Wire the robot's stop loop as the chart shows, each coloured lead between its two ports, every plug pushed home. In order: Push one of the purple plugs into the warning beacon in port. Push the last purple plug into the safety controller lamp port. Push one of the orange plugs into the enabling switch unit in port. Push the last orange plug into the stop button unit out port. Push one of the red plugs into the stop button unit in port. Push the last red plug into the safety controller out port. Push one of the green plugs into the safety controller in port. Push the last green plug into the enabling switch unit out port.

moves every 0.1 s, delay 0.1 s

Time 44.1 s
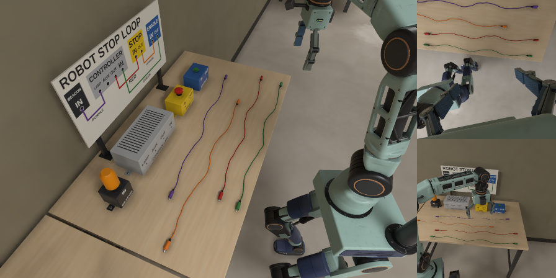C550 R584629448500600501502499600138e604570362

hold
B501498500
B503493500
B506486500
B509480500
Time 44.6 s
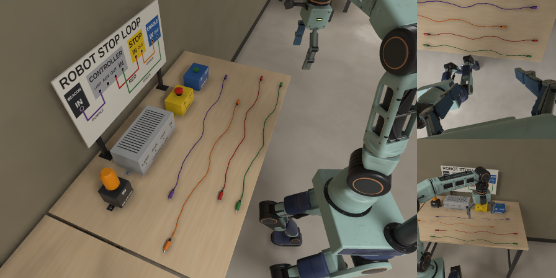C550 R584629449500600501502499600138e603570364

B511474500
B513470500
B515467499
B516466499
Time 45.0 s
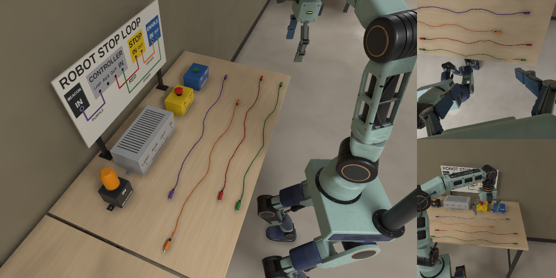C550 R579629461500600501502499600138e599570374

B515466500
B514468500
B512471500
B511475500
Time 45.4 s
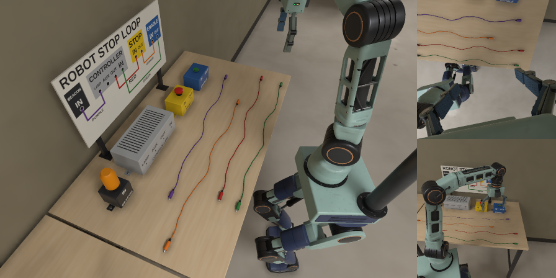C550 R573629476500600501502499600138e593570389

B509481500
B506487500
B502494500
hold
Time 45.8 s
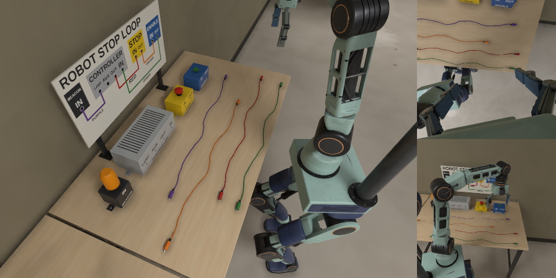C550 R569629484500600500502500600138e589570398

hold
hold
hold
R492506491500498500460
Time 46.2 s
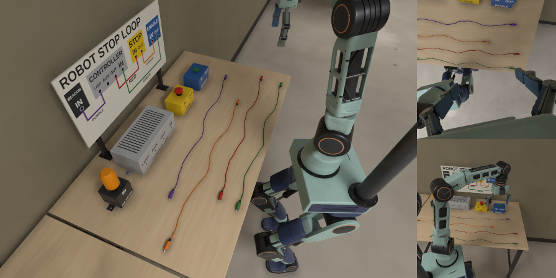C550 R570629483500600501502499600138e589570398

R484512480500496501460
R476517469500492501460
R470521462500489502460
R463523456500487502460
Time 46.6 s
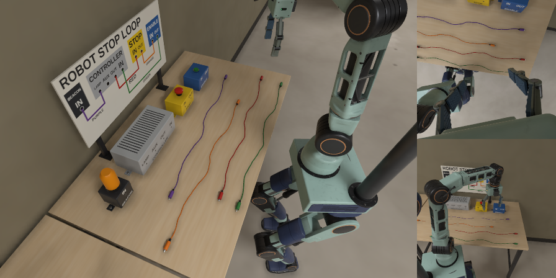C550 R561635474498600501493499600106e595568394

R460524453499487502460
R459524452499486503460
R460523454499486503460
R461523454498486503472
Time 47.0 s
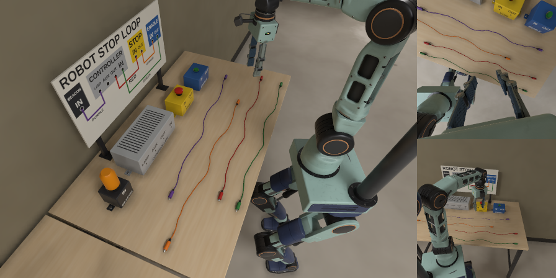C550 R544646454495600500473499596048e605567389

R460524453498486503500
R461525454498486503500
R461526453498486502500
R460526452498485502500
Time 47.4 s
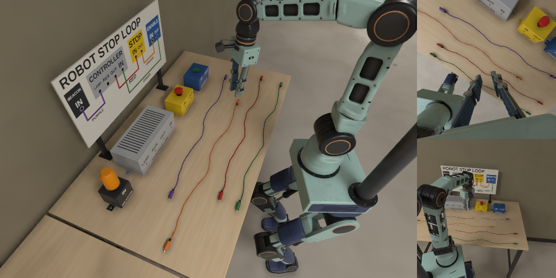C550 R527656434493600497454499589027e604567388

R460525452498485503500
R461525453498486503500
R461525453498486503500
R460525453498486503500
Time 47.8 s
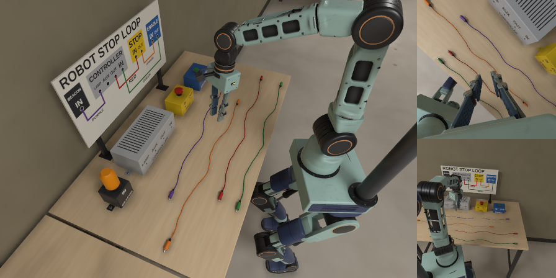C550 R509667413491599493435500576027e593568387

R461524454498486502500
R461525455498486502500
R461526454497486503500
R461527454497486503500
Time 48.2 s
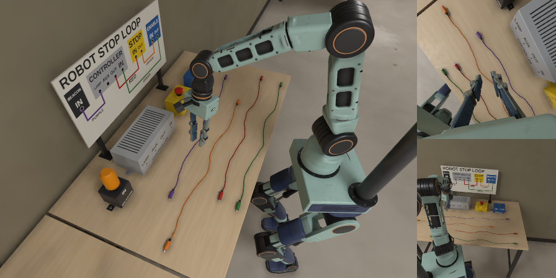C550 R492678393491599488421500561027e578571384

R460529454497486502500
R462532457498486502500
R465534461498487502500
R473533470497490502500
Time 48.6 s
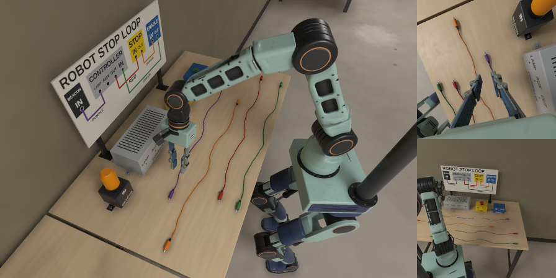C550 R476692374493598484410500543027e560579379

R480532479498492502500e473519493
R489527489499494502500e481515495
R495522496499497501500e488510499
R499512501499499501500
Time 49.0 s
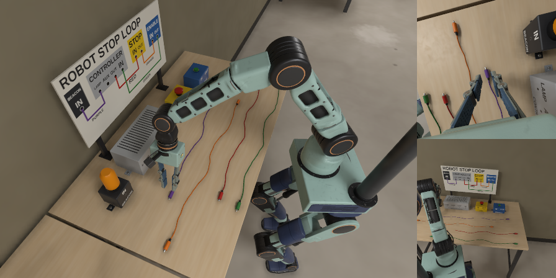C550 R469704365494598481405500532027e547587376

hold
hold
hold
R500508500
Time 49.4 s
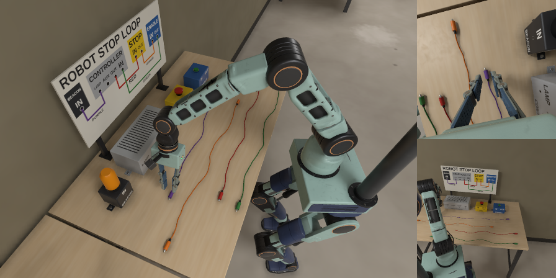C550 R469706365493598480405500532027e546588376

R501516499500499500500
R501520499
R501518499
R501515499
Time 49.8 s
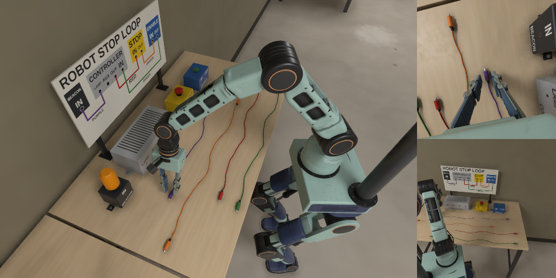C550 R469713365493598480405500531027e544590377

R500511500
R500506501
R500502500
hold
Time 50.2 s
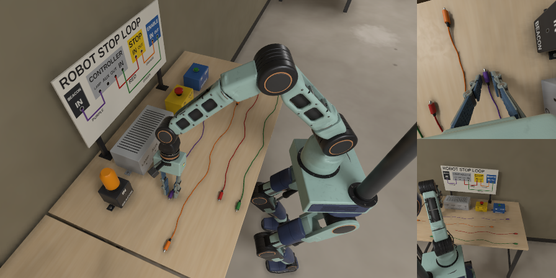C550 R469717365493598480405500531027e541592377

hold
R500500500500500500472
hold
hold
hold
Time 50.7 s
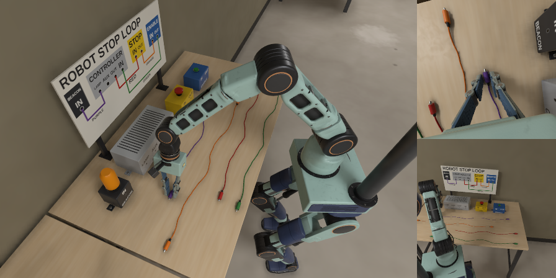C550 R469717365493598480405500531015e541592377

hold
hold
R500498500
R500487500500503500500
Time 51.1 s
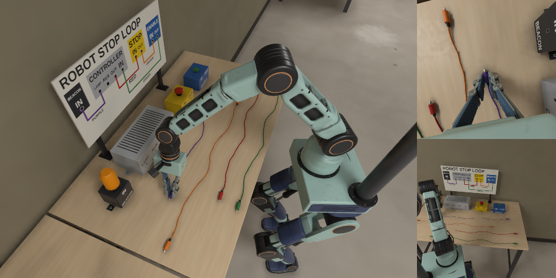C550 R469717365493598480405500531012e541592377

R499477499500508500500
R498473498500517500500
R496476496500525500500
R491480493500529500500
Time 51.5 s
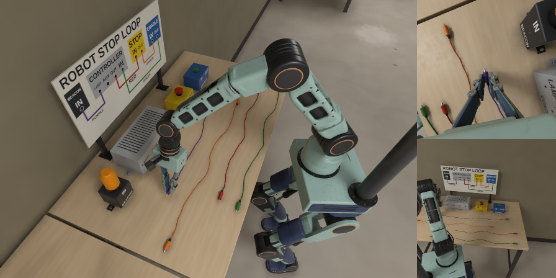C550 R468708364489598481412500548012e546588375

R486484489500530500500
R483489486500530500500
R483494485500529500500e499507473
R482498485500529500500
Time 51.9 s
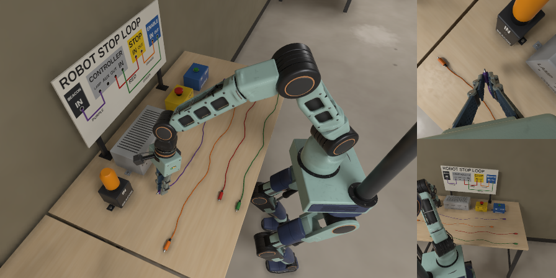C550 R462701360482598488442500582012e550587368

R481500485501529500500
R480502486500530500500
R479503487500530501500
R478506490500530501500
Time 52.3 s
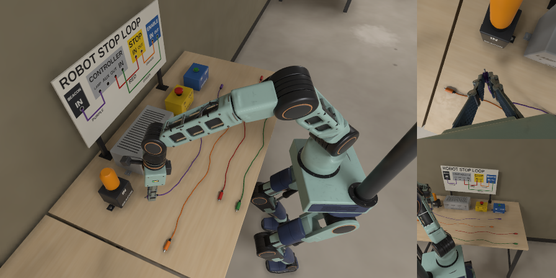C550 R454702353480598497483500599012e547592356

R478508492500529500500
R479511497500529500500
R480512501500527501500
R483512503500518501500
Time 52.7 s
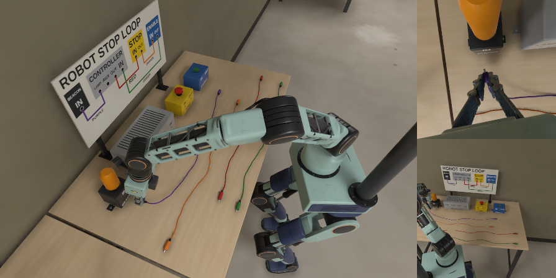C550 R445705351481598506527499596012e541603346

R486510504500508501500
R492506504500503501500
hold
hold
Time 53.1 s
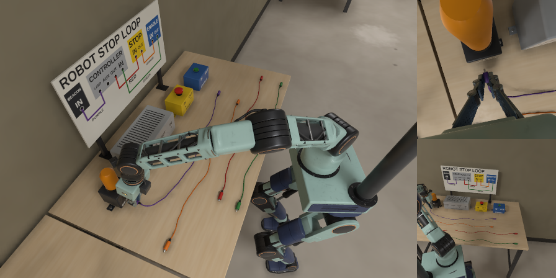C550 R440709353481598509539499592012e536611345

hold
R497500504
R494499509
R493500510
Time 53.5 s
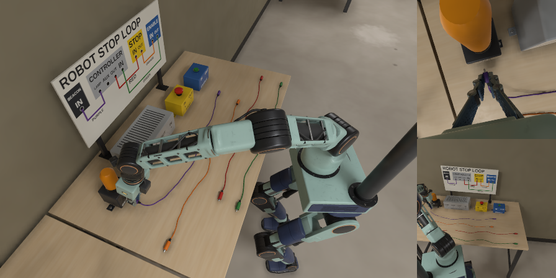C550 R439709354480598509538499592012e536611345

R493500507
R493500503
R494499502
R494499502
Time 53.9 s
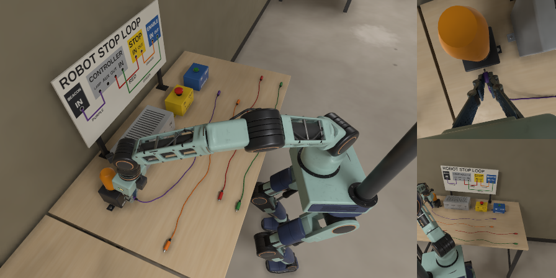C550 R436709356481598509538499592012e534613347

R494499502
R492500503
R489499503
R488499503
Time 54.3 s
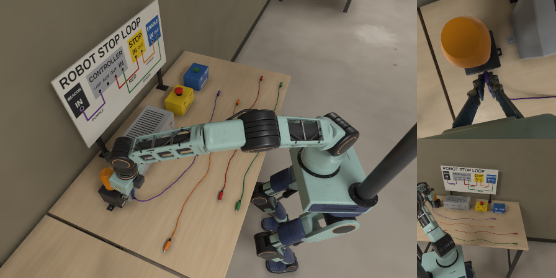C550 R434709357482598509539499592012e532615349

R487500503
R489500502
R490500502
R495499500
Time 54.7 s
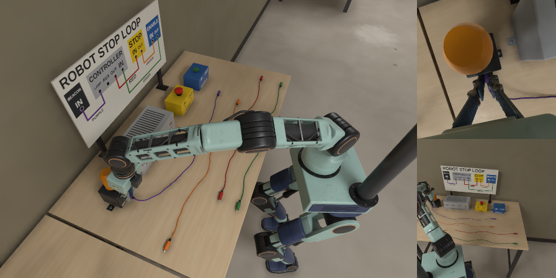C550 R433709358483598509539498592012e529618350

R499499498
R500499498
hold
hold
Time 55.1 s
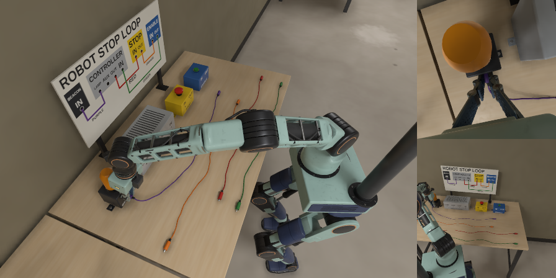C550 R433709358481598509539499592012e531616349

R499499499500499500515
hold
hold
hold
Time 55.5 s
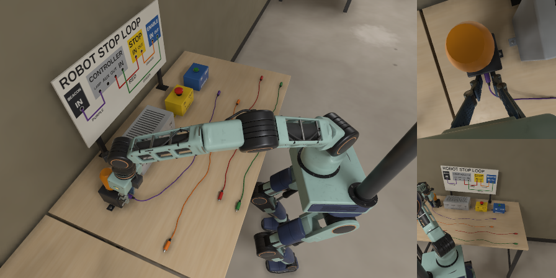C550 R433708357481598509538499593028e531616349

R501498500
R506489502499502500500
R512479508500503500500e513483497
R520480524500507500500
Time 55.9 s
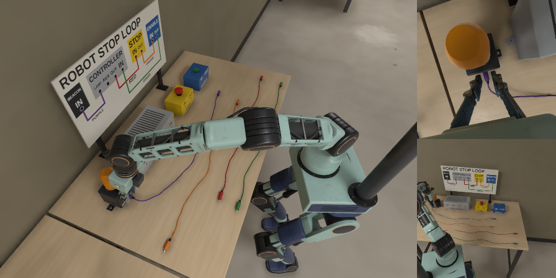C550 R435705358481598509540500592028e532614349

R526488540500511500500
R529495552500514500500
R531498559500516500500
R531501560500517499500
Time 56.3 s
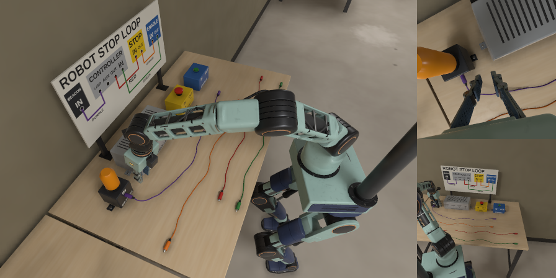C550 R446701376482598512555500584028e539603351

R530502560500517499500e506488512
R531501559501517499500e504490511
R531499559501517499500e503491513
R530499560500517499500e501493516
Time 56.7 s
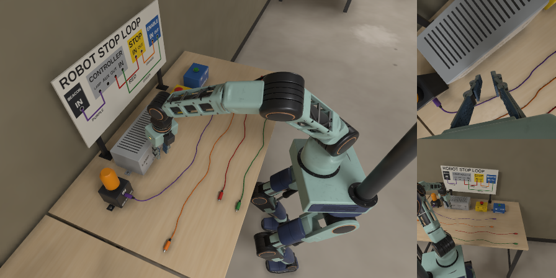C550 R460701402486598516574500567028e543596357

R528499561500516499500
R529498560501516499500
R531498559501517500500
R531500559501517500500
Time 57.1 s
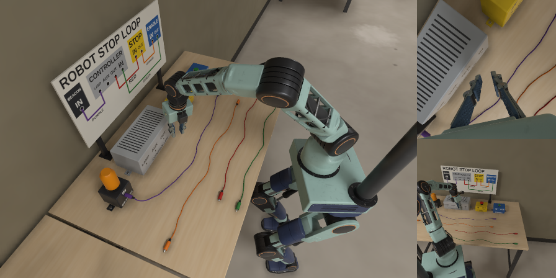C550 R474700428490598519588500547028e543593365

R530502558500517499500
R530501558500517499500e490506522
R530500558501516500500
R531499559501517500500
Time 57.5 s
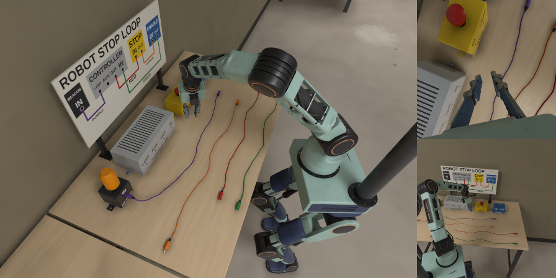C550 R487701453496598520597500523028e540594375

R532500560500517500500
R531500559500517500500
R531500560501517500500
R530501559501516500500e490517536
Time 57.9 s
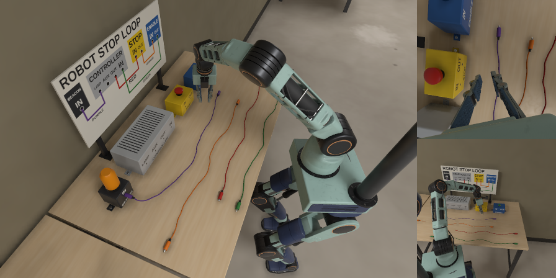C550 R501701479501598520600499497028e537597390

R528501556501515500500
R525503549501513500500
R520507539500510500500
R513511525500507500500
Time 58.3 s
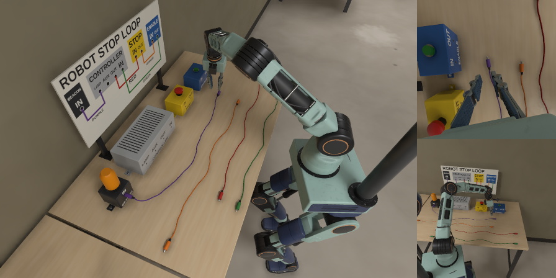C550 R513702501506598520597499476028e534604406

R508514514501504500500
R504509505
hold
hold
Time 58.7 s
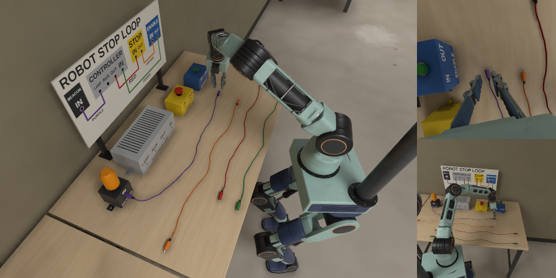C550 R517706507507598520596499471028e533609413

hold
R500508500
R501516500500501500500
R502520500
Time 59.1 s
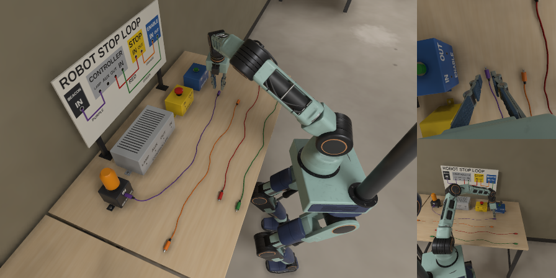C550 R517708507507598520596499471028e533609413

R502519500
R501516500
R500513500
hold
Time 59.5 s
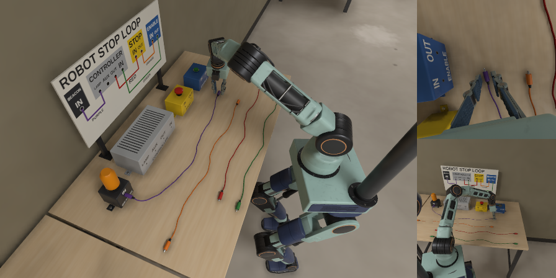C550 R517716507507598520595499470028e531612414

R500502500
hold
hold
R500500500500500500472
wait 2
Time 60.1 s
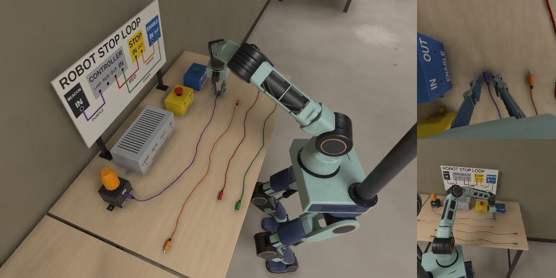C550 R517717507507598520595499470028e531613414

hold
hold
hold
R500493500
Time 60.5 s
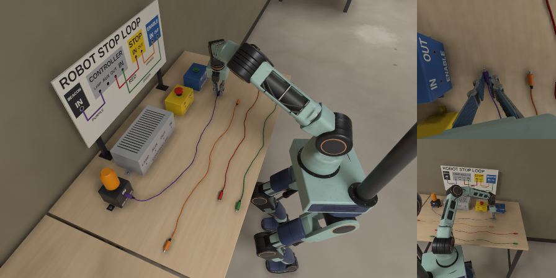C550 R517717507507598520595499470012e531613414

R501481500500498500500
R498469493500494500500e506483488
R493463481500490500500e509476478
R485469465500486500500e510472468
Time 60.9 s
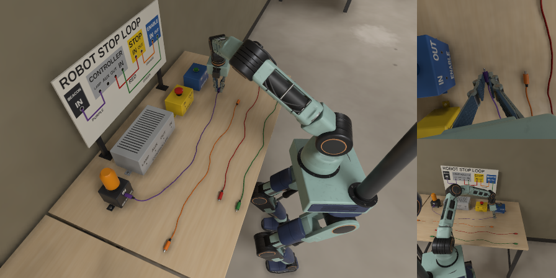C550 R517710506506598520597500474012e533609412

R480483450500483500500e510474461
R476494443500482499500
R474499441499481499500
R475499441499481499500
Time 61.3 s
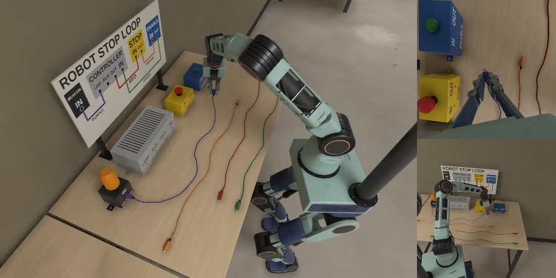C550 R509701486500598522600500498012e537597396

R476499442499482500500
R476498442499482500500
R475499441499481500500
R475500440500481500500e513491473
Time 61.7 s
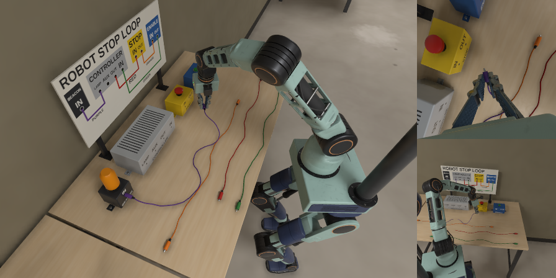C550 R498700461495598521597500526012e544590382

R476501438500481499500e512494473
R476500438499482500500e511495477
R475501439499482500500
R475501440499481500500
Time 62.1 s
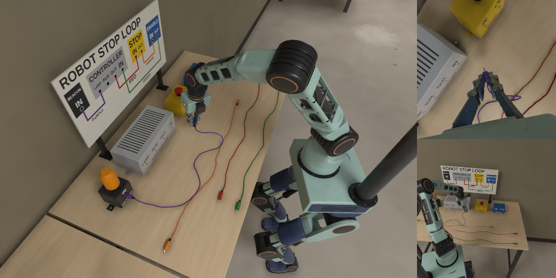C550 R486700435489598519585499552012e549586370

R475500440499481500500
R476498441499481500500
R476499441500481500500
R474502443500482500500
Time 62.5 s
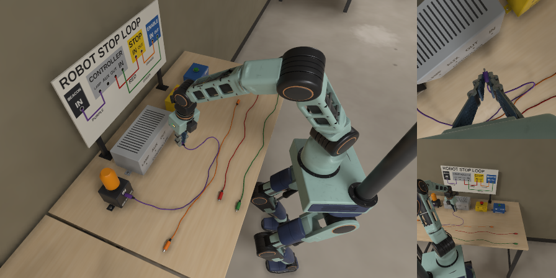C550 R475700409485598515567499574012e552586363

R472506448499483500500
R469511461499485501500
R468515479499489501500e479520496
R472517494499492501500
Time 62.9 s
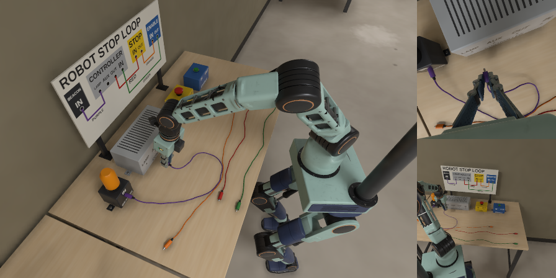C550 R463703387482598511546499589012e549590357

R479515503499495501500
R487509505
hold
R499500501500500500500
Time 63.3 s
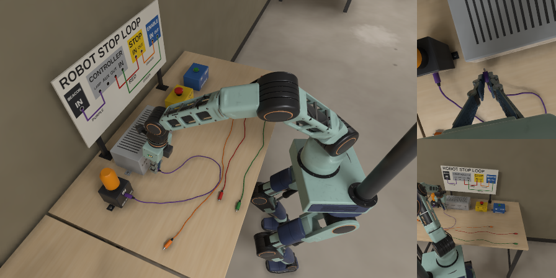C550 R453709386481598508538500592012e541598359

hold
hold
R499500505
R497500510
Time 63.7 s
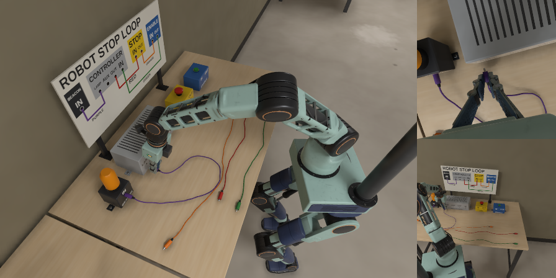C550 R453709386481598508538500592012e540598359

R495501510
R494501507
R494500504
R494500502
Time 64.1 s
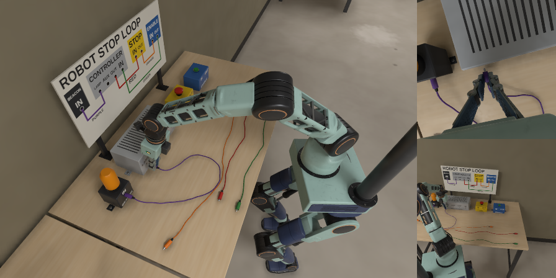C550 R451709390481598508538500592012e539599361

R495500502
R494500503
R492500504
R490500505
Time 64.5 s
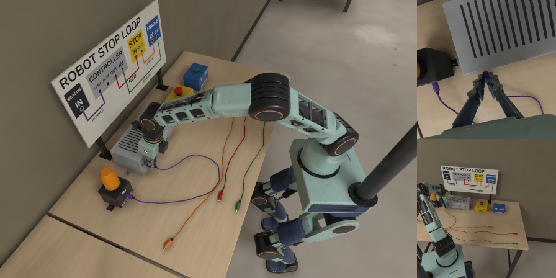C550 R449709390481598508538500592012e537600362

R489500505
R488500505501500502500
R491500504
R492500504
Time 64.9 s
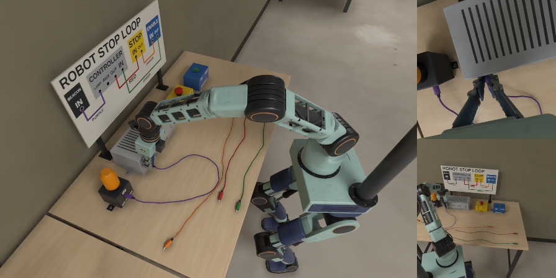C550 R447709391483598508538499592012e535603363

R497500502
R501499500
R502499500
R502499500
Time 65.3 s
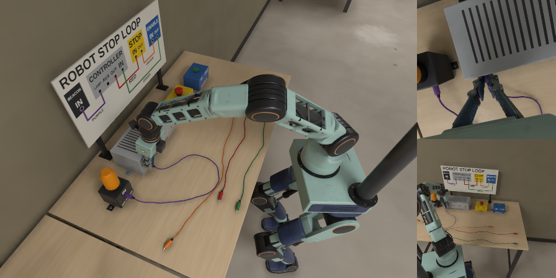C550 R447709391481598508538500592012e536601362

hold
hold
R500500500500500500500
hold
hold
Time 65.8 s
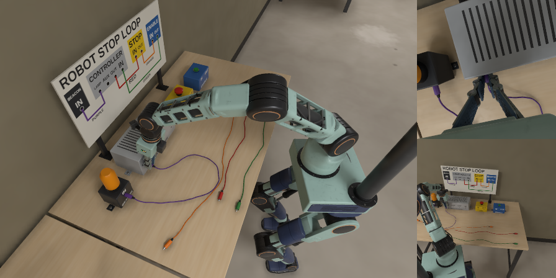C550 R447709391480598508538500592012e536601362

hold
R501500500500500500515
hold
hold
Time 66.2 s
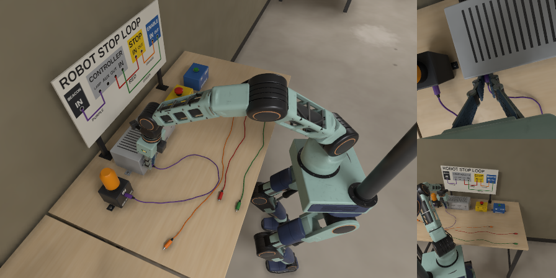C550 R448709391480598508538500592018e536601362

hold
R502495500
R509485501500502500500
R518478507500505500500
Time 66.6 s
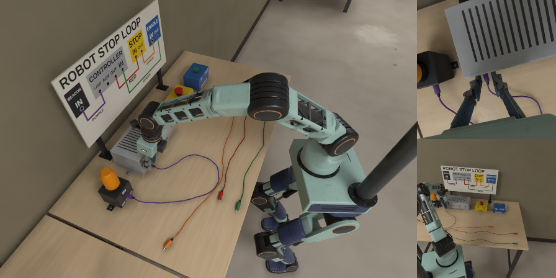C550 R448707391480598508538500592028e537600362

R528481520500510500500
R535488534500515499500
R539494543500518499500
R541498547500520499500
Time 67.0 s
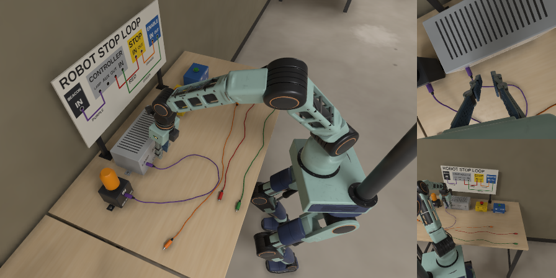C550 R461700402482598512554500584027e545592363

R543500549500522500500
R542500549500522500500e508492507
R541500549500521499500
R540500548501521499500
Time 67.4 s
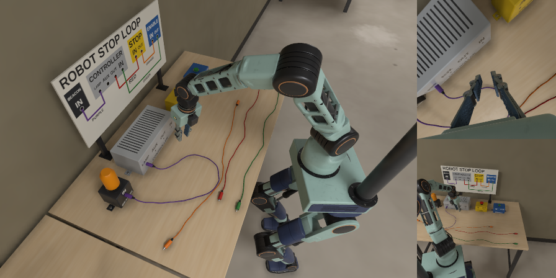C550 R480700423486598516578501563027e551586367

R540501549501521499500
R541501549500521499500
R542501549500521499500
R543501548501521499500
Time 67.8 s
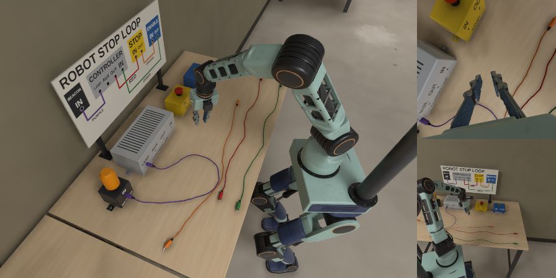C550 R498700444492598519594500535027e552584373

R542501547501521499500
R542500548500521500500
R542499548500521500500e490507520
R541498548501521499500
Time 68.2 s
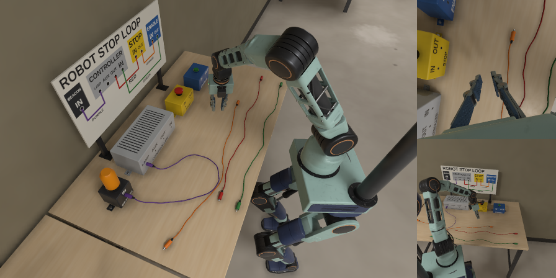C550 R517701464499598520600500504027e550585381

R539499545501520499500
R537500541501519500500
R532503534500515500500
R524506526500512499500
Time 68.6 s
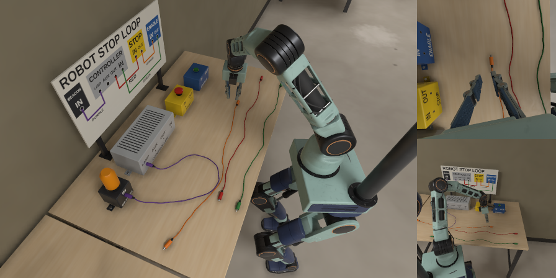C550 R534700483505598520597500475027e546589392

R515512516501508499500
R509513508501504500500
R504508503
hold
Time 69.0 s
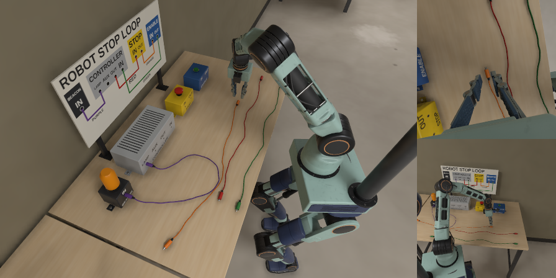C550 R541705489508598519594499465027e543592399

hold
hold
R499509499
R499518499500501500500
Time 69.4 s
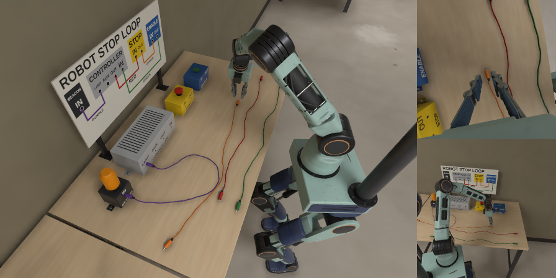C550 R540705489508598520594500465027e543592399

R500523500
R500522500500501500500
R501518500
R500512500
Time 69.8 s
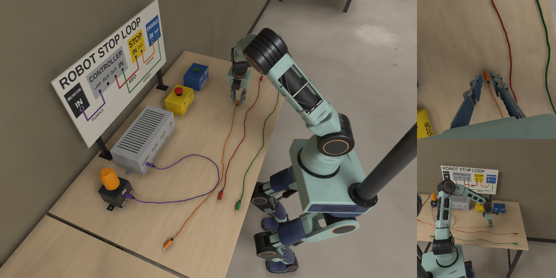C550 R540715489508598519593499464027e540596402

R500506500
R500502500
hold
hold
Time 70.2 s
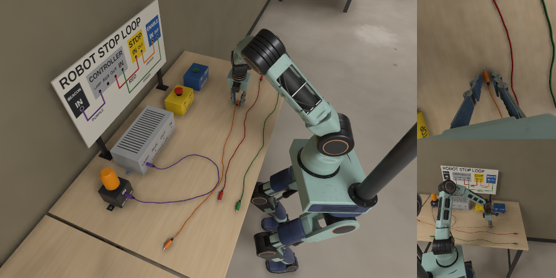C550 R540717489508598519593499464028e539597404

R500500500500500500490
R500500500500500500490
R500500500500500500474
hold
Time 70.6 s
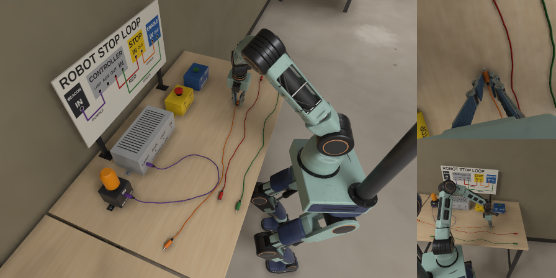C550 R540717489508598519593500464016e539597404

hold
hold
R500493500500498500500
R500480500500494500500
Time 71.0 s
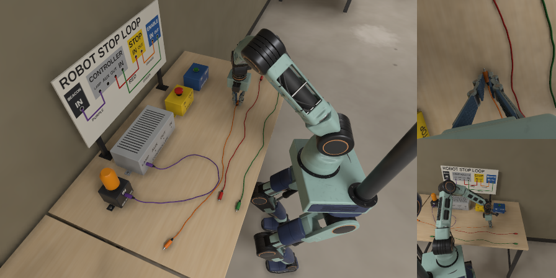C550 R540717489508598519593499464012e539597404

R497471502500487500500
R492470505500477500500e519482497
R486475511500470500500
R481482516500468500500
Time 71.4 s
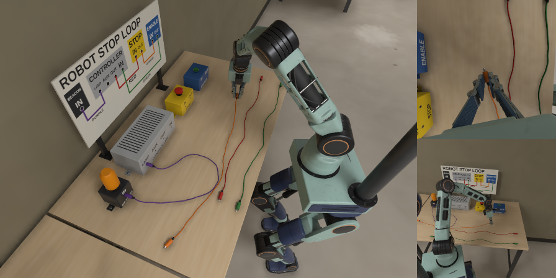C550 R538706490502598521599500490012e546591402

R477490520500468500500
R474496522500468500500
R473499522500468500500
R474501522500468501500
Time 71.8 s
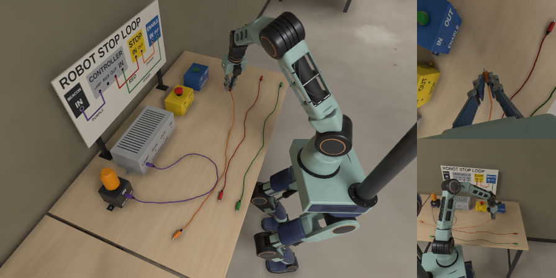C550 R528702499493598519593499538012e551589410

R474503521500468501500
R473505520501468501500
R473509517501468501500
R473512514500469501500
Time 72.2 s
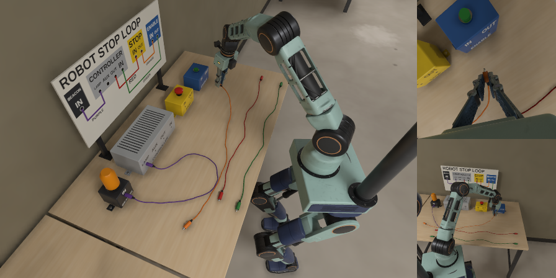C550 R516703508485598514565499576012e552594423

R477513512500476501500
R481513509500486501500e493518514
R488509505501494501500
R495504502
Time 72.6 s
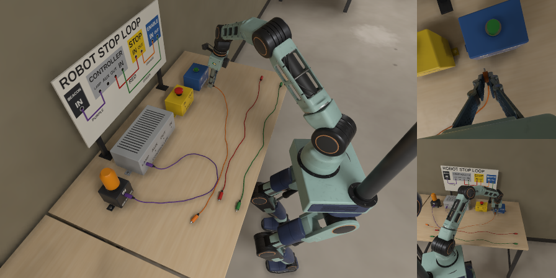C550 R507709513481598508539500592012e551603433

hold
hold
hold
R498500505
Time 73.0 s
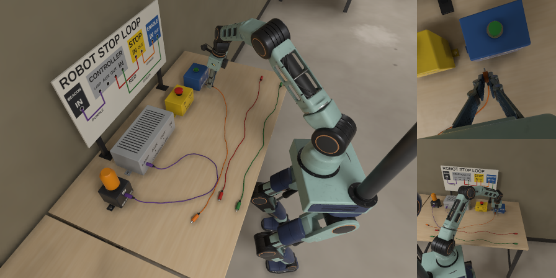C550 R506709513481598509538499592012e550604433

R495500510
R493500510
R493500508
R493499505
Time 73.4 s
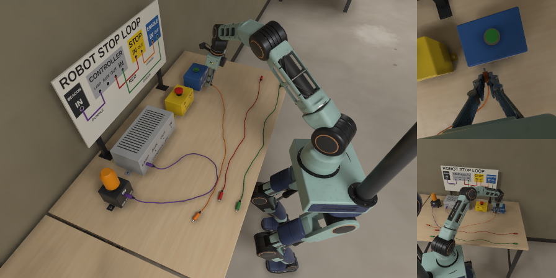C550 R504709517481598509538499592012e549607435

R494500503
R494499503
R494500503
R493500504
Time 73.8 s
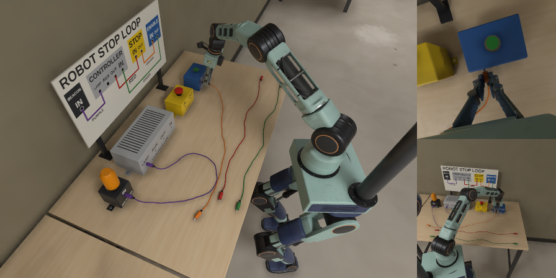C550 R502709518481598508538499592012e548610437

R491500505
R489500506
R488500506
R491500505
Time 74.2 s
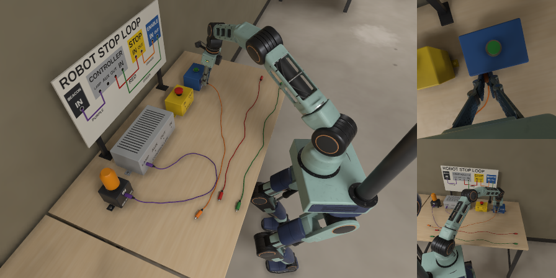C550 R500709519482598507538500593012e547613438

R492499504
R497499502
R502498500
R503498500
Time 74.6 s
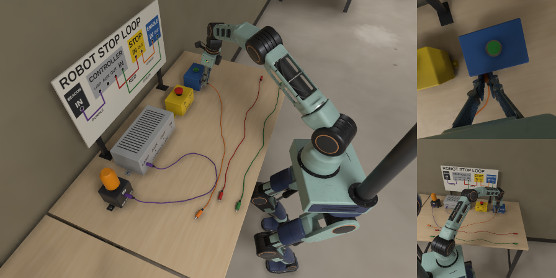C550 R500709519482598508538500592012e547613438

hold
hold
R500500500
hold
hold
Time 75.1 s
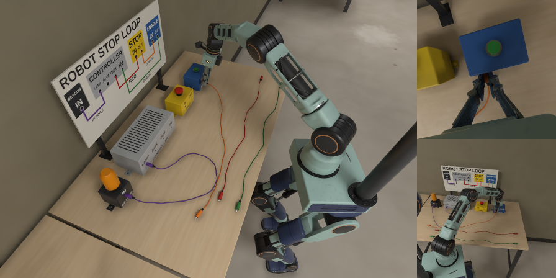C550 R500709519481598509538499592012e548611437

hold
R501500500500500500515
hold
hold
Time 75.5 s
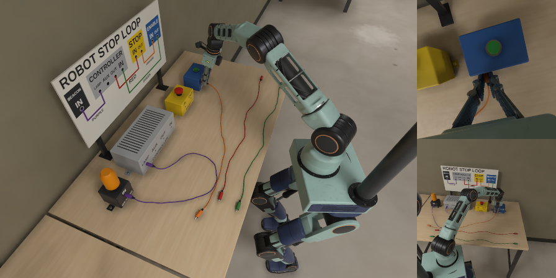C550 R500709519481598509538499592017e548611437

hold
R501495497
R505485492500499500500
R508478481500496500500
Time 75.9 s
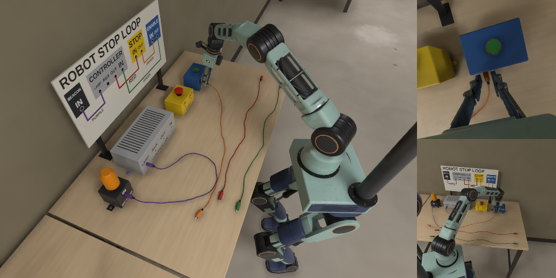C550 R501708518481598509538499592028e548610437

R506481462500492500500
R502488446500489499500
R498494437499487499500
R497498433499485499500
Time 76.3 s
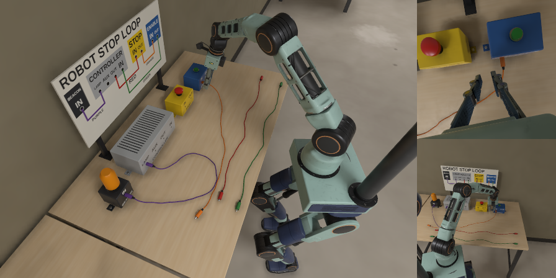C550 R502701500480598507526499597028e552597426

R498499432499484499500
R498500432499484499500
R498500432499484500500e514480469
R498500432499484500500
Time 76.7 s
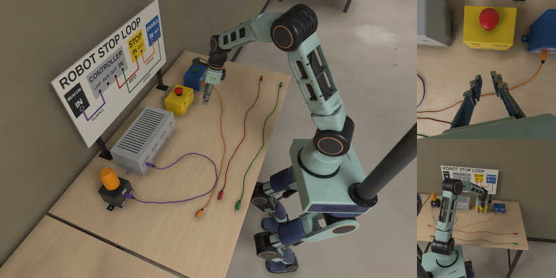C550 R501701471479598502503499600028e558585412

R498500432499484499500
R498500433499484499500
R497500434499484499500
R498500434499484500500
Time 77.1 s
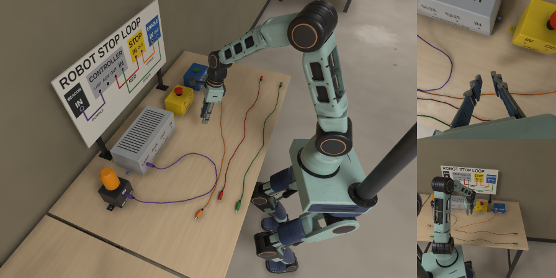C550 R499701441479598497479499598028e565578400

R499501436499484500500
R499501435499484500500
R499501434500485499500
R498501432500485500500
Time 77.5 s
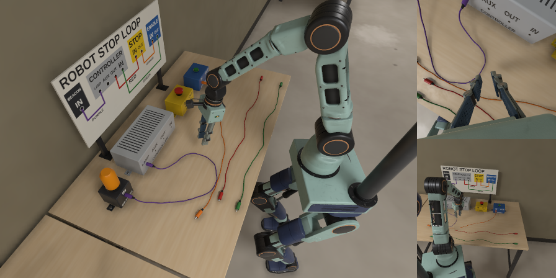C550 R498701413481598492456499590028e571574392

R497500432499484500500
R498499433499484499500
R499499433499484500500
R500500434499484500500
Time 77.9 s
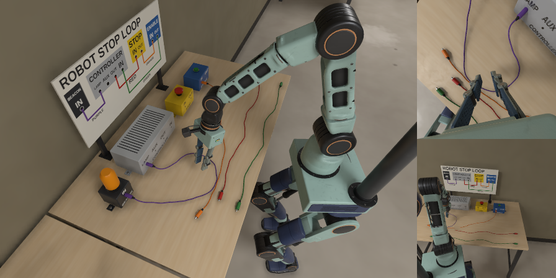C550 R497701383484598488436499577028e573573385

R500500435499485500500
R499501440499486500500
R499503448499488500500
R498507460499491500500
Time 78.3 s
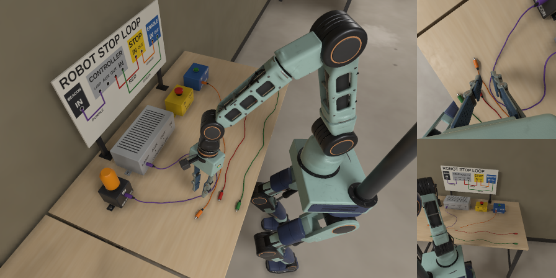C550 R497701356487598484421499561028e571574378

R498512475499494500500
R498513486e490505492
R499508494
hold
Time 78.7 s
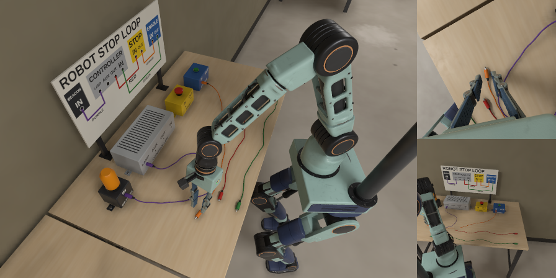C550 R496706346488598483417500555028e566576374

hold
hold
R500508500500501500500
R500517501500502500500
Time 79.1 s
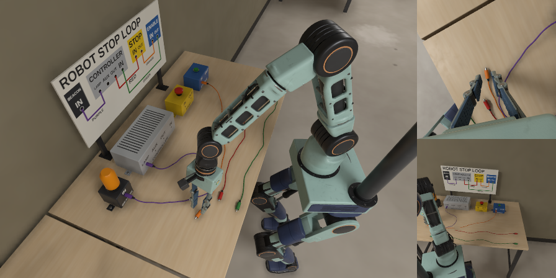C550 R496706346488598483417500555028e565576374

R500521501500503500500
R500519501500503501500
R501516500
R501511500500501500500
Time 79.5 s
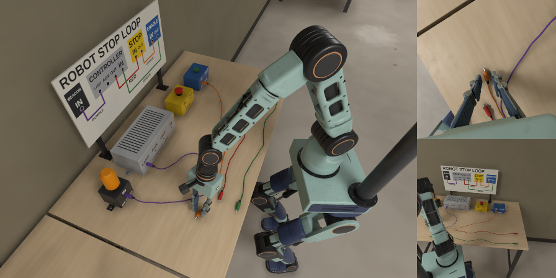C550 R496715346487598483419499559028e561579373

R501506500
hold
hold
hold
R500500500500500500472
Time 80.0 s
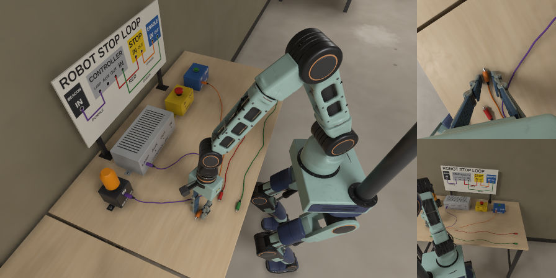C550 R496717346487598483419500559028e559580372

hold
hold
hold
hold
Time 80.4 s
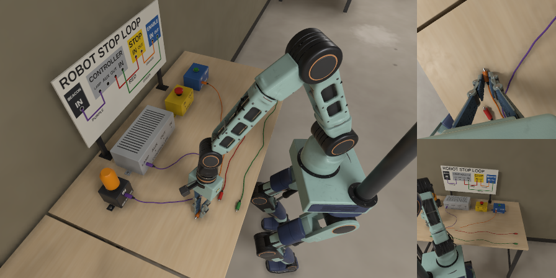C550 R496717346487598483419500559013e559580372

hold
R499493500
R499480500500502500500
R500465500500505500500
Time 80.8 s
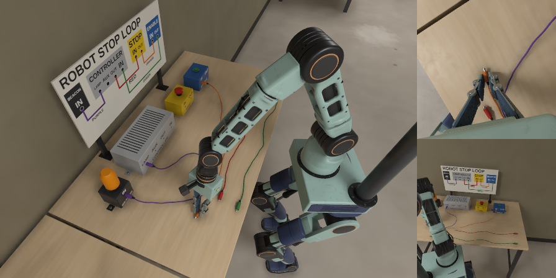C550 R496715346487598483420499560012e559580372

R500453499500508500500
R500447508500511500500
R500449523500514499500
R501463540500516499500
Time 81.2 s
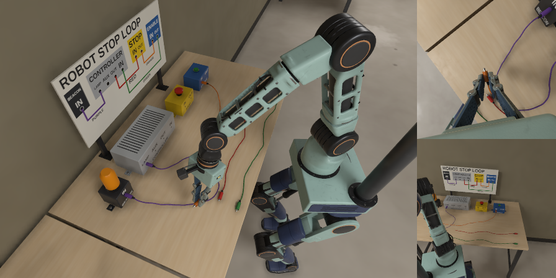C550 R496694349484598485429499570012e573573374

R503484555500516499500
R504500564500515500500
R504505566500515500500
R505505566501516499500
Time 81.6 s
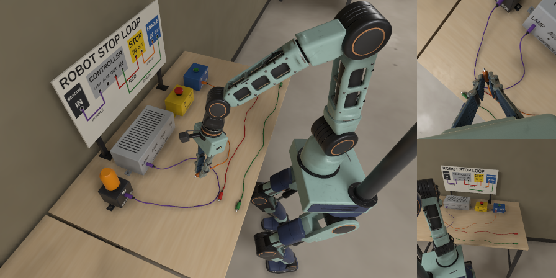C550 R497688373481598488447500585012e583570380

R504503566501516499500
R503503566501515500500
R502503566501515500500
R501504564501516500500
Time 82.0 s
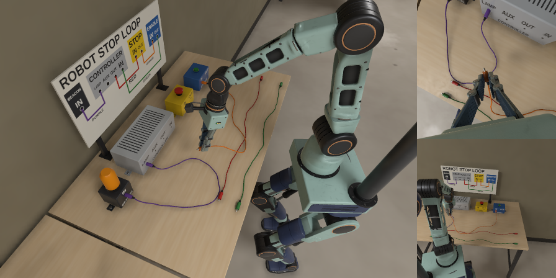C550 R500690401480598492468501595012e583570385

R501504565501516500500
R502503565501515500500
R502504565501515500500
R502505565501516500500e476509513
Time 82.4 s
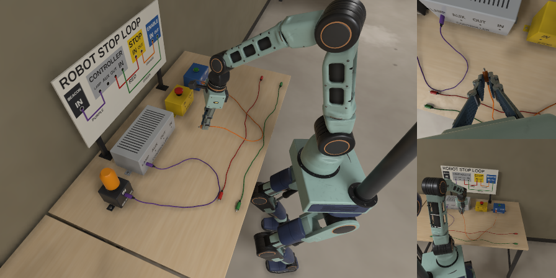C550 R501691430479598497491501600012e576572390

R503504566501516500500
R504503565501515500500
R504504565501515500500
R500510559501515500500
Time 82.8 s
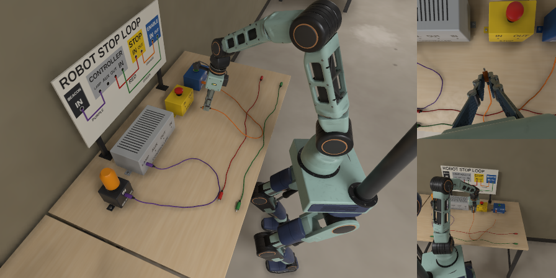C550 R503693458480598502514500599012e566577398

R492518554501515501500
R485525542501513501500
R480528527501509500500
R480525514502506500500
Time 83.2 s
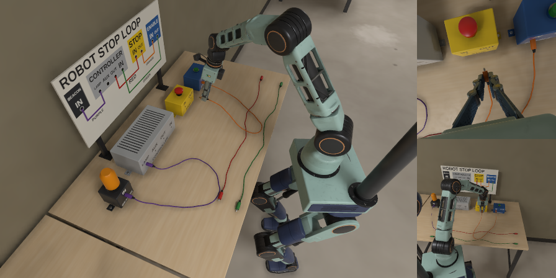C550 R499701480481598506534501594012e554586410

R484520506501504501500
R490512501
R496505500
hold
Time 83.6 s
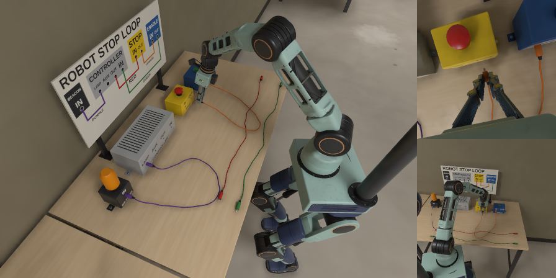C550 R493709483481598508538500592012e547594414

R500500499
hold
hold
R498500504
R496500509
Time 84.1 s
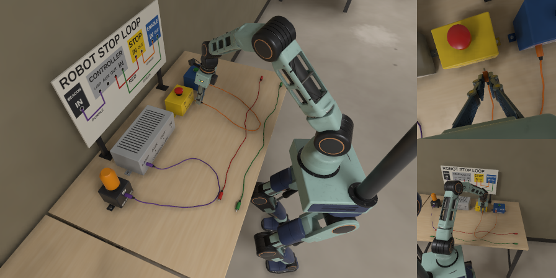C550 R493709483480598508538500593012e547594414

R494501510
R494500507
R494499505
R495500503
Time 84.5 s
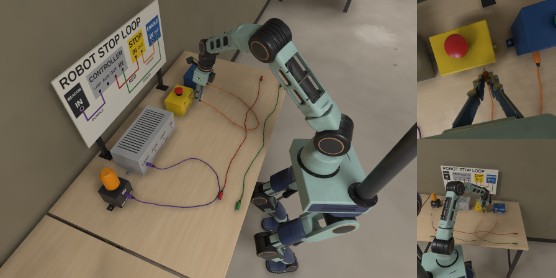C550 R491709486481598508538500593012e546596416

R494500503
R494500502
R492500503
R490500504
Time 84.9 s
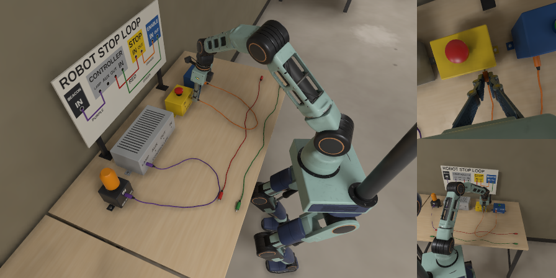C550 R489709487481598508538500593012e544598417

R488501504
R487501505
hold
R491501503502500502500
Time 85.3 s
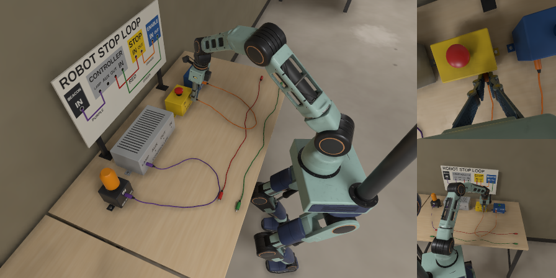C550 R487709488482598507538500592013e543600418

R496500501
R500500499e502495494
R501500499
hold
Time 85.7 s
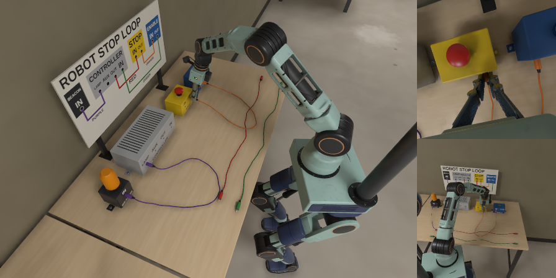C550 R487709488481598509538499592012e543599417

hold
R500499499500500500515
hold
hold
hold
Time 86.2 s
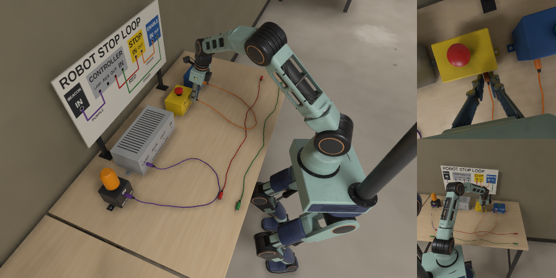C550 R487709487481598509538499592022e543599416

hold
hold
R504495500
R510486501500502500500
R520481505500507500500
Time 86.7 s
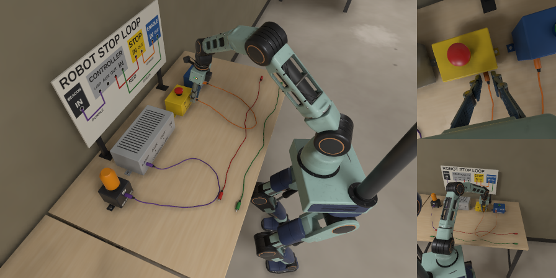C550 R488708487481598509538499592028e544598416

R532483513500513500500
R543490521499519500500
R551496529499524500500
R553499533500527500500
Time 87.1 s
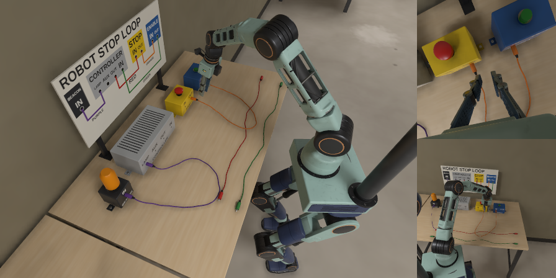C550 R501701492482598512554500584028e549592415

R553499535500527499500
R553500535500527499500
R551501533500526500500e500507512
R551501532500527500500e499508513
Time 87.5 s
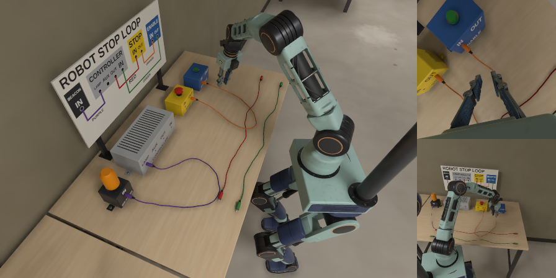C550 R525701507488598517583500555028e553592419

R551500532501527499500
R553499532501527499500
R553498531500526500500
R551499531500526500500
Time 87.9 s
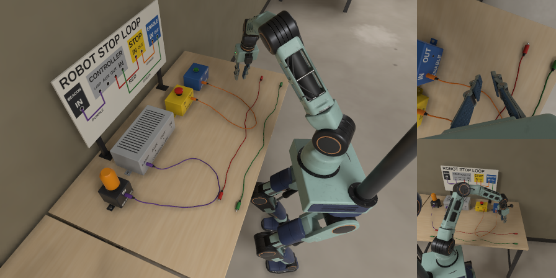C550 R548701520497598521598500518028e553596426

R549501531500525499500
R542503527500522499500
R535505523501518500500
R525509517501513500500
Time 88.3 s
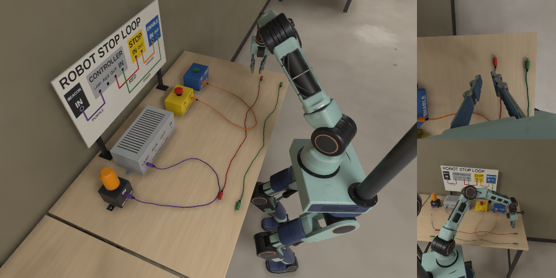C550 R569701533505598520598499481028e556603437

R515513510501509500500
R507511505501505500500
R503505501
hold
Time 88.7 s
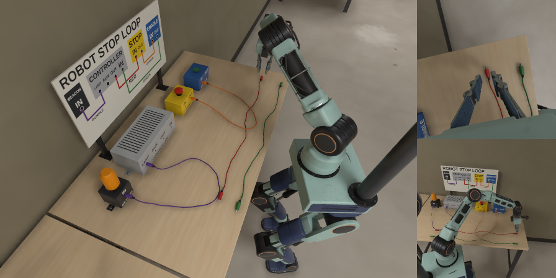C550 R577706538507598520594500466028e557607443

hold
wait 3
R499500500
hold
hold
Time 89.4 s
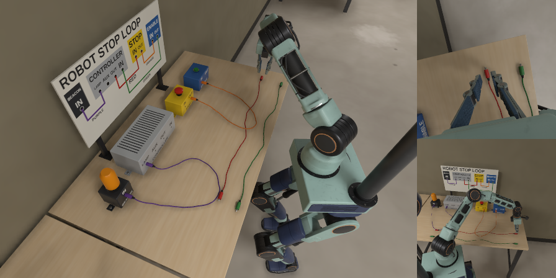C550 R577706538507598520594500466028e557607443

hold
R500509501e496507502
R501517501
R501521501
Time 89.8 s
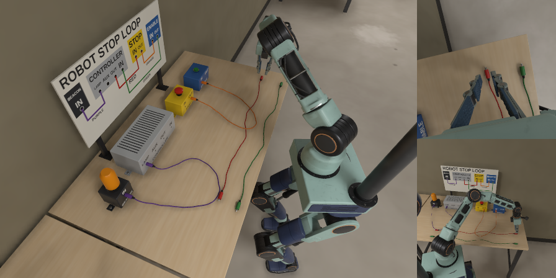C550 R577708538507598520594500466028e556608443

R501519501
R501517501
R501513501
R500506501
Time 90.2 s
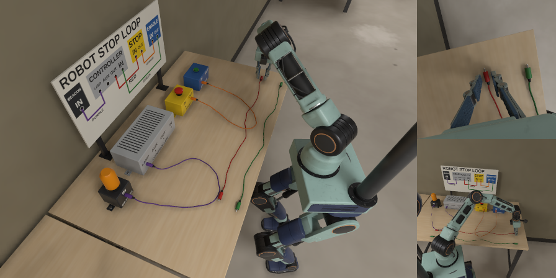C550 R577716539507598520594500466028e556612445

R500502500
hold
hold
R499500500500500499472
hold
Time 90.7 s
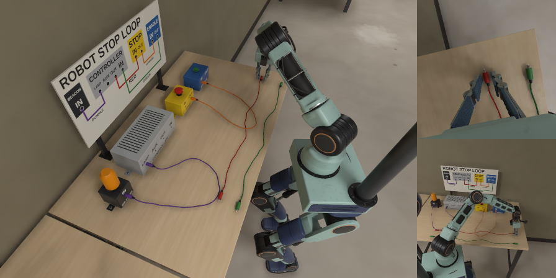C550 R577717539507598520594500466028e556613446

hold
R501500500
hold
hold
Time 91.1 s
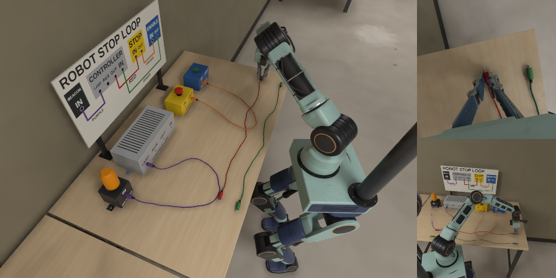C550 R577717539508598520594499466013e555613446

R500498500
R500486500500498500500
R498473498500495500500
R489464489499489500500
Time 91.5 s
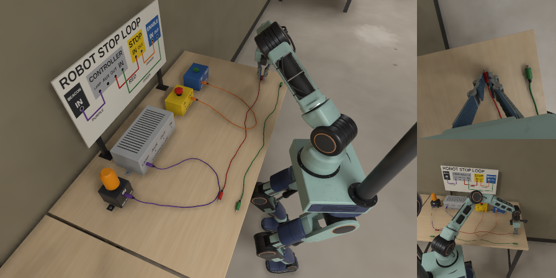C550 R577715539508598520594499467012e556612445

R478463478499484500500
R466476466500480500500
R458491457500477500500
R453500454499477500500e494478464
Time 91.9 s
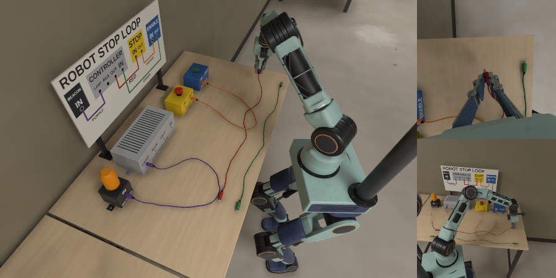C550 R568701530503598522599500489012e557599434

R451501454499477500500
R452501455499477500500
R453502455499476500500
R453502455499476500500
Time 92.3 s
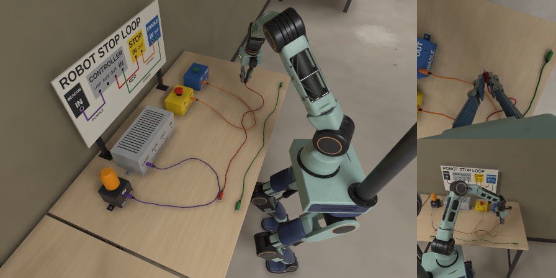C550 R547701511495598521597499524012e555590419

R452501454499477500500
R452499453499476500500
R453499454499476500500
R454500454499477500500
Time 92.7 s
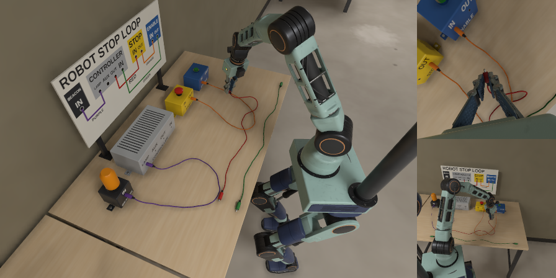C550 R526702491489598518582499557012e556585408

R454501455500477500500
R453503459500478501500e493501487
R454506466499479500500
R457512479499482500500
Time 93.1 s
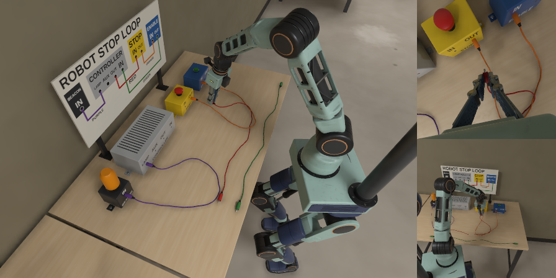C550 R505702472483598513558499582012e555583401

R463515493500487501500
R473515502500492501500
R481511504500496501500
R491505503
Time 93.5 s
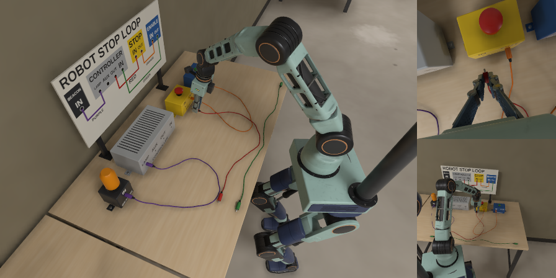C550 R489708467482598509539499592012e547590403

R498501502
R500499501
hold
R500500501
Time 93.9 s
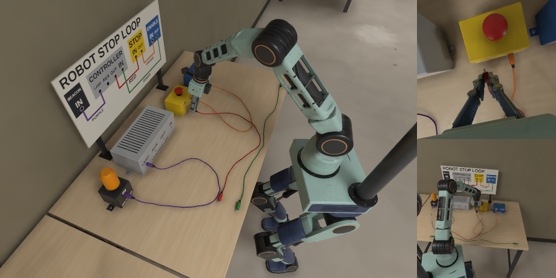C550 R487709468481598509538499592012e546591405

R497499504
R495499508
R494500508
R494500507
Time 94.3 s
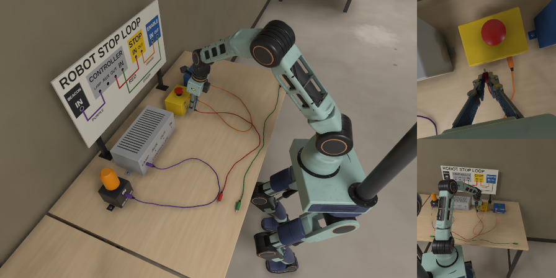C550 R485709470481598509538499592012e545592405

R493500504
R493499503
R494500502
R493499502
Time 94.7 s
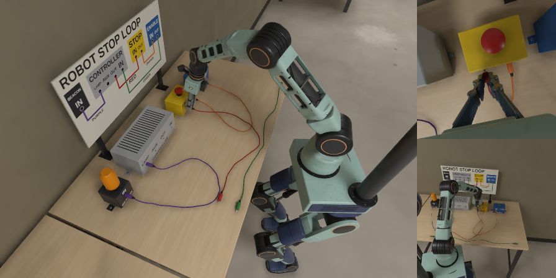C550 R483709472481598509538499592012e543595407

R491499502
R489499503
R487499504
R487499504
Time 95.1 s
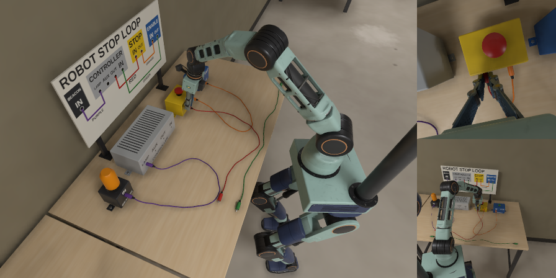C550 R481709473482598508538499592012e541596408

R489499503
R490499502
R495499500
R500499498
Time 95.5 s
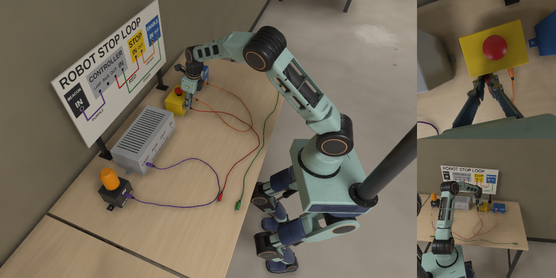C550 R480709473483598508538499592012e540598408

R500499498
R500499498
hold
hold
R500499498499500500515
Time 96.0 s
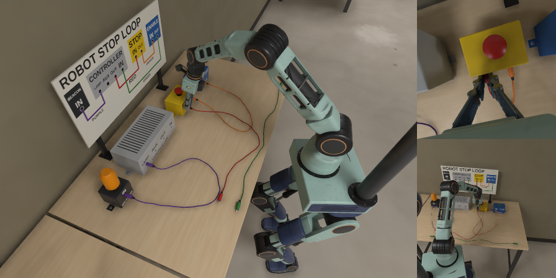C550 R480709473481598509538499592012e542596407

hold
hold
hold
R503494497500499500500
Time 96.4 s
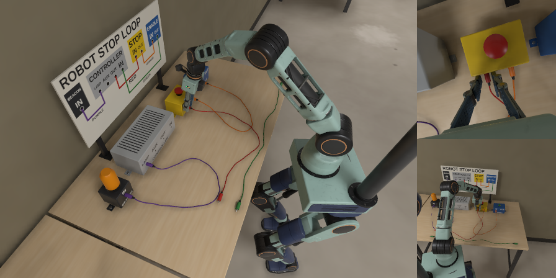C550 R480709472481598508538500592027e542596407

R508484492500497500500
R512479479500492500500
R515483461500485500500
R518491446500479500500
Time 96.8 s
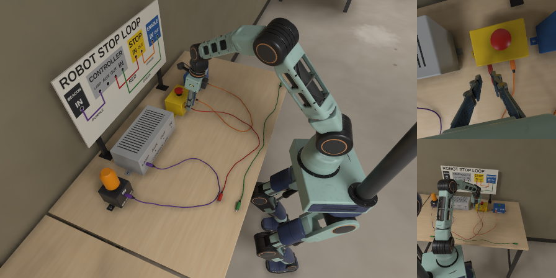C550 R484702466480598507530500595028e547591405

R520497438500475500500e530476479
R521499436500473499500e529479480
R521500436499472499500e528482484
R520500436499472499500
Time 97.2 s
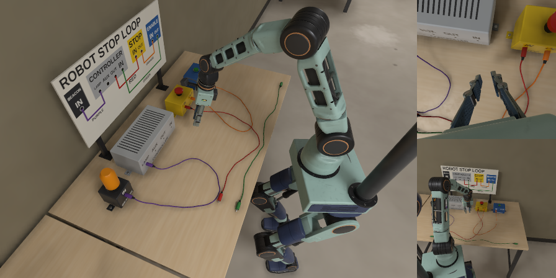C550 R492701439478598500493499600028e560580395

R519501436499472499500
R518502437499472499500
R519502438499473499500
R520501437499473499500
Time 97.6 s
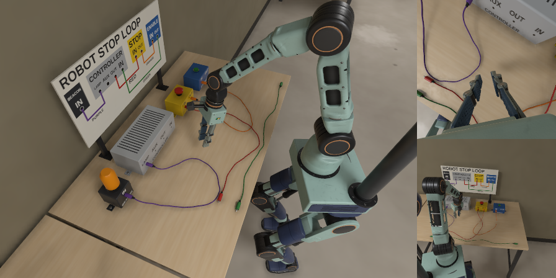C550 R500701411481598491452499588028e571574390

R520500437499472499500
R520500437499473500500
R519500438499474500500
R517501443499476499500
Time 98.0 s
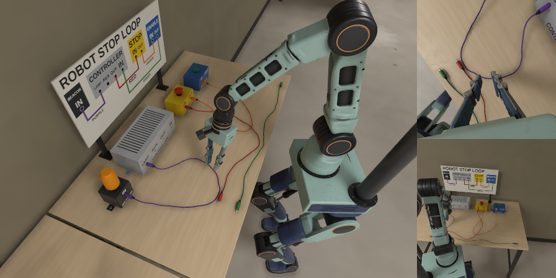C550 R509701383486598484421499562028e579571385

R514503451499479499500
R511507464499484500500
R507512478499490500500
R502512490499495500500
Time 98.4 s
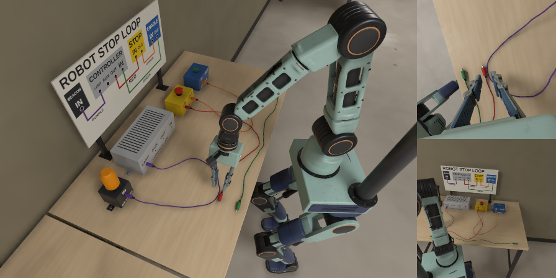C550 R514704364491598481407499537028e581570382

R500506496
hold
hold
hold
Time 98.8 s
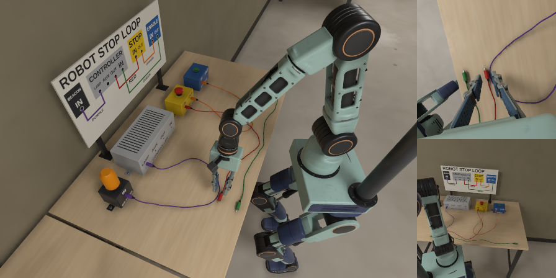C550 R514706362492598480406499534028e578571381

R501508501500500500494
R502515501500499500500
R501519500
R500518500500499500500
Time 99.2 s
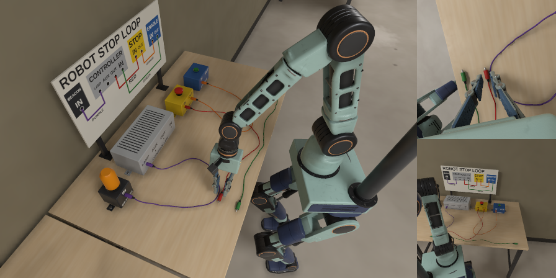C550 R515710363492598480406499533022e575572381

R500516500
R500511499
R501506500
hold
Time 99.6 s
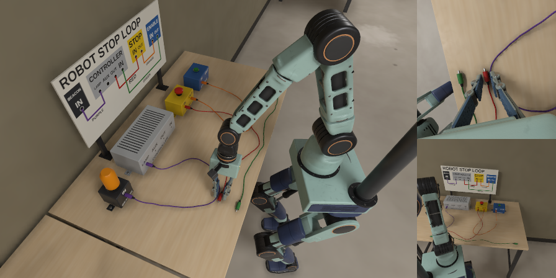C550 R515716362493598480406500533021e569574381

R500500500
hold
R499500500500500500478
hold
R500500500
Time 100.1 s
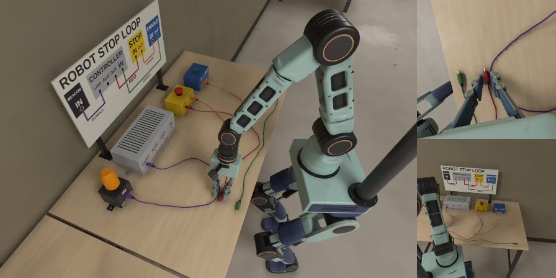C550 R515716362492598480406499533020e569574381

hold
R500498500
R500488500500502500500
R501475500500505500500
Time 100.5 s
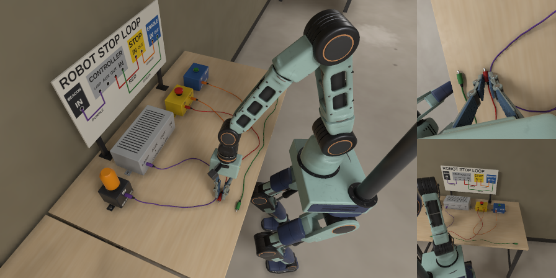C550 R515716363493598480406500533012e569574381

R502462500500512500500
R500454502500519499500
R494451509500524499500
R486454518500528499500
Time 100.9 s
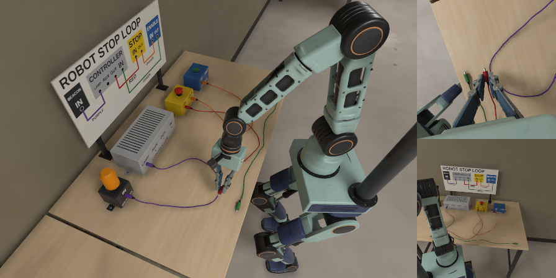C550 R515701363489598481413499549012e584570381

R476472531500529499500
R468491541500529499500
R463502546500530500500
R462505547501530501500
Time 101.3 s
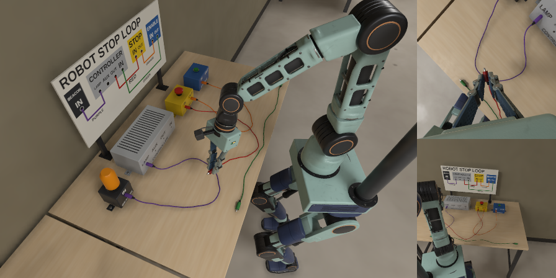C550 R506688375483598487441501581012e589569383

R463507548501529501500
R463509548501529500500
R463510548501529500500e462513498
R464512545501529501500
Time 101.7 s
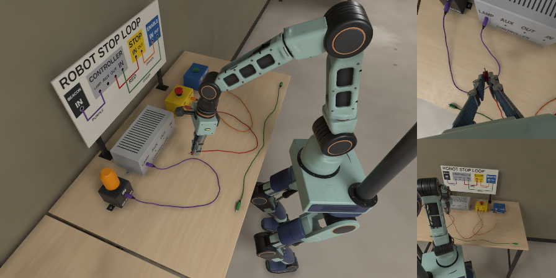C550 R490691396480598496481501598012e575572384

R465517539501528501500
R467522532501525501500
R472526522501521501500
R478526513501516501500
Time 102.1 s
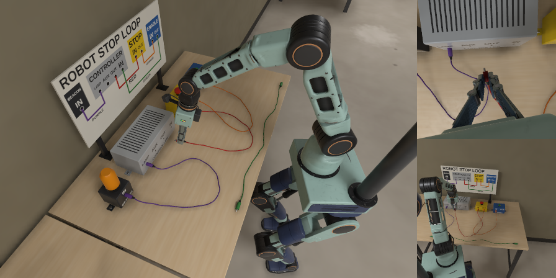C550 R475698414481598504522500598012e557580384

R483522508501510501500
R488516504
R494508502500501501500
hold
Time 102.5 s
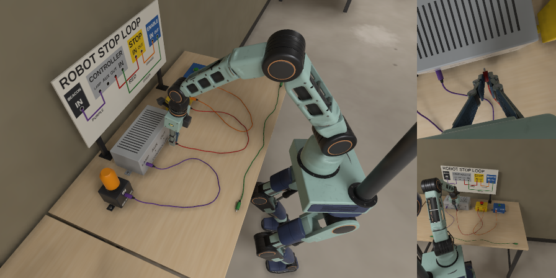C550 R468707418481598508538499593012e547588383

hold
hold
hold
hold
R497500505
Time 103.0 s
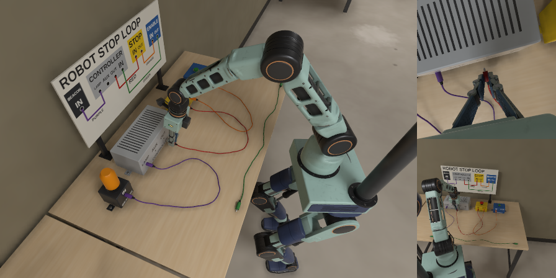C550 R467708418481598508538500592012e546588383

R495501510
R494502510
R493501506
R493500503
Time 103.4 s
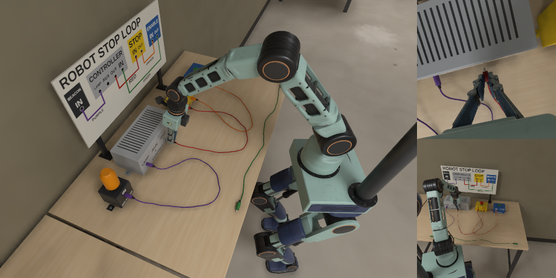C550 R465708421481598508538500592012e544589385

R493499503
R494499503
R494500503
R492500503
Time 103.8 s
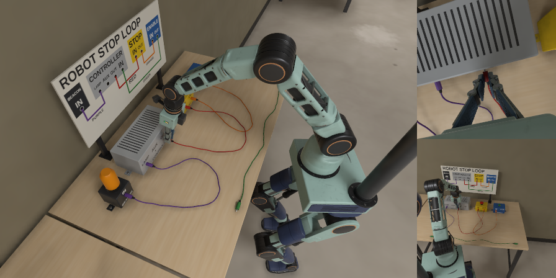C550 R463708423481598508538500592012e543591386

R489500503
R487500504
R486500504
R489500503
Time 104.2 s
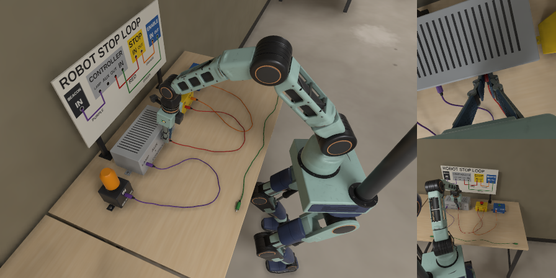C550 R461708423483598508538500592012e540593387

R490500503
R495500502
R500500500
R500500500
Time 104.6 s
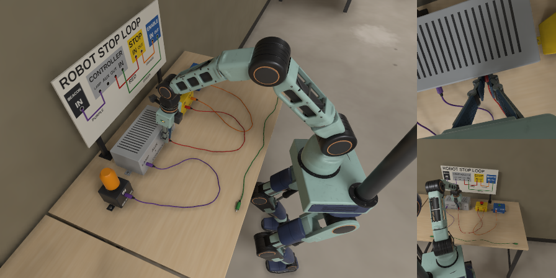C550 R461708424483598507538500593012e540593387

R500500500
hold
hold
R500500500500500500515
hold
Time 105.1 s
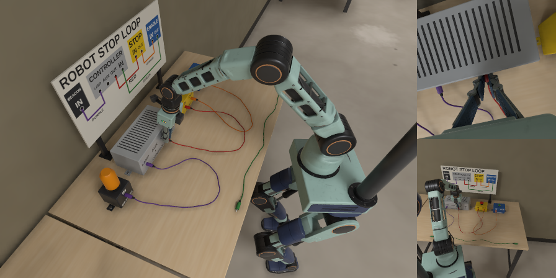C550 R461708423481598508538500593012e541592387

R500500500
hold
hold
hold
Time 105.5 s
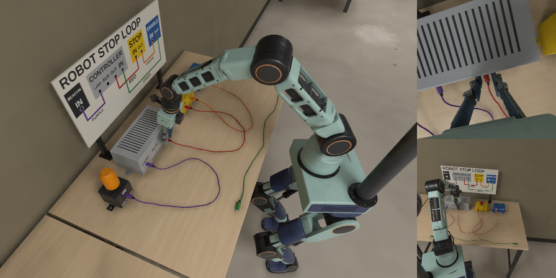C550 R461708424481598508538500593027e541592387

R503494498
R509484495500498500500
R520479485500492500500
R532483472500483500500
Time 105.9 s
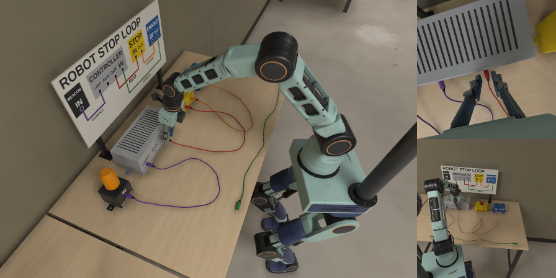C550 R463704422480598508536500593027e544590386

R540490462500476500500
R545496457500472500500
R548501454500469499500
R548502453500469499500
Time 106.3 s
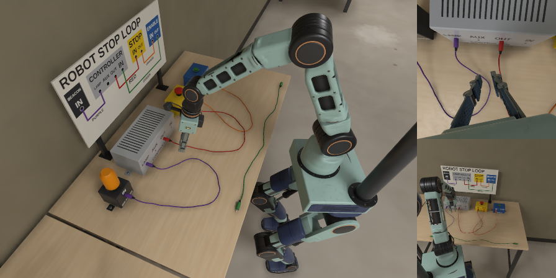C550 R481700405478598500499499600027e560578385

R547502454500469499500
R547501453499468499500
R547500453499468499500
R546499452499469499500
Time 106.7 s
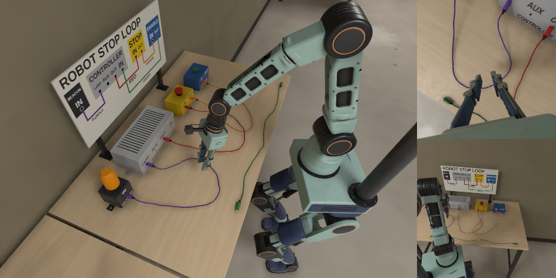C550 R501701384480598491453499588027e576572384

R545499452500470499500
R544500455500470499500
R541502460499472499500
R535505466499477498500
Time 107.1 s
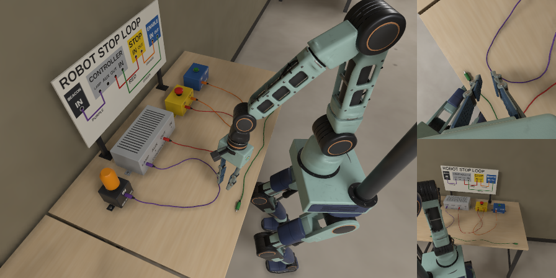C550 R521701364486598484419498559027e589569382

R526508474499483498500
R516512483499489499500
R507511492499494499500
R502506497
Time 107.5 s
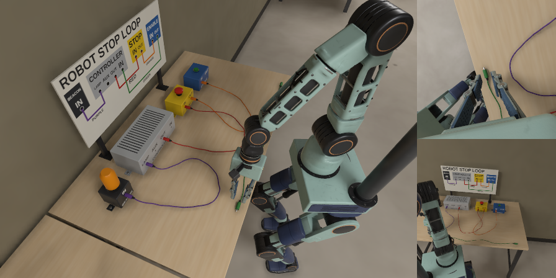C550 R530705354491598481408499539027e592568381

hold
hold
hold
R500508500
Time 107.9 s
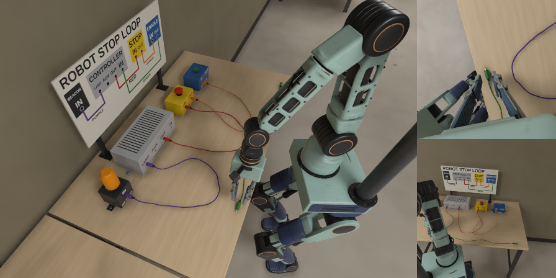C550 R531706354492598481408500538027e590568381

R501517501
R501521501
R500519500500499501500
R501516500
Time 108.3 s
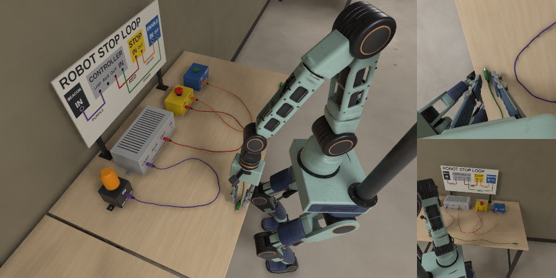C550 R531712354492598481408500538027e584570380

R501512500
R500506500
hold
R500500500
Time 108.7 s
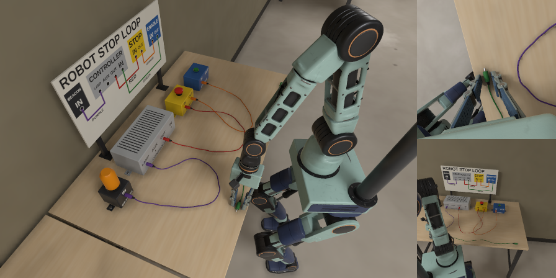C550 R531717354492598480407500537027e578571380

hold
R500500500500500500472
hold
hold
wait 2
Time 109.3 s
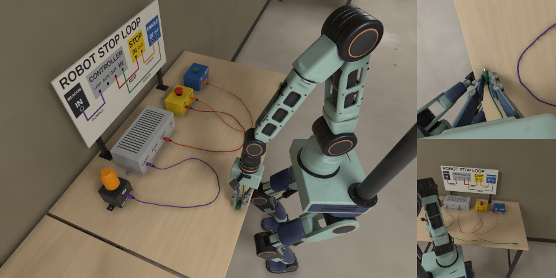C550 R531717354492598481407500537013e578571380

hold
R500498500500501500500
R500487500500502500500
R498475502500505500500
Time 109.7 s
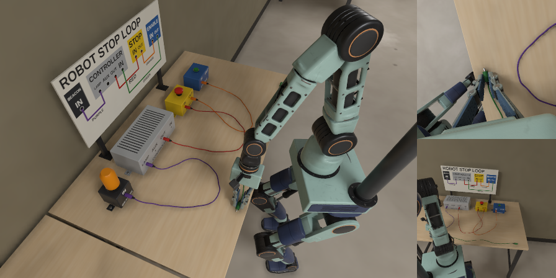C550 R531716354491598481407500538012e579571380

R492466511500512500500
R484464524500519499500
R475476538500524499500
R467491549500527500500
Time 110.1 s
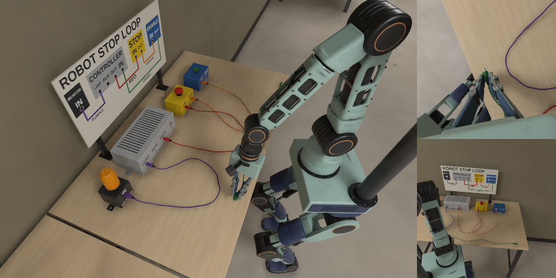C550 R528703359488598482415500553012e593568382

R464500553500528500500
R465501554501528500500
R466501554502528500500
R466501554501528500500
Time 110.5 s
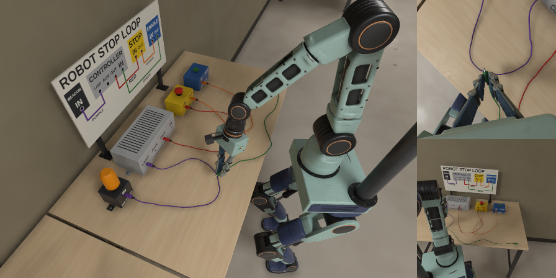C550 R513701381483598487444501583012e587569384

R466502555501528501500
R467502556501528501500e469509503
R467501556501528500500e468511503
R465501554501528500500
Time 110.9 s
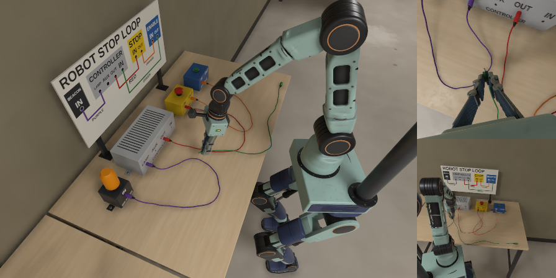C550 R499701405479598496482500598012e575572387

R465504551501527501500
R465507544501525501500
R467510533501521501500
R470513522501516501500
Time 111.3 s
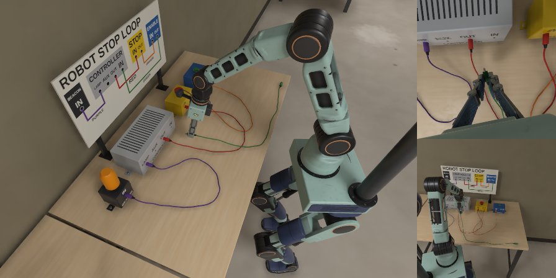C550 R485702427480598504522500597012e559579390

R477514512501509501500
R483512507501504501500
R491507503
hold
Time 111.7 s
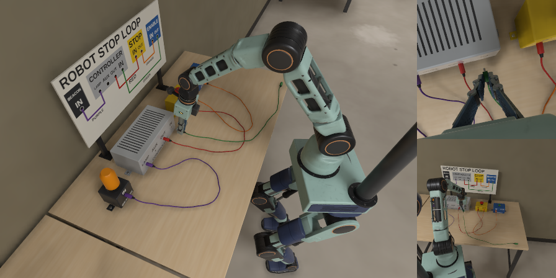C550 R475708434481598508538499593012e548587391

R500500499500500500500
hold
hold
R498501505
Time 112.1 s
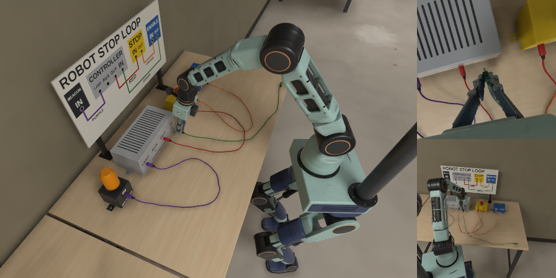C550 R474708434481598509538499592012e547587391

R496501510
R494501510
R493500506
R493500503
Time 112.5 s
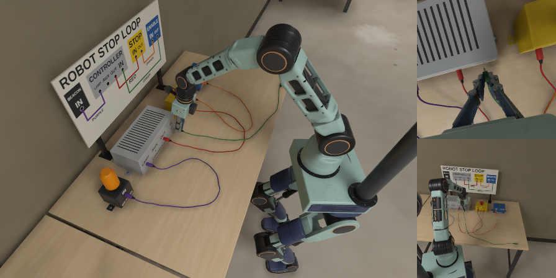C550 R472709437481598508538499592012e546589393

R493500502
R494500502
R494500502
R492500503
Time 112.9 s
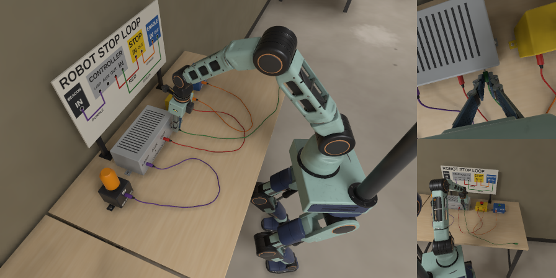C550 R470709439481598509538499592012e544590394

R490500504
R488500505
R487499505
R490499503
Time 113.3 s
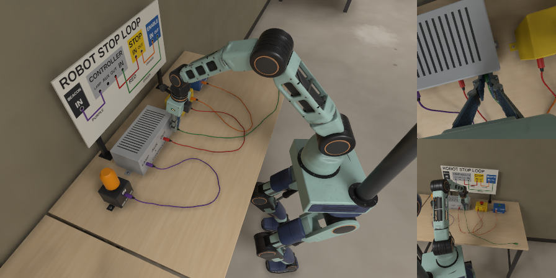C550 R467709440482598508538499593012e542592394

hold
R496499501
R501499499
R502499499
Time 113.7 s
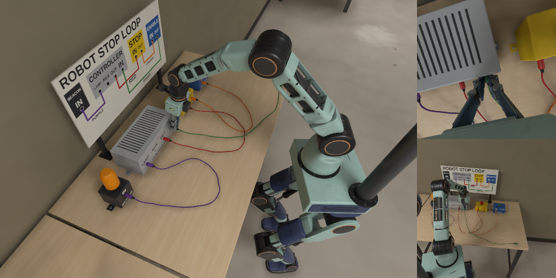C550 R467709440483598508538499592012e542593394

hold
hold
R501499499500500500515
hold
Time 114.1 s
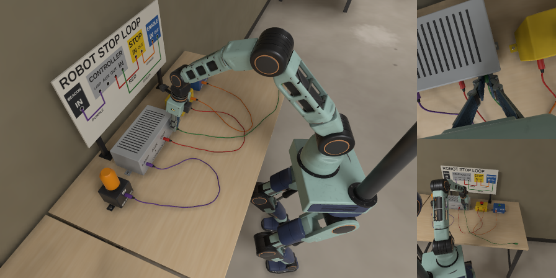C550 R467709440481598509538499592012e543592394

hold
hold
hold
hold
R504494501500501500500
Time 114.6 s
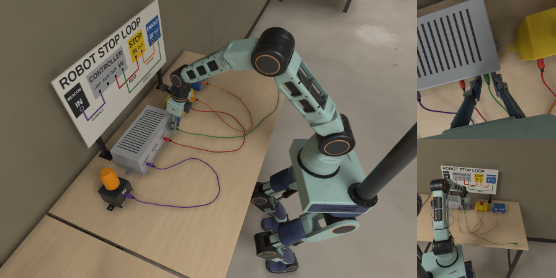C550 R468709440481598509538499592027e543591394

R512484502500502500500
R524479509500505500500
R536482521500510500500
R546490530499515500500
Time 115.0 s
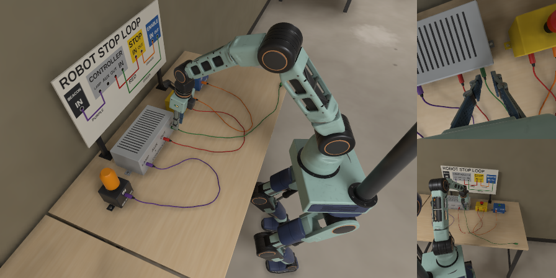C550 R473703441481598510542499591027e548587393

R553497536499518500500
R556501537500519499500
R556501537500520499500
R557500538500520499500
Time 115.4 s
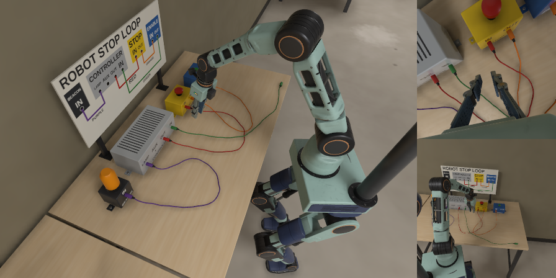C550 R495701455483598513563500578027e558581396

R556500539500519499500e511495507
R555500537500519499500e508497507
R556500536500520499500
R556500537501520499500
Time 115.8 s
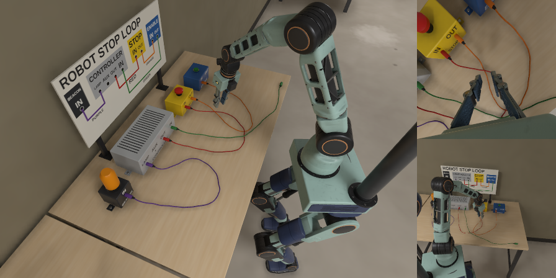C550 R520701471488598517583500556027e564578399

R555500538501519499500
R554500539500519499500
R554500540500519499500
R554500540500519500500
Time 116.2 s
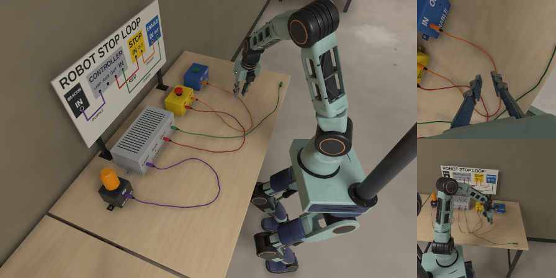C550 R544701487494598520596500529028e567578406

R555500540501520500500
R556500539501520499500
R555500537500520499500
R552500535500519500500
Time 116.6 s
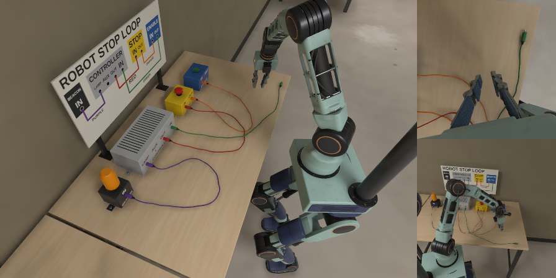C550 R569701504500598521600500500027e567582417

R553500536501518500500
R548502534501516499500
R542504529501514499500
R532508521501511500500
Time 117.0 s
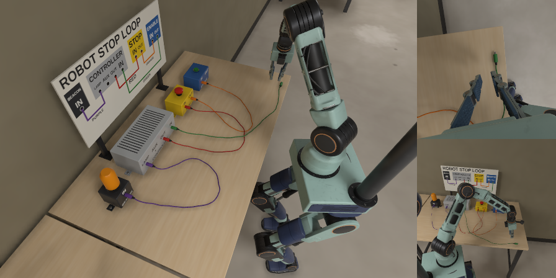C550 R591701519506598520596500473027e569589431

R520512512501507500500
R509512505
hold
R500501500
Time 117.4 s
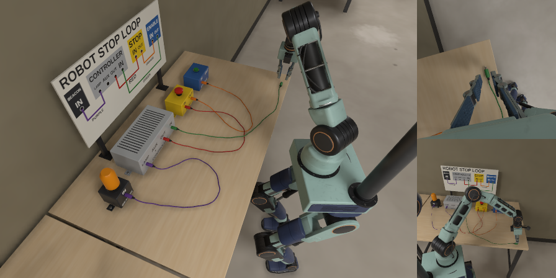C550 R601706525508598519593500463027e571594439

hold
R500500500
R500504499500501500500
R500512499e495507505
R500519500
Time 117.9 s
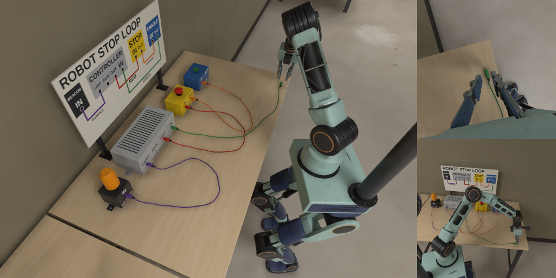C550 R601706525508598520593500462028e571594439

R500521501
R500519500
R500515500
R500510500
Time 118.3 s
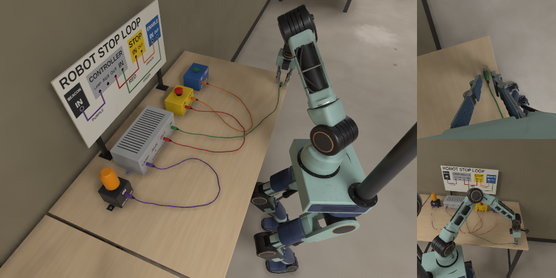C550 R601715525509598519592499462027e569598442

hold
hold
hold
R499500500500500500472
hold
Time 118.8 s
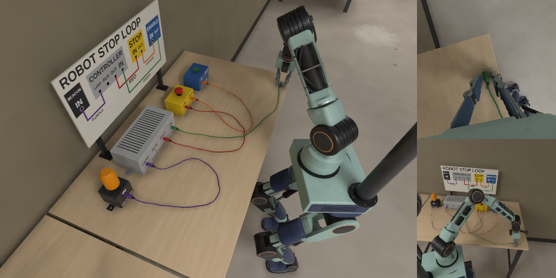C550 R601717525509598519592500462027e570599443

R500500500
hold
hold
hold
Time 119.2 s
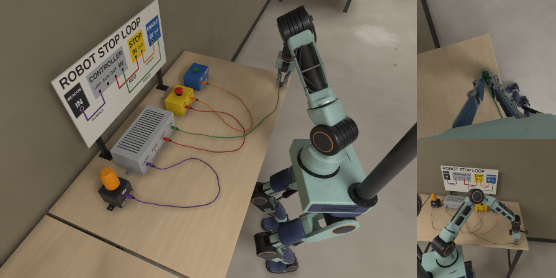C550 R601717525509598519592500462013e569599443

R499493500500499500500
R499480501500497500500
R491468501500490500500
R477462499500481500500
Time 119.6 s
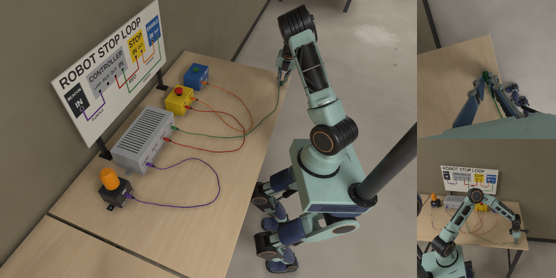C550 R601713525508598520593500464012e570597442

R460469499500475500500
R445484499499471500500
R437497499499469499500
R433500498500468500500
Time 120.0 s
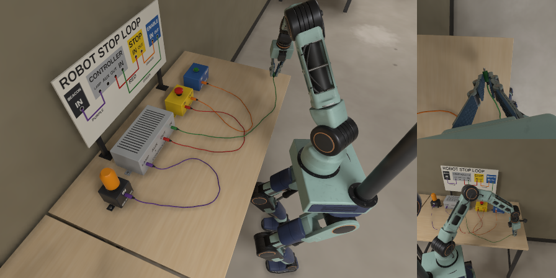C550 R585701525501598521600500498012e571590434

R432500497500468501500
R434499498500469501500
R435500499500469501500
R434501499500468501500e487513508
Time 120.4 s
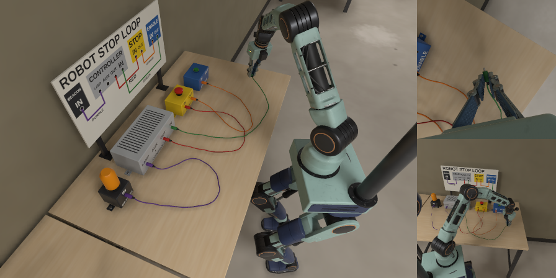C550 R556701525492598519590499544012e567592434

R436504501500469501500e485518511
R439506503500470501500
R447509505500474501500
R459513506500479501500
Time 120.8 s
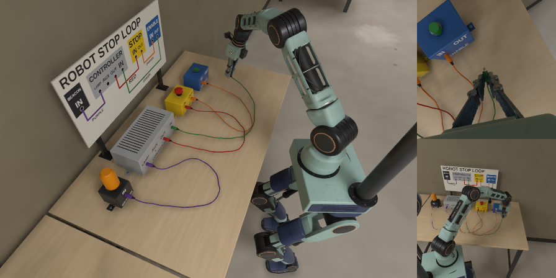C550 R528702525484598512559499580012e561600439

R469515506501485501500
R479514506501492501500
R488509505
R495504503500499501500
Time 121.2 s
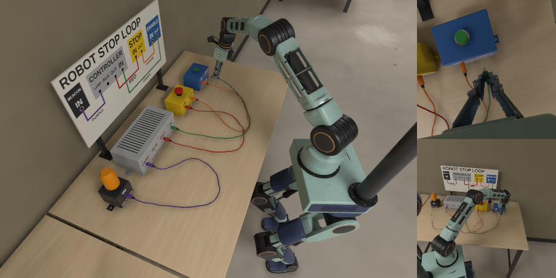C550 R513708528481598508539499592012e557610445

hold
hold
hold
hold
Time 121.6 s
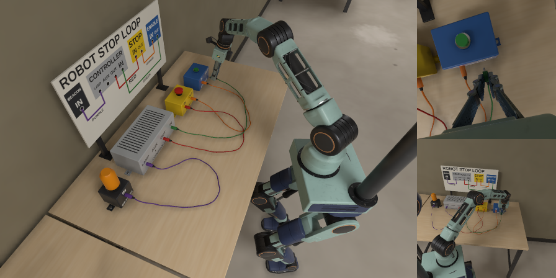C550 R512709529480598508538500592012e557612446

R500500501
R498500505
R496500510
R495501509
R494501507
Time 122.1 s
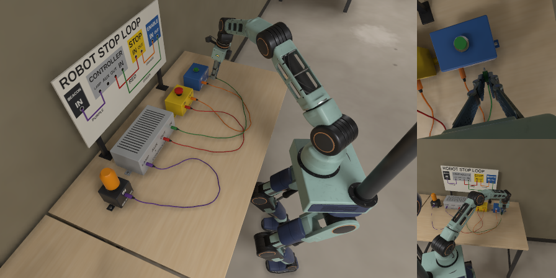C550 R511709531481598508538500592012e557614448

R494501504
R495500503
R495500503
R494500503
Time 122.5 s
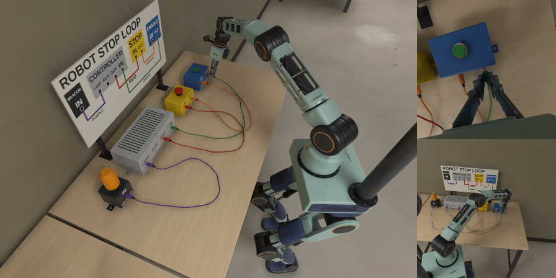C550 R509709533481598508538500592012e556618450

R492501504
R490501504
R488501505
R487501506
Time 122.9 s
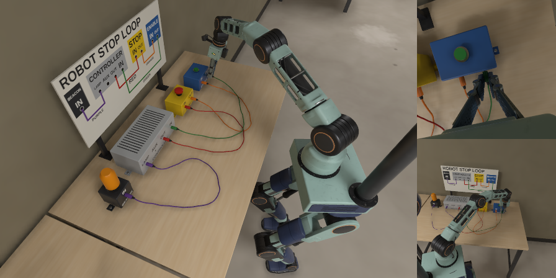C550 R507709534481598507538500592012e555621451

R490501505
hold
R495501503
R500501501
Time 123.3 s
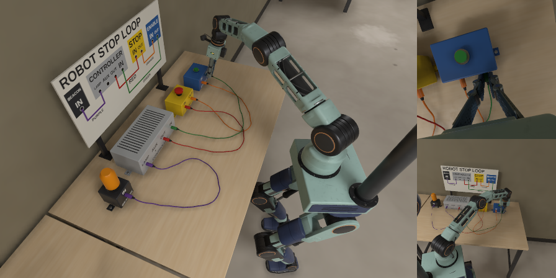C550 R506709534483598507538501593012e555624452

R500500500
R500500501
hold
hold
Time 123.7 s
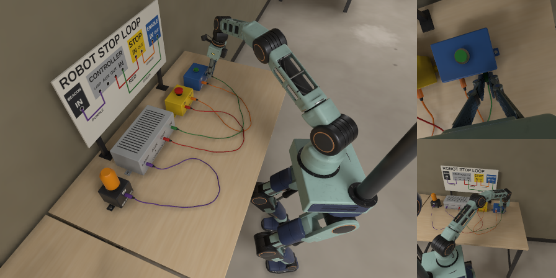C550 R507709534481598508538500592012e555620451

R500500501501500500533
hold
hold
hold
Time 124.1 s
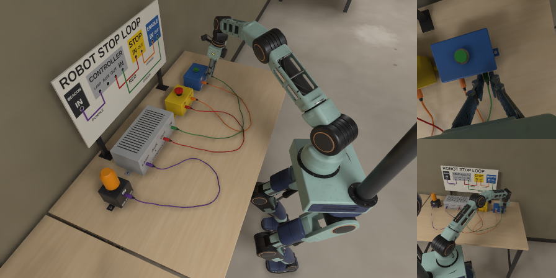C550 R507709534481598509538499592023e555620450

hold
hold
R502494498
R507482496
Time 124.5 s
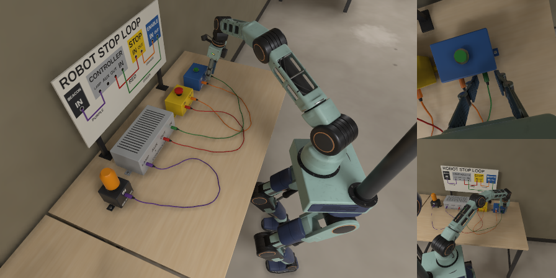C550 R507709534481598509538499592046e555620450

R517470492
R528463489
R537460486
R541461483
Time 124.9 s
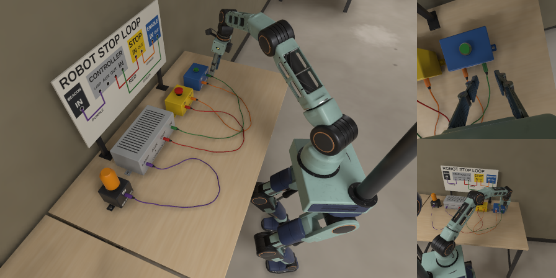C550 R514698531481598509538499592046e559609446

R540465483
R536469485
R529475488
R522481491
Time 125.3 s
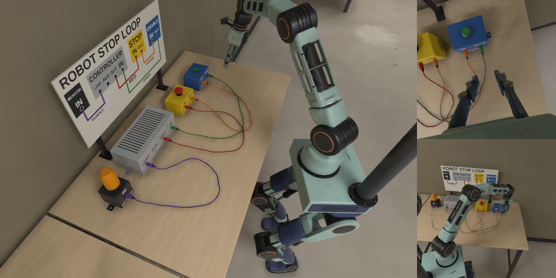C550 R530682524480598510538499592046e569592436

R514488495
R506495499
hold
R500501500
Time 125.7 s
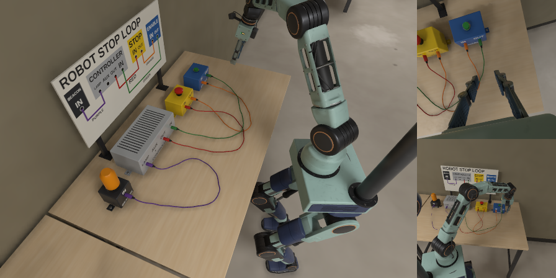C550 R537677521480598509538499592046e573588433

hold
hold
hold
hold
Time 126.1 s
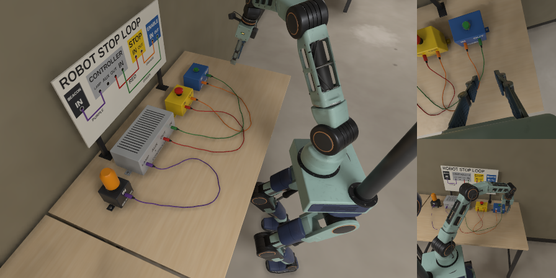C550 R537677521481598509538499592046e573588433

hold
hold
hold
hold
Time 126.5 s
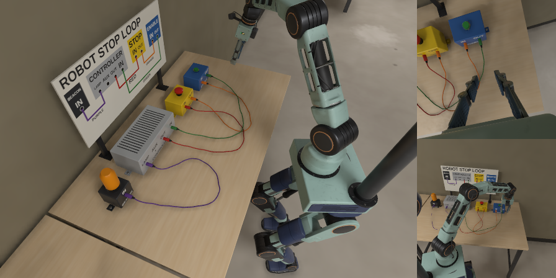C550 R537677521481598509538499592046e573588433

done
